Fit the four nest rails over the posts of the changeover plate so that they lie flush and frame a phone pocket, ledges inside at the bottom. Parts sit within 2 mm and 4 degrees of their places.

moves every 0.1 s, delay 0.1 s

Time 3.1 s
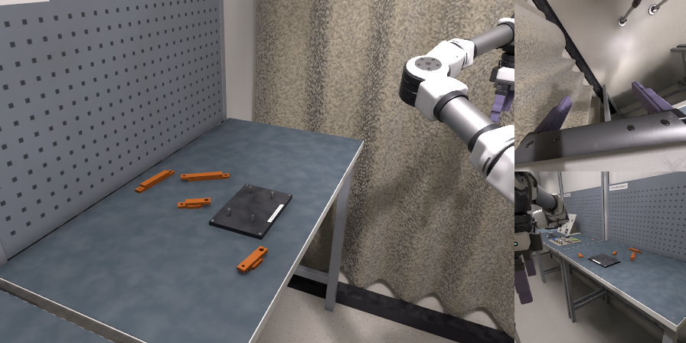C527 R664588504500600500433500426110e589553459

hold
B502498502
B505495506
B511489513
B518483520
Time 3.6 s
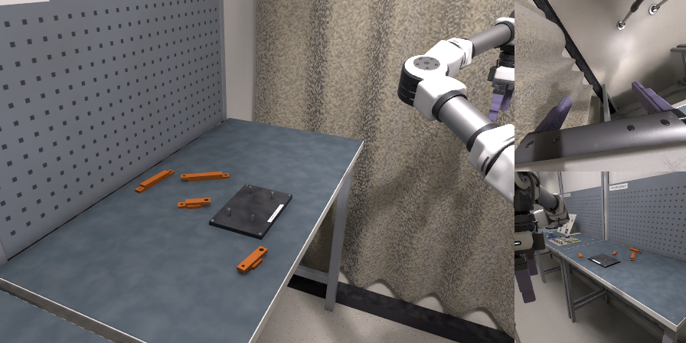C527 R662588506500600500434500425110e588553460

B524477527
B530472533
B534467538
B538464543
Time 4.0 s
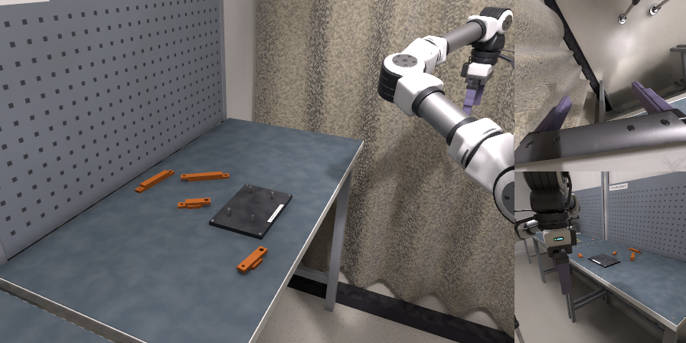C527 R648588519500600500440500420110e579553466

B542461546
B545459549
B547457551
B547457553
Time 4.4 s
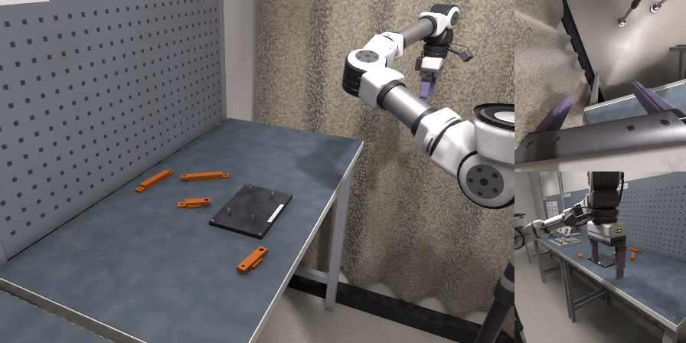C527 R622588538500600500451500413110e561553477

B547456553
B547457552
B546458550
B543461548
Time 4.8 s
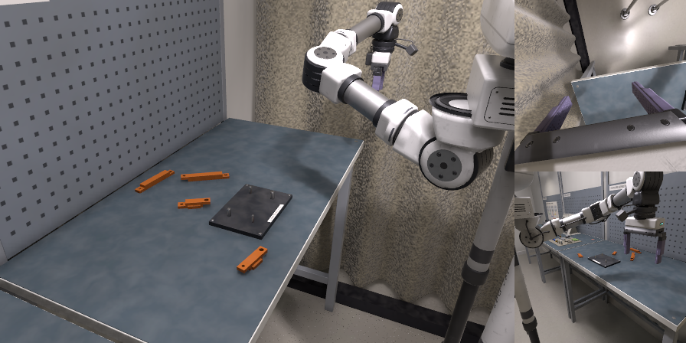C527 R590588556500600500464500407110e539554486

B539464544
B535467540
B530471534
B525476529
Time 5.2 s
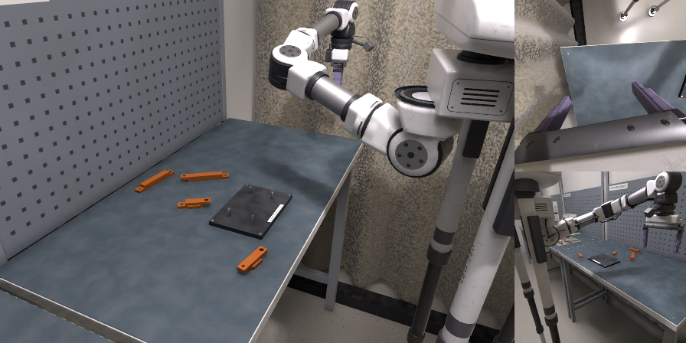C527 R562588566500600500475500403110e519554491

B520481522
B514486516
B507492508
hold
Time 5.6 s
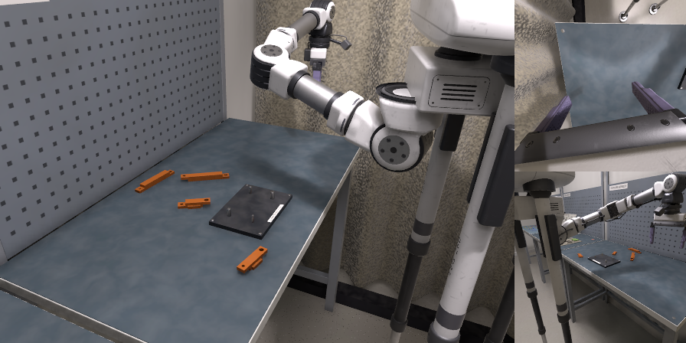C527 R548588570500600500481500402110e508554493

hold
hold
hold
hold
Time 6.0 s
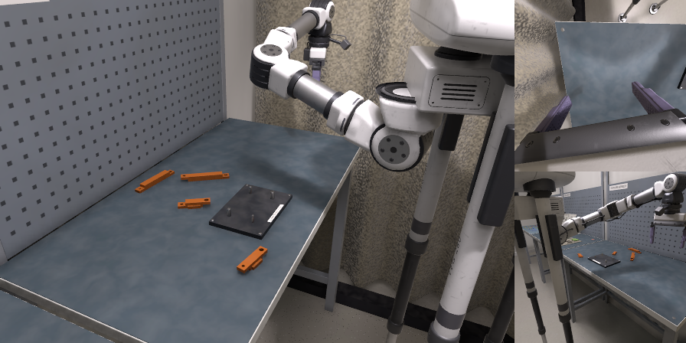C527 R548588570500600500481500402110e507553493

hold
R498501498500497500496
R494502496500493500500
R484506489500482500500
R474509482500470500506
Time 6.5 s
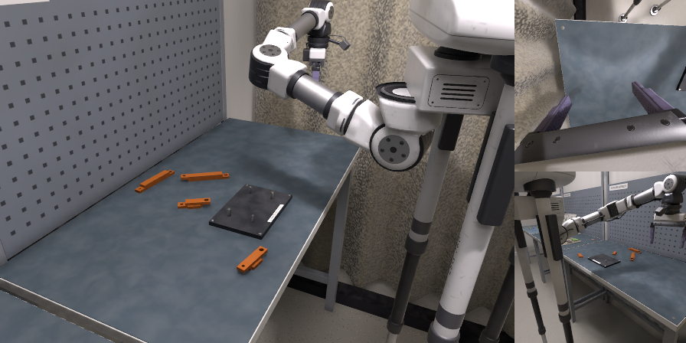C527 R547588570500600500485500401110e507554492

R462512476500458500500
R455513473500450500500
R451515471500446500500
R451517470500445500500
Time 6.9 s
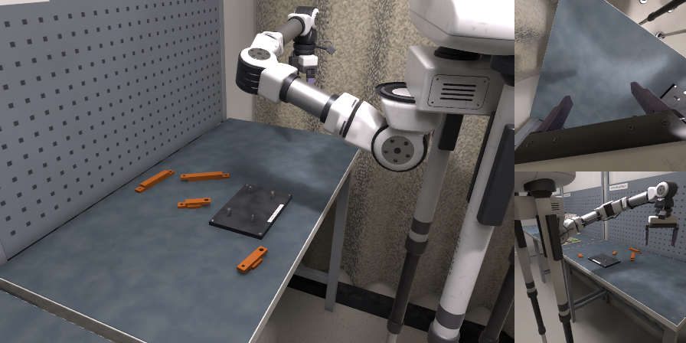C527 R534593561500600500537500407106e498554480

R450517469500444500500
R449517469500444500500
R448516469500444500500
R448516470500445500500
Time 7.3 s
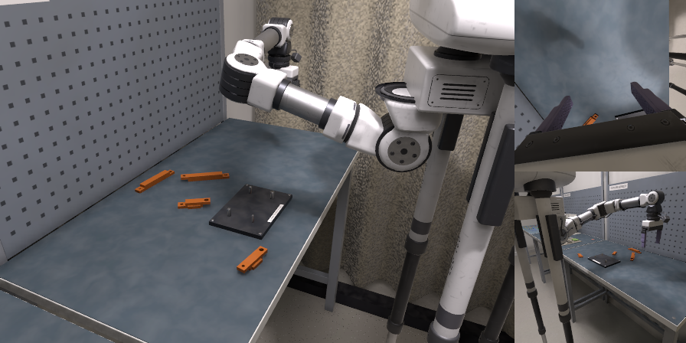C527 R514600549500600500591501459106e491553462

R449516471500444500500
R450517472500444500500e495504467
R450517472500444500500
R449518471500445500500
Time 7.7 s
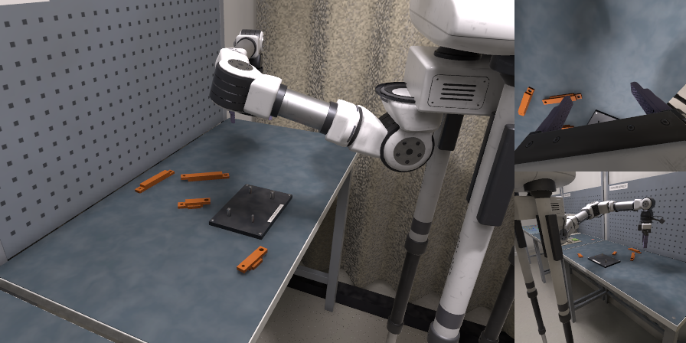C527 R494606537500600500594500535106e488553447

R447517469500445500500
R447518468500444500500
R448518468500444500500
R450518469500444501500
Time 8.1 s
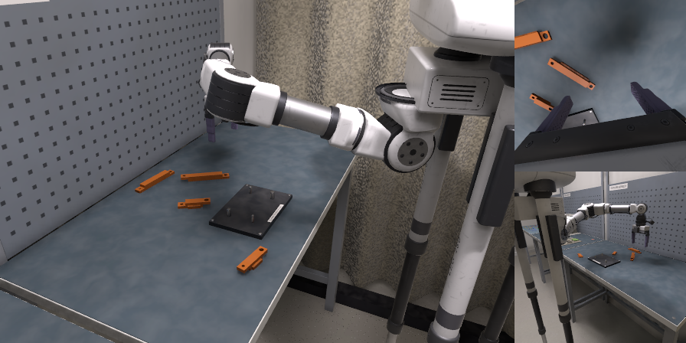C527 R473613525500600500543500590106e488555436

R451516470499445501500
R450515471500445500500
R448517472500446500500
R449522474500448500500
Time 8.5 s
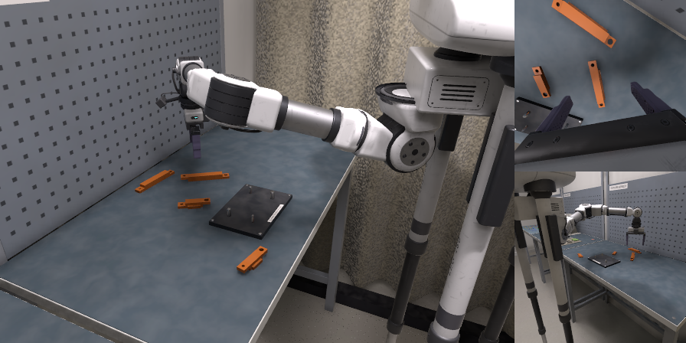C527 R453620513500600500468500595106e488556430

R457524478499457501500
R467523483500467501500
R480520490500481501500
R490516495500491500500
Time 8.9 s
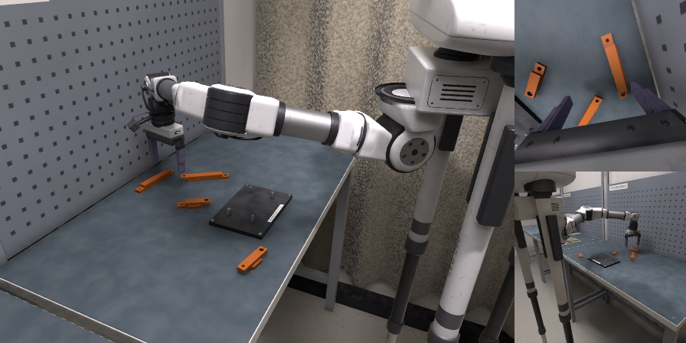C527 R435629504500600500419501559106e487561431

R497511499
R499505499
hold
hold
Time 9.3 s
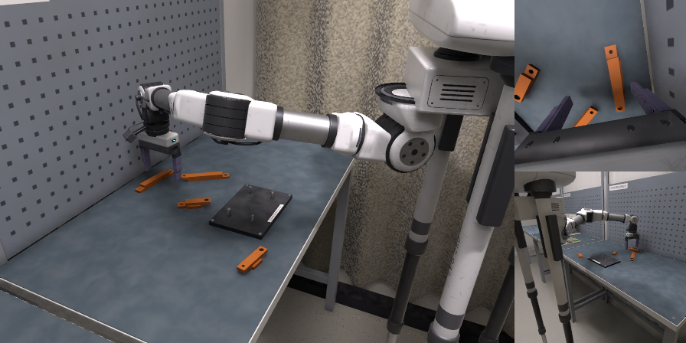C527 R432634503501600500415501552106e486563431

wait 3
R500502500
R499504501
R499508500
R499511500
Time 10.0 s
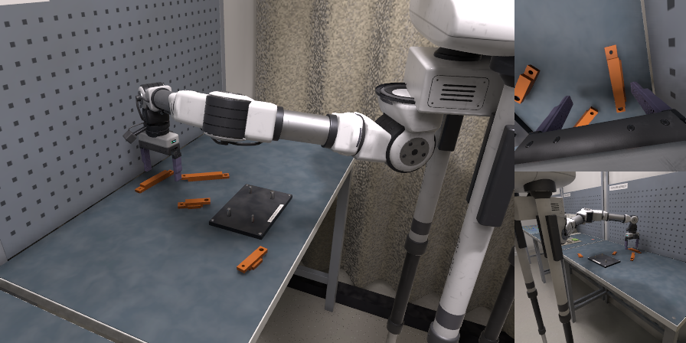C527 R432634503500600500415500553106e486564431

R500513499
R500512500500500500460
R500508500500500501460
R499504500500500501460
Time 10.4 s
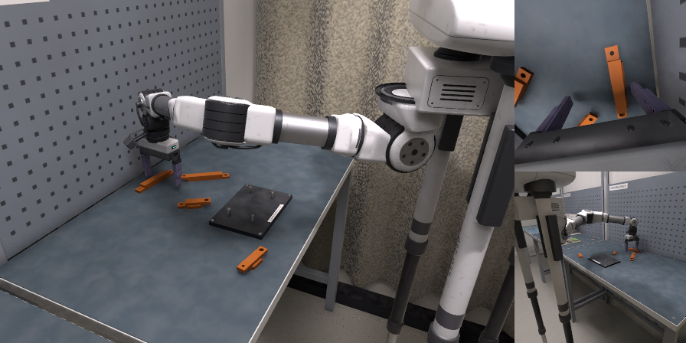C527 R432639503501600500415501553106e485566431

R499502499500500500460
R500501499500500500460
R500500500500500500460
R500499500500500500460
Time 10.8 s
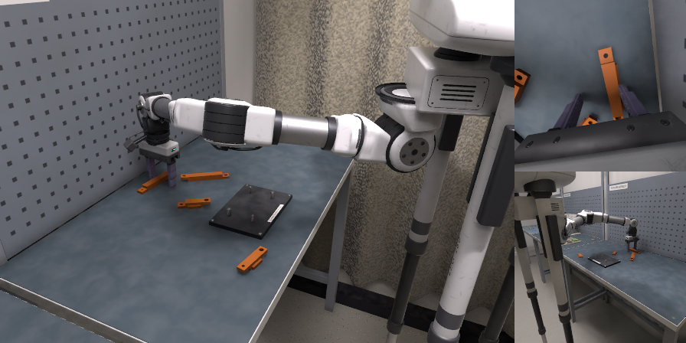C527 R432640503500600500415500553059e485566431

R500500500500500500460
R500501500500500500470
hold
R500499500
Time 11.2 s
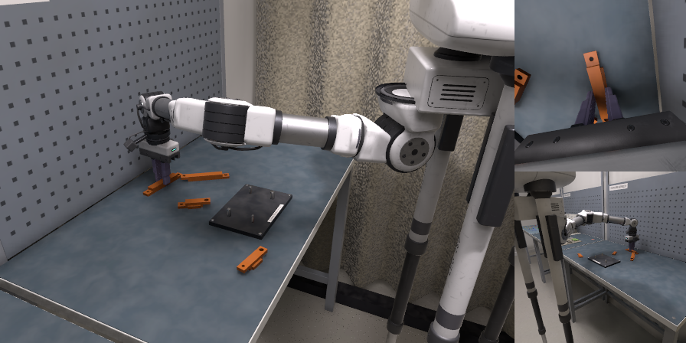C527 R432640503500600500415500553019e485566431

R500495501
R500486501
R500476501
R507471497
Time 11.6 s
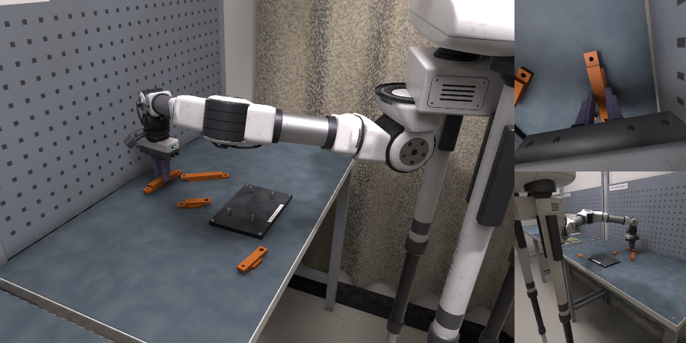C527 R432636503500600500415500553019e486565431

R519472491500499500500
R533478483
R545487476500498499500e512483457
R554495471500497499500
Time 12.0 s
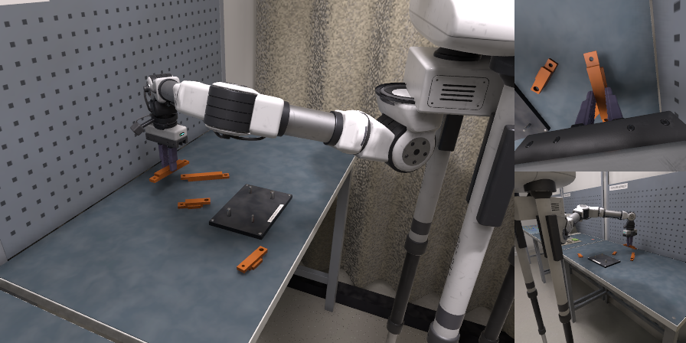C527 R441626498499600500414499552019e488557424

R557500468500497499500
R559501468500497499500
R560502468500497499500e523488457
R561502468500497499500e522503456
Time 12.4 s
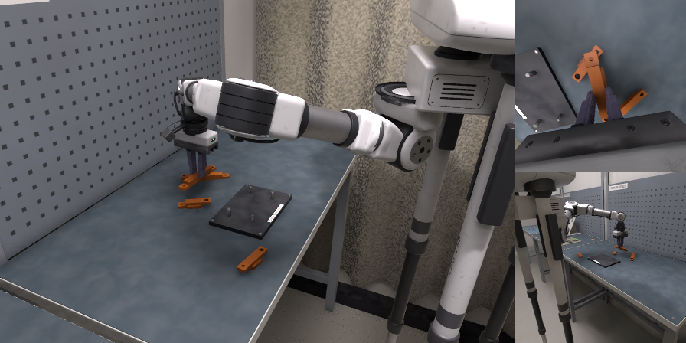C527 R463626486499600500412499548019e495551405

R561502468500497499500e524506456
R561502468500497499500e526501460
R561501470e529493465
R555502474499498499500
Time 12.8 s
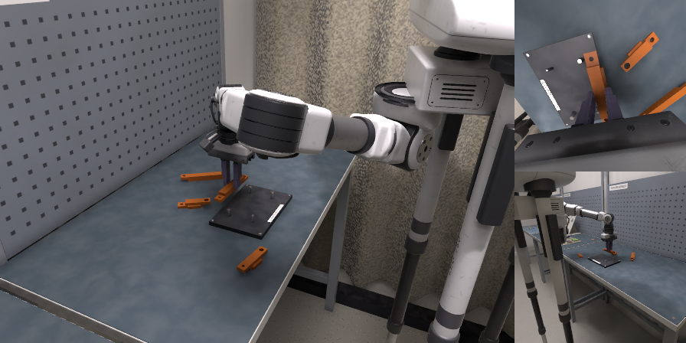C527 R487627473499600500410499544019e505550388

R544505479500498499500
R529507486
R516508493500499499500
R507506498
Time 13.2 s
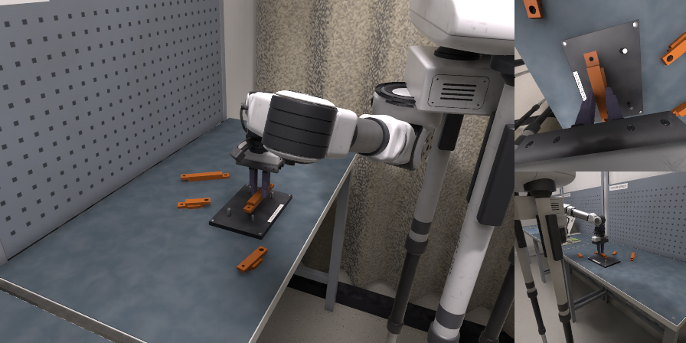C527 R503629466500600500409500542019e514548379

R503504500
hold
hold
R500500500
hold
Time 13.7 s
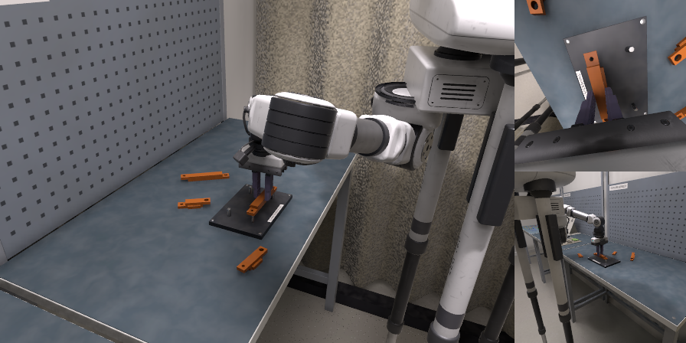C527 R504630465500600500409500542019e514549378

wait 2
R501501501
R501503501
R501505501
R501506499
R502506499
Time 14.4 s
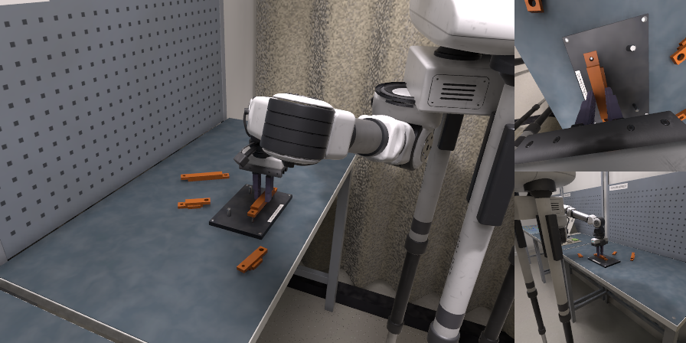C527 R504632466500600500409500542019e514549379

R502506498
R502507499
R502507499
R503507499
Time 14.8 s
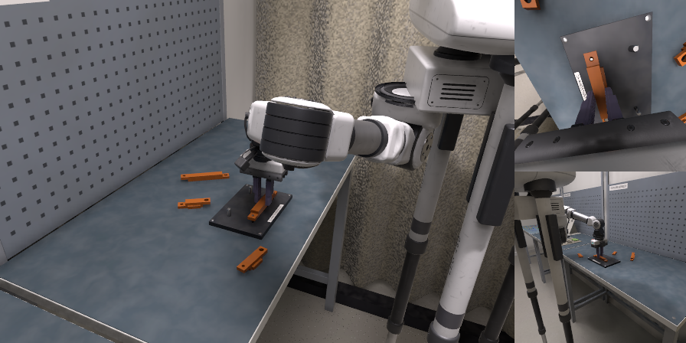C527 R504634465500600500409500542019e513550379

R502507499
R502507499
R502506499
hold
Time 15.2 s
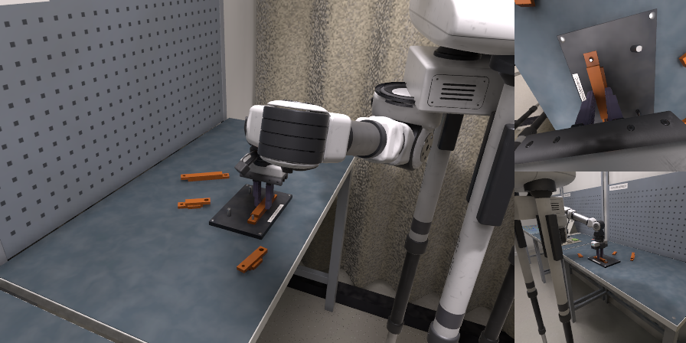C527 R504637465499600500409499542019e513551379

hold
R502502499500500499517
R502501500
hold
hold
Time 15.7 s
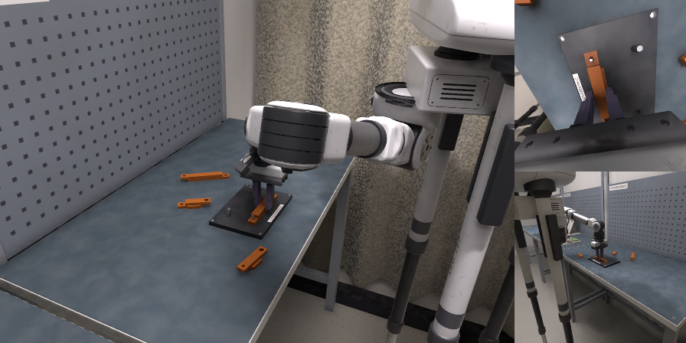C527 R505637465500600500409500542029e512552379

hold
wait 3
R500497500500500500506
R500493500
R499487500499501500500
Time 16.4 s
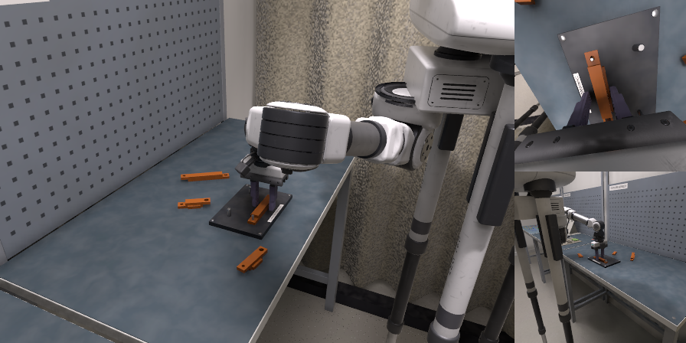C527 R505637465500600500409500542036e512552379

R497483500500503500500
R487482503500508500500
R475485505500515500500
R460491509500524500500
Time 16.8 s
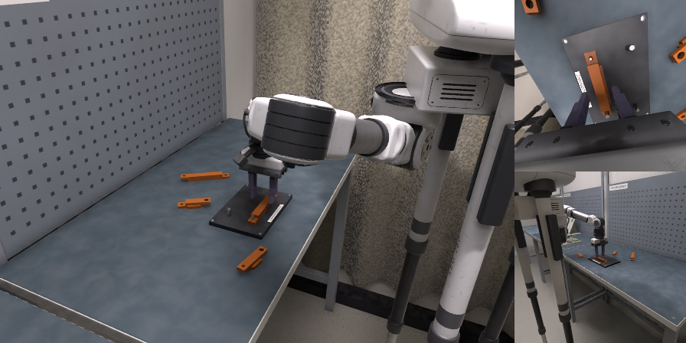C527 R503631466500600500411500546042e514549379

R451496511500530500500
R446499512500534500500e479519516
R445500512500536501500
R444502513500536501500
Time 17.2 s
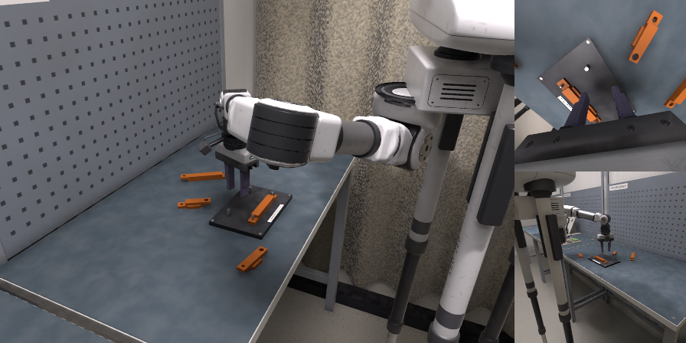C527 R485628470501600500435501576042e508553384

R445502512500534501500
R453506508500529500500
R464509504500522501500
R479511502500513501500
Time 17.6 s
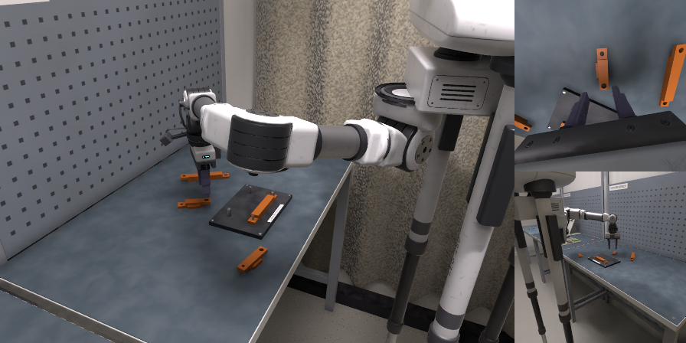C527 R464629474501600500475501597042e500560392

R490510501500506501500
R497507501
hold
R500501501
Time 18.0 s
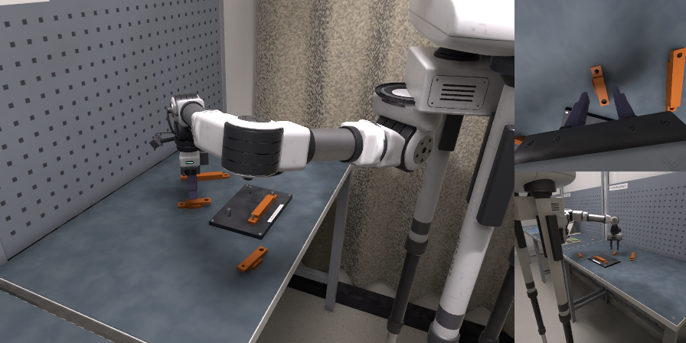C527 R458633475500600500487501599042e498563394

hold
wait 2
R499501499
R499502499500499500500
R499505499
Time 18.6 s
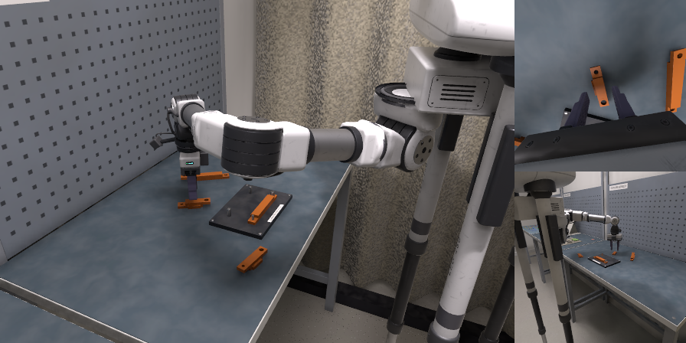C527 R458633475500600500487500599042e497563394

R500509500
R500513501
R500514501
R500512500500500500460
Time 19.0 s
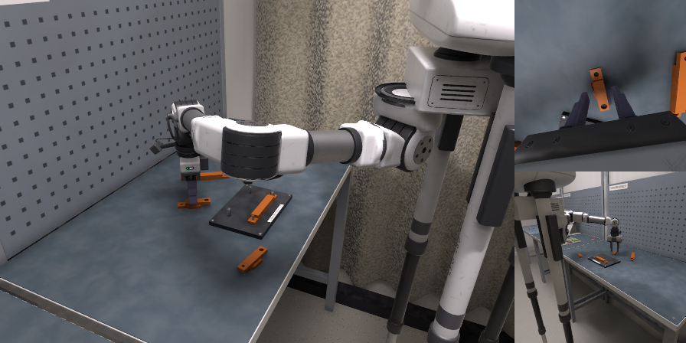C527 R458637475500600500486500599042e497565394

R500508500500500500460
R501505500500500500460
hold
R500501500500500500464
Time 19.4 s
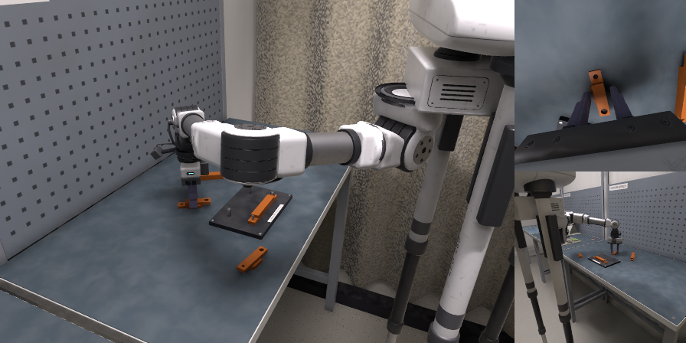C527 R458640475500600499486501599029e497566395

hold
hold
R500500500
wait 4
R500496500
R500490501
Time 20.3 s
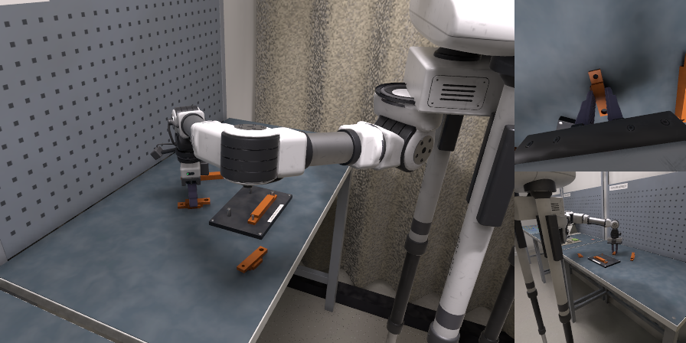C527 R458640475500600500486500599019e497567395

R502479500
R505472500500501500500
R513470501500505500500
R523475504500509500500
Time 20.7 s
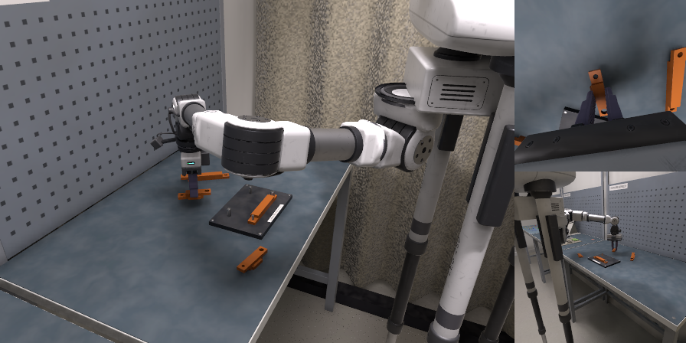C527 R460632475500600500487500599019e498563394

R537484507500513500500
R547492510500517500500
R555498511500520499500e503499495
R557499511500520499500e501501498
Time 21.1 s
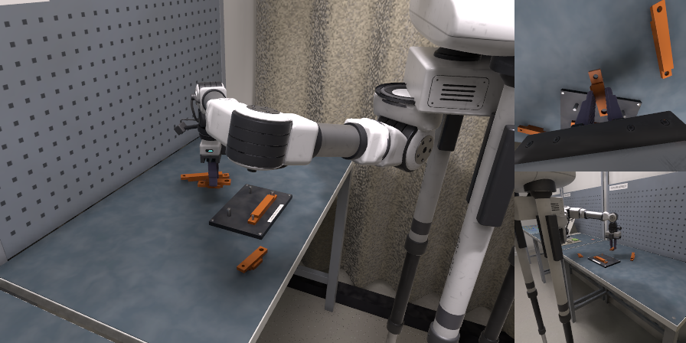C527 R475626478499600500507500600019e500558392

R557501511500520499500
R554502511500519500500
R545506509500516500500
R533509506500512499500
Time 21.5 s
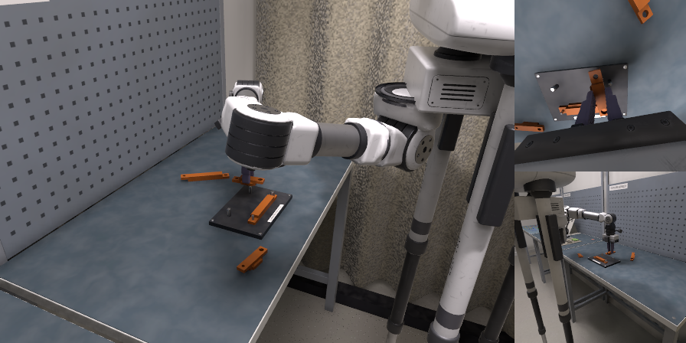C527 R497626482499600500533501594019e500558392

R518511503500507499500
R507509501
R501506501500501500500
R499503501
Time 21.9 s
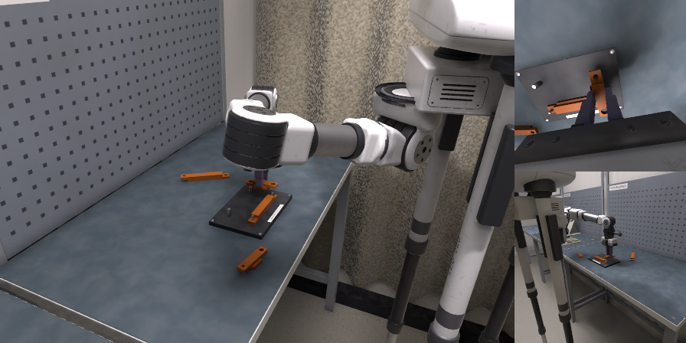C527 R504630483500600500541500591019e499559394

hold
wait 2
R500501500
R500502500501500501500
R500504500
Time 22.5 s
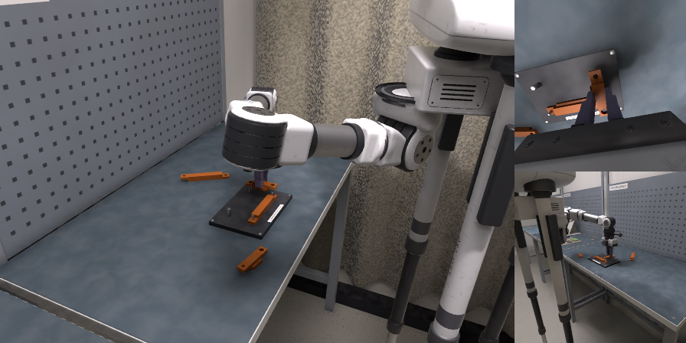C527 R503631483499600500542500591019e498559394

R500504500
R499505500
R499505500
R499505500
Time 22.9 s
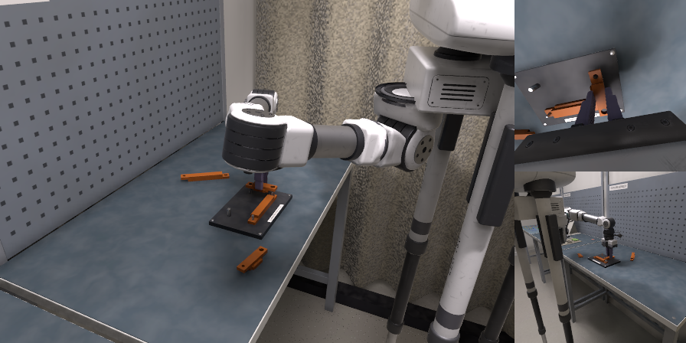C527 R503632483499600501542500591019e498560394

R499504500
R499505501
R499505501
R499506502
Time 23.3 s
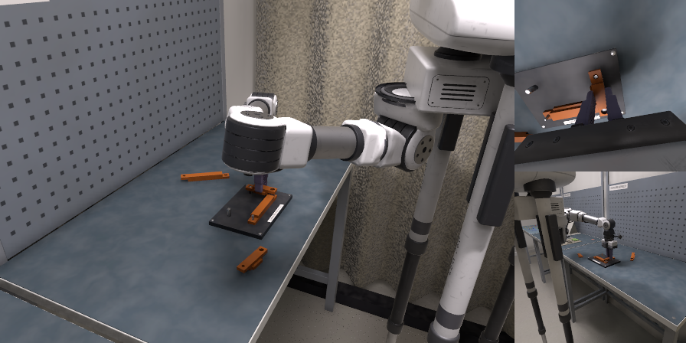C527 R503634483499600500542500591019e498561394

R499505501
R498506501
R498506501
R498505501
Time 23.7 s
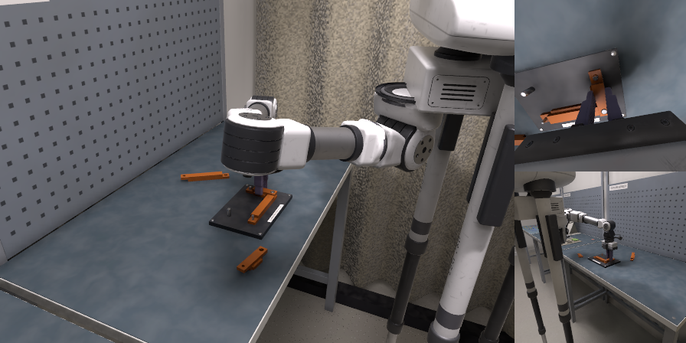C527 R503636483499600500542500591019e498562394

R498503501
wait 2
R498502501501500501518
R498501501
hold
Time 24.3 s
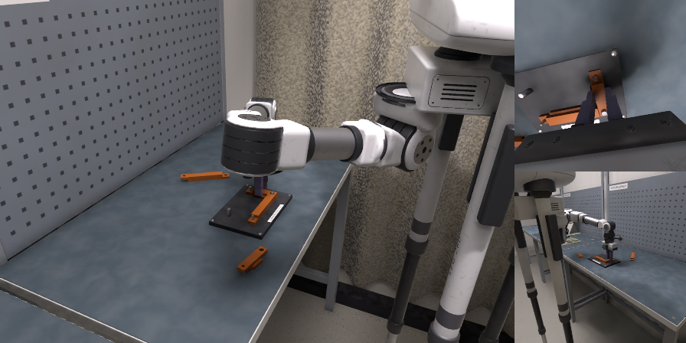C527 R503637483500600500542500591019e497562395

hold
hold
hold
hold
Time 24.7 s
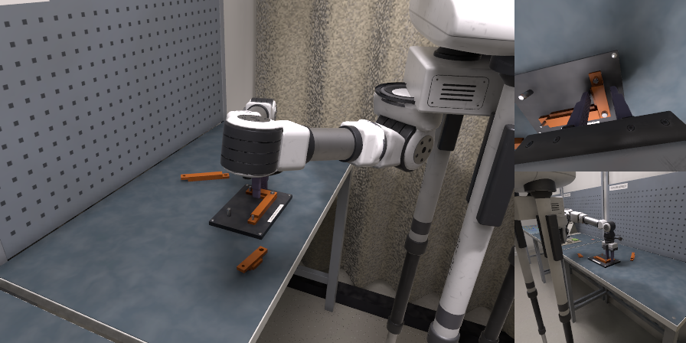C527 R503638484499600501542500591037e497563395

hold
R501497500500500500505
R501493500
R500487500
R496482502499498500500
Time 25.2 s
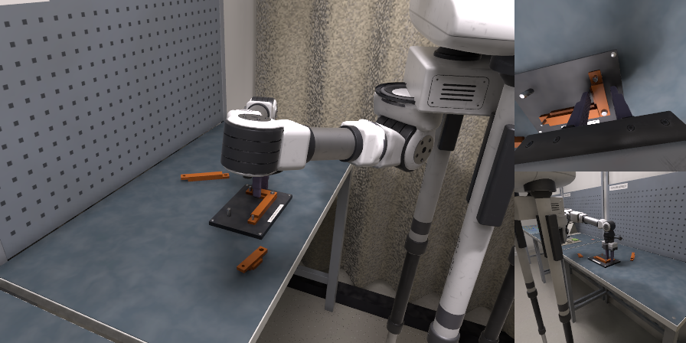C527 R503636484499600501542500591039e498562394

R487480508499495500500
R478482516500491499500
R467489524500486499500
R458495530500481499500
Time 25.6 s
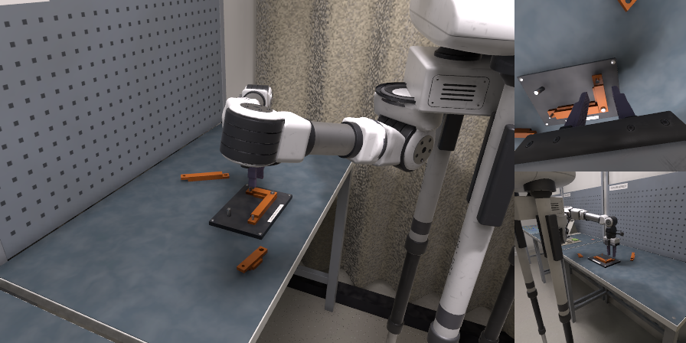C527 R499629487499600500536500593042e497558397

R450500533500479500500
R446502534500478500500e484507537
R446502535500479501500e485508539
R449502534500479501500
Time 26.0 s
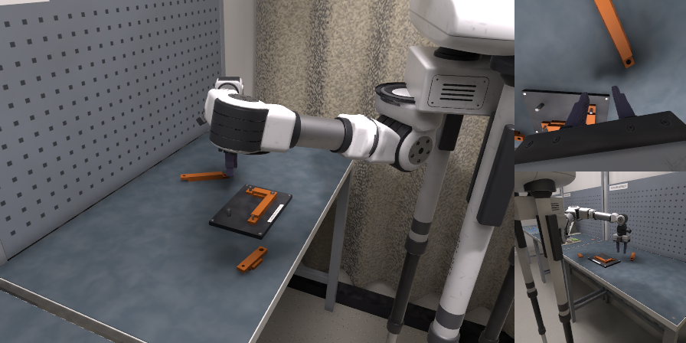C527 R480628499500600500510500600042e491559410

R459505529500483501500
R469510521500487501500
R482512513500492501500
R491512507
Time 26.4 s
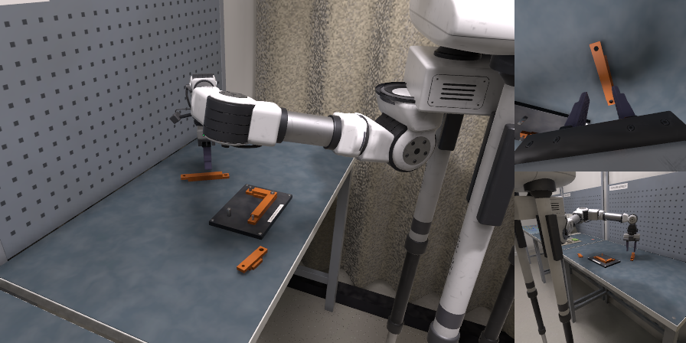C527 R463630511500600499486501599042e487562424

R498508503
R500504501
R501501500
hold
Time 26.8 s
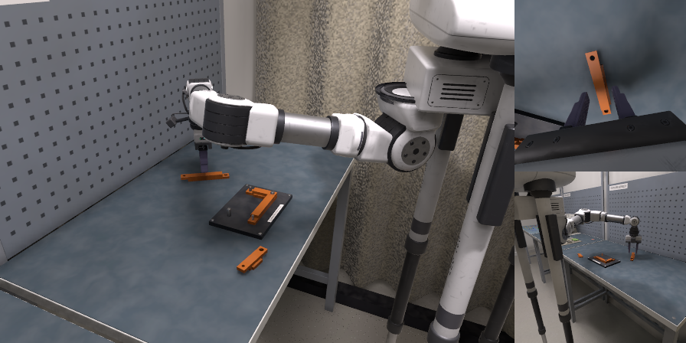C527 R461633513500600499482501598042e486564427

hold
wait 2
R500501500
R500502500
R500505501
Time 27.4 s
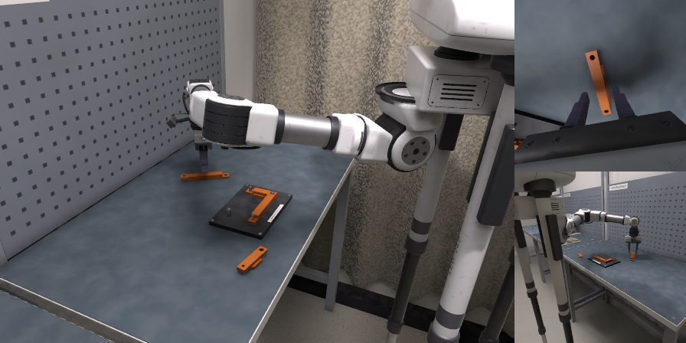C527 R461634513500600499482501598042e486564427

R501508501
R502512500
R501513499
R500512499501500500460
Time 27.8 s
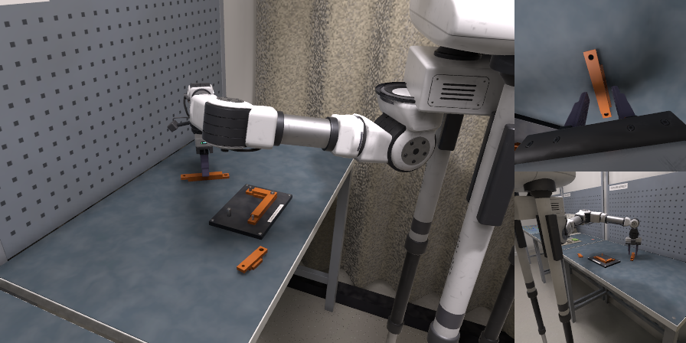C527 R462637513500600499482501598042e486565427

R500508499501500500460
R500505499500500500460
R500502500500500500460
hold
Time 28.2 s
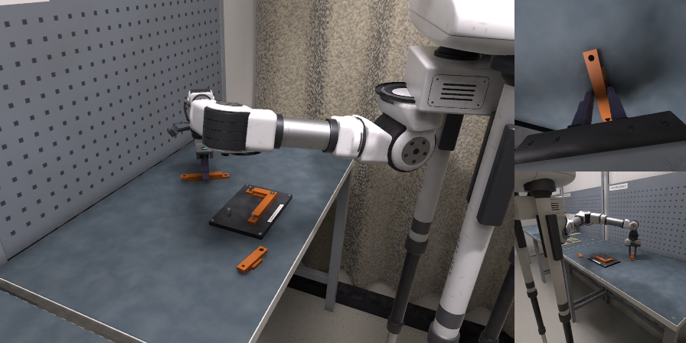C527 R462640512500600500482500598020e486567426

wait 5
R500497500
R500492500
R499480499500501500500
R500471497500503500500
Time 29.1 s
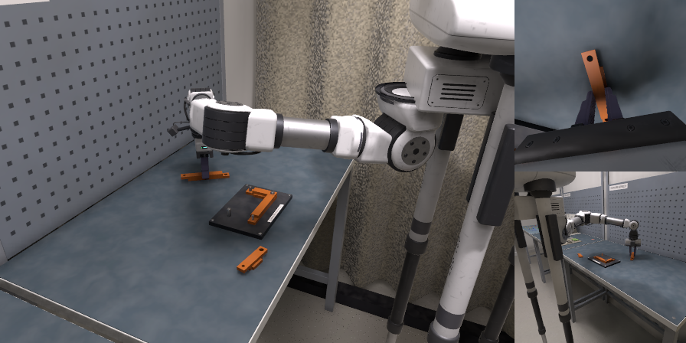C527 R462639513500600500482500598019e486567426

R503469492500511500500
R509475486500522500500
R515486478499534500500
R520494472499544500500
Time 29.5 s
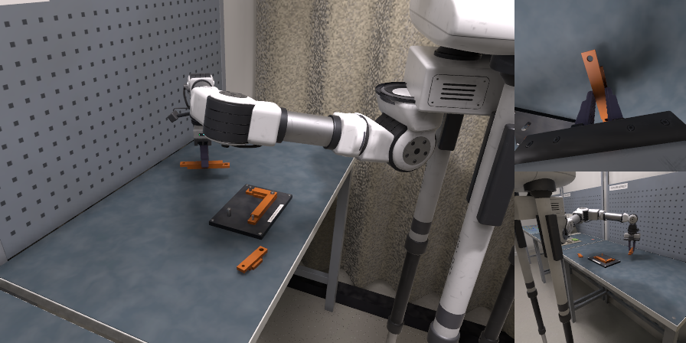C527 R463628510500600500497500600019e487561423

R523499468500550499500
R524500467500552499500
R525499466500552499500e512508464
R525498467499552500500e513508465
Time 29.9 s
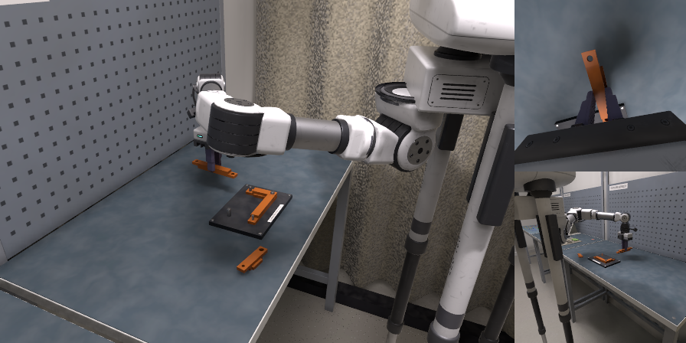C527 R472627498499600500558500581019e491561409

R524498467500552500500
R523499467500553500500
R523501467499552499500
R522501470499549499500
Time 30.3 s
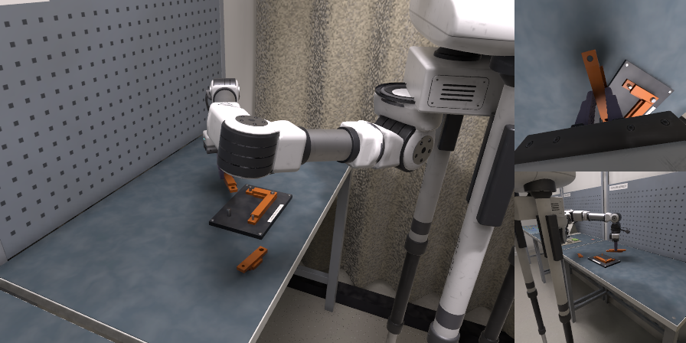C527 R481626484499600501598501522019e497564395

R518504476499541499500
R514507481500531500500
R508509488500518500500
R504509494500508500500
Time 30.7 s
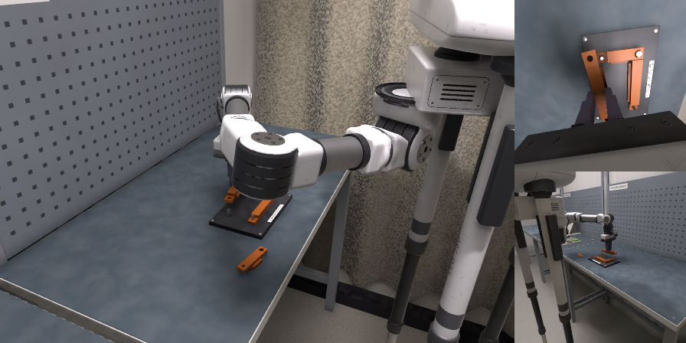C527 R488627474499600500594501465019e503567385

R501507499
hold
hold
R500500500
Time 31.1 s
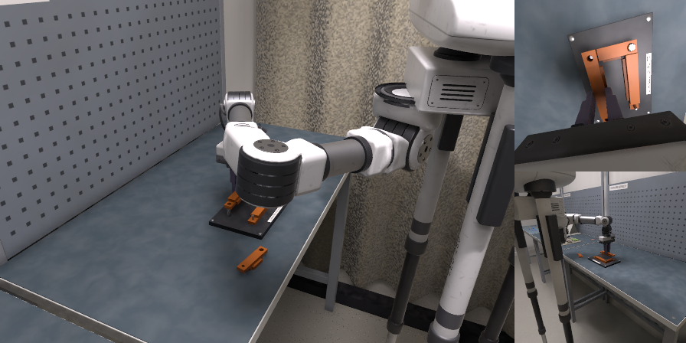C527 R489630473500600500591500459019e504569383

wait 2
R500501500500501500500
R500503500
R500505500500501500500
R500505500
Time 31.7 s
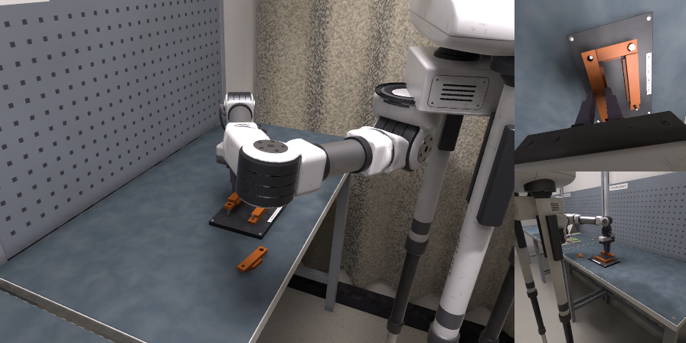C527 R489631472500600500591501458019e504569383

R500505500
R500505499
R500505500
R500505500
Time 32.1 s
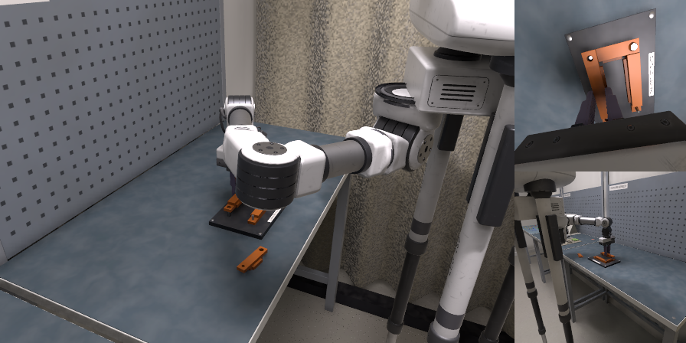C527 R489633472499600500590501457019e504570383

R500505501
R499505500
R499505500
R499506500
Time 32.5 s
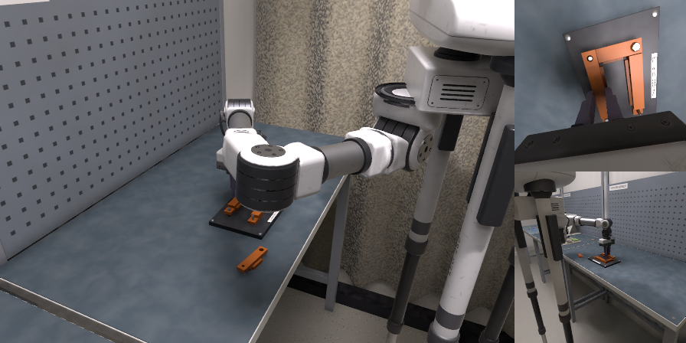C527 R489635473499600500591501458019e503571384

R499506500
R499506499
R499504499500500500500
R499503499
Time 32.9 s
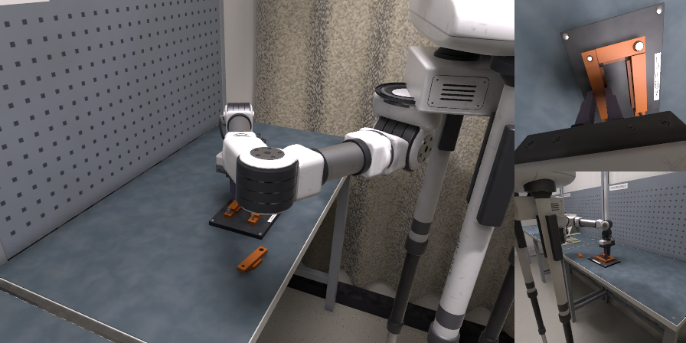C527 R489637472500600500591500457019e503572383

hold
hold
R499503499500500500517
R499502499
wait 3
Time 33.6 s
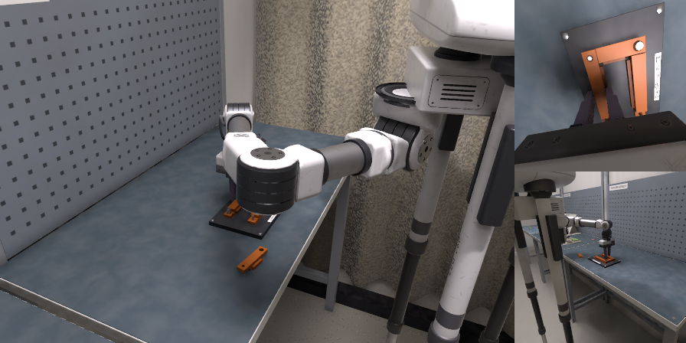C527 R489637472500600501591501458028e503572383

hold
hold
hold
R500497501500500500506
R500493501
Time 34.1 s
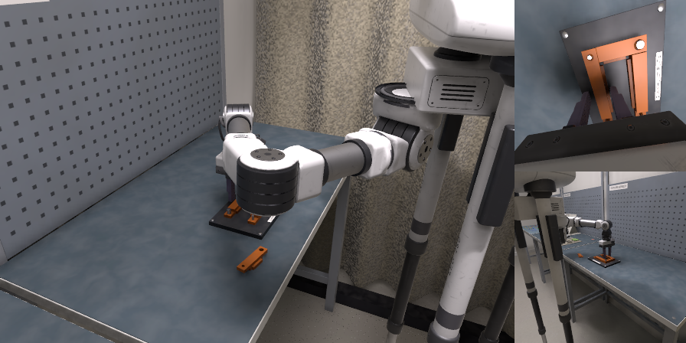C527 R489638472500600500591500458036e504573383

R500487500
R501482495500501500500
R502480483500502500500
R504483470500503500500
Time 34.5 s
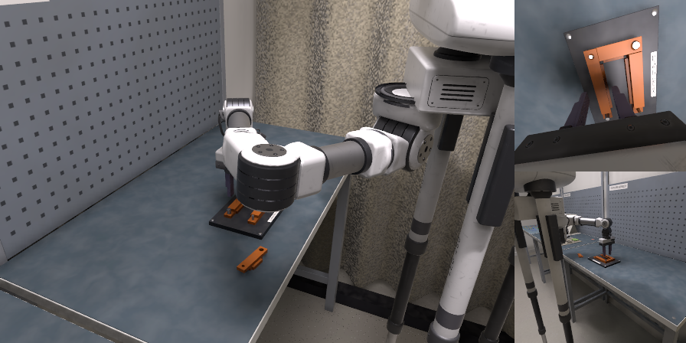C527 R489633472500600500590500457042e504570383

R506491454500504500500e537501462
R510497442500505500500e551506454
R512499434500506500500e563507451
R513498430500507500500e571506455
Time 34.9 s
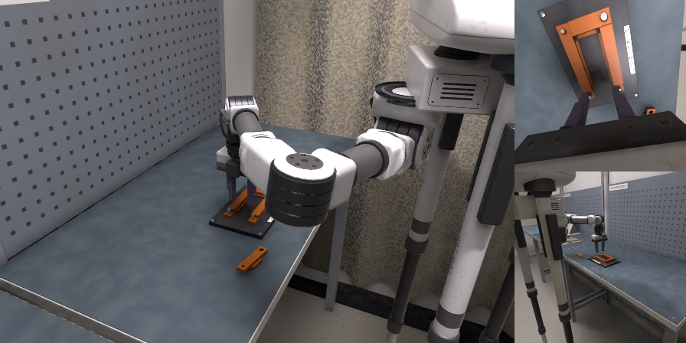C527 R491629455499600501588501452042e518570369

R512499431499507499500e571507463
R511503435499506499500e568508472
R509507448499505499500
R507508461500504500500
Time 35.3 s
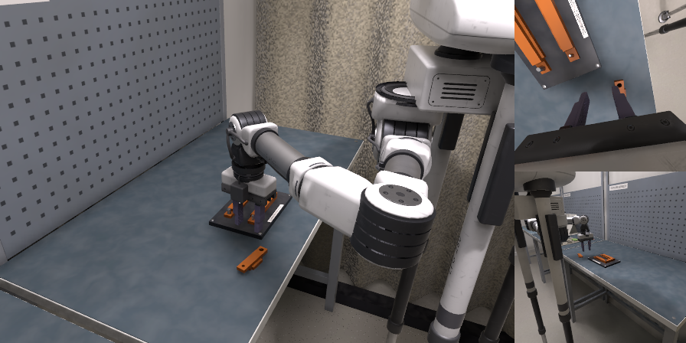C527 R496629428500600501583500444042e546573353

R504510477
R502511489
R500508497499500500500
R500505500
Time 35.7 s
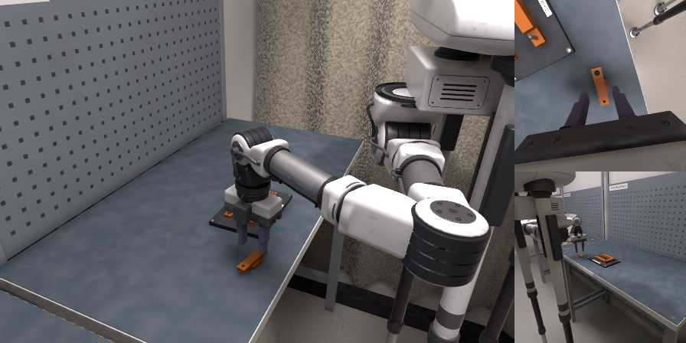C527 R498632417500600501581501441042e559576350

hold
hold
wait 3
R500502500
R500504500
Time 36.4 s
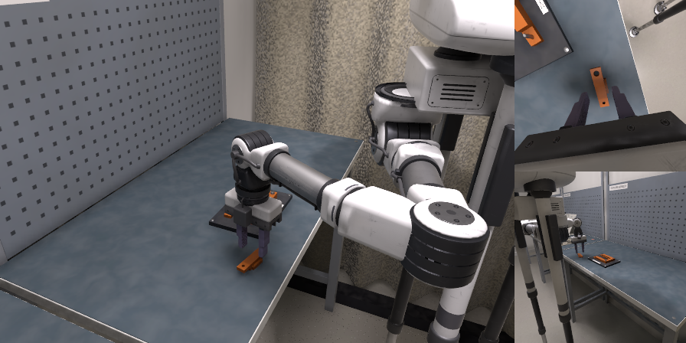C527 R498633417500600500581500442042e558576350

R500508500
R500511500
R500513500
R501512500500500500460
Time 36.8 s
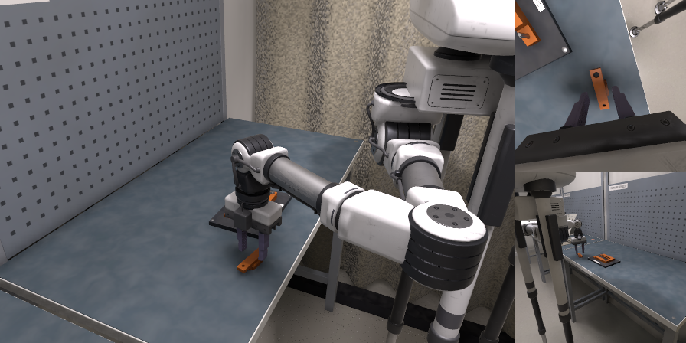C527 R498636417500600500581500442042e558577350

R501509500500500500460
R501505500500500500460
hold
R500501500500500500461
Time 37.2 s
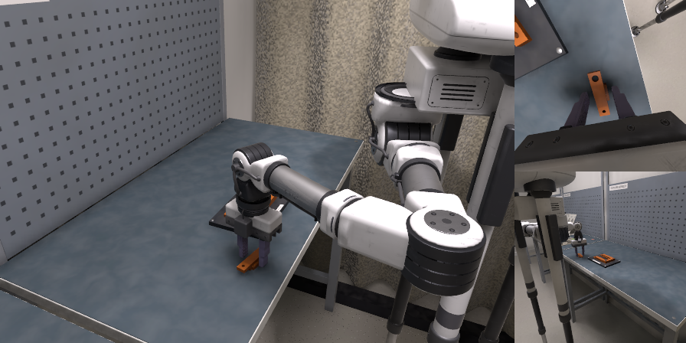C527 R498640417500600500581500442039e558579350

hold
hold
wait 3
R500497500
R500491499
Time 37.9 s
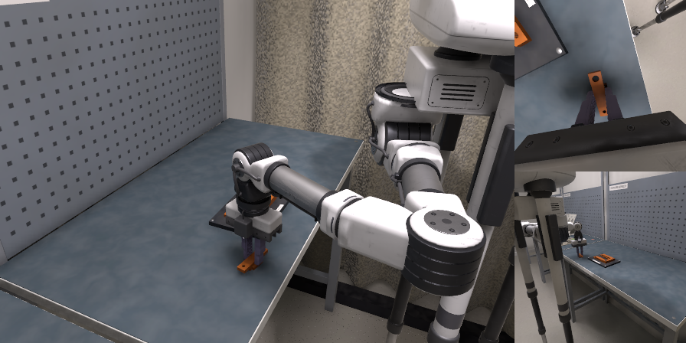C527 R498640417500600500581500442019e558579350

R499481500500499500500
R498472501500497500500
R497470508500489500500
R496474517500479500500
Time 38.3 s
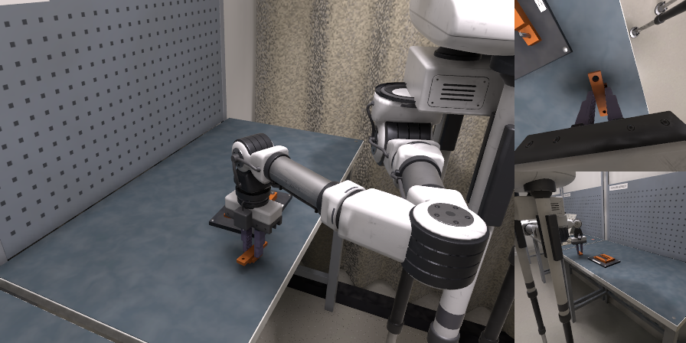C527 R498633417500600500582500443019e558576350

R494484527500467500500
R492493534500458500500
R491499537500452500500
R491501537500449500500e460490516
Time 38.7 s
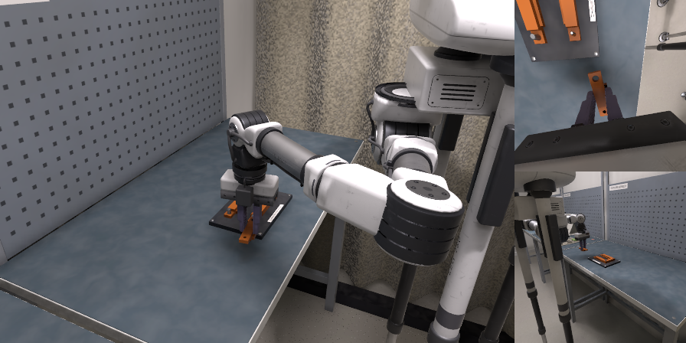C527 R496626427500600500598500480019e548569353

R491501537501448500500
R491501538501449500500
R491501538500450500500
R491502536500452501500
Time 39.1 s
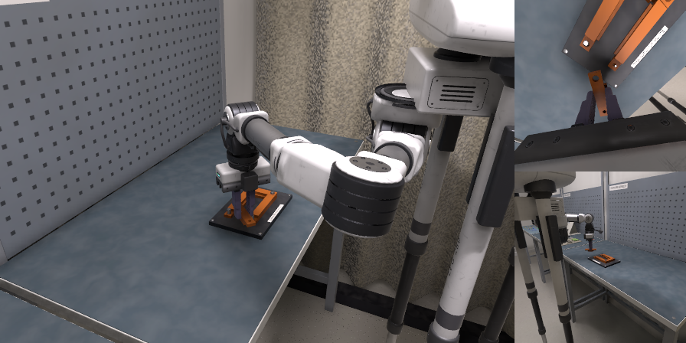C527 R492626441500600500588500548019e532564360

R493505529500460501500
R496508521500470501500
R499510512501482500500
R500509506501491500500
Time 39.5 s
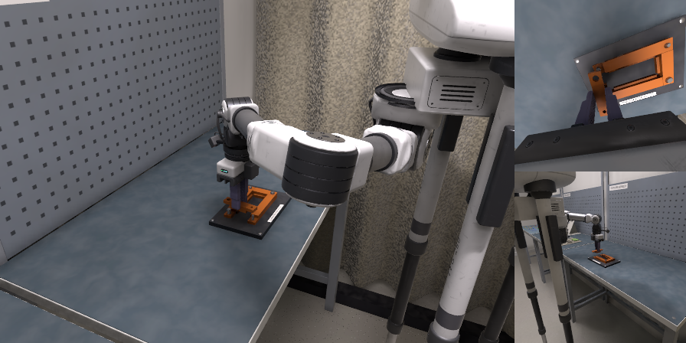C527 R490628454500600499549501587019e520560369

R501507502
R500504501
R500502500
hold
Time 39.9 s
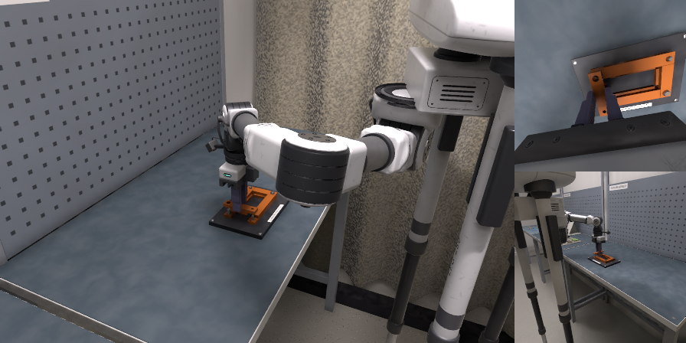C527 R490631455500600500542500591019e519561370

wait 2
R501502500
R501503500
R501504500
R501503500
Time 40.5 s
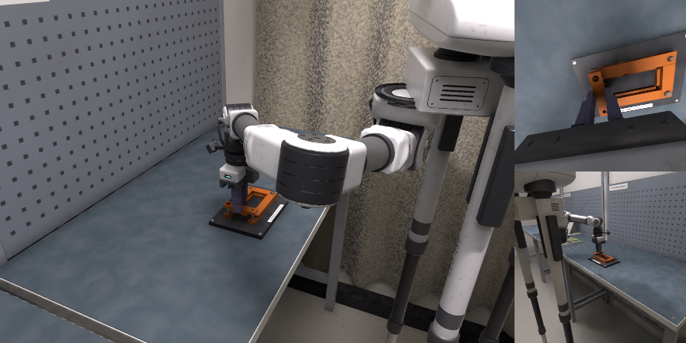C527 R490632455500600500542500591019e519561370

R500502500
R500502500
R500503500
R500504500
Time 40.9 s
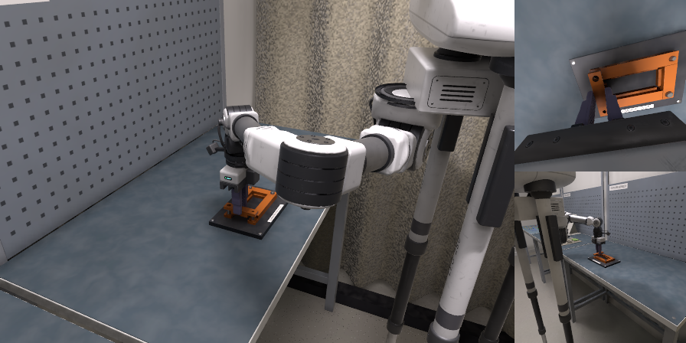C527 R490633455500600500542500591019e518561370

R499504499
R499505498
R500505498
R500506498
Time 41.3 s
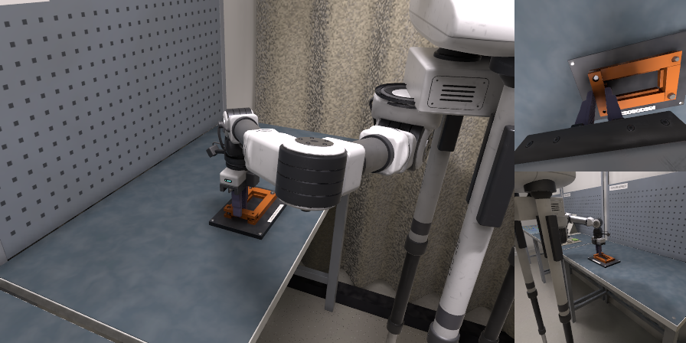C527 R490635455500600500542500591019e518562370

R500507498
R500507498
hold
R500503498
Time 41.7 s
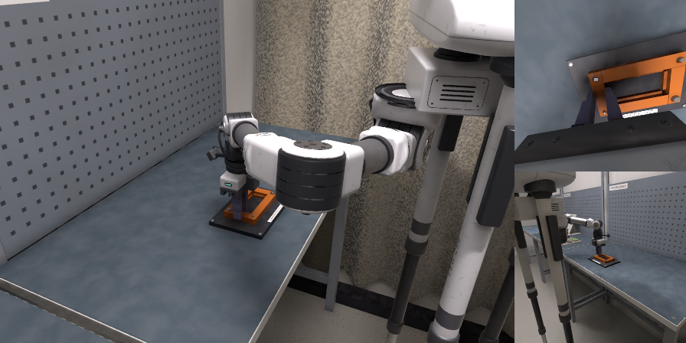C527 R490637455500600501542499591019e518563370

hold
hold
R500500500500500500500
hold
hold
hold
R500500500
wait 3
R500500500500500500515
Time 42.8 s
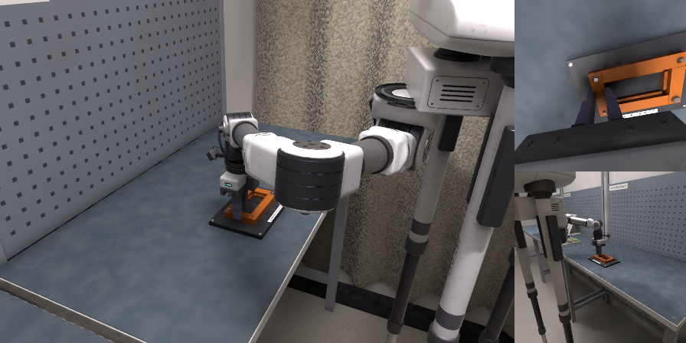C527 R490637455500600500542500591019e518563370

R500500500500500500514
hold
hold
hold
hold
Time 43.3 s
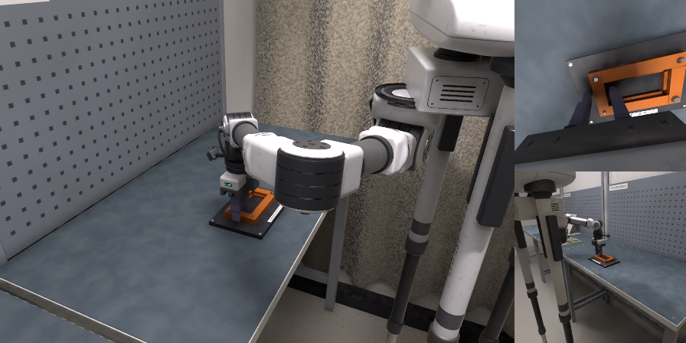C527 R490637455500600500542500591033e518563370

R500500500500500500528
R500499499
R500496498
R500488499499500500500
R501478500
R502469500
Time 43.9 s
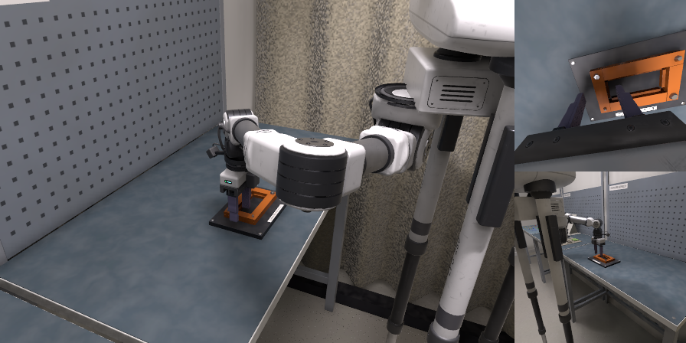C527 R490634455500600500542500591061e518562370

R503465499
R507463499
R509463499
R510466499
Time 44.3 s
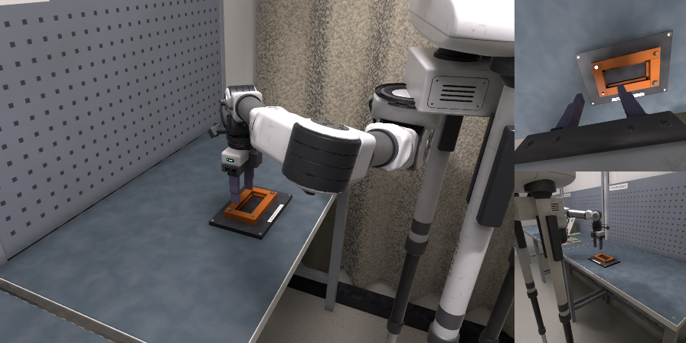C527 R492620455500600500542501591061e521555370

R507472499
R505482499
R502490499
hold
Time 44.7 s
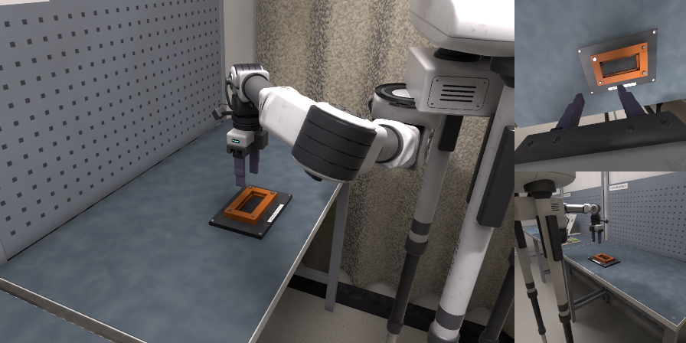C527 R495610454500600500542501591061e525550369

hold
hold
R501500500
hold
hold
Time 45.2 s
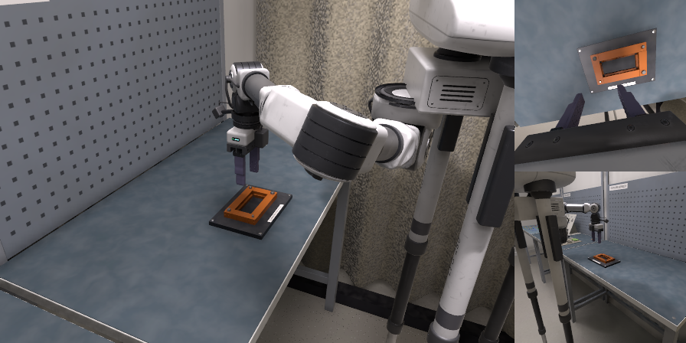C527 R495609454500600500542500591061e525550369

hold
hold
hold
hold
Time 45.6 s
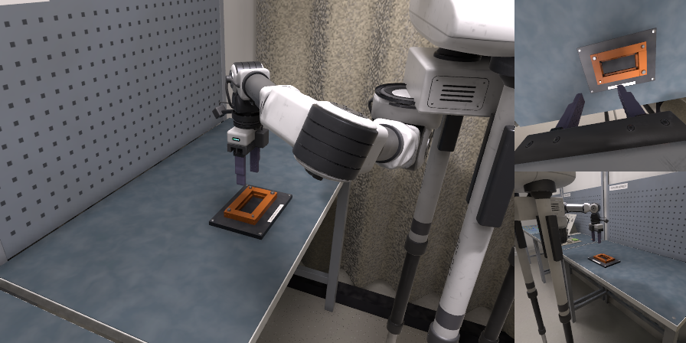C527 R495609454500600500542501591061e525550369

hold
hold
hold
hold
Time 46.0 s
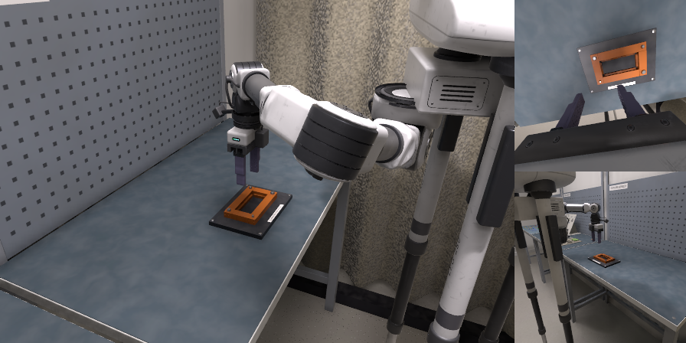C527 R495609454500600500542501591061e525550369

done
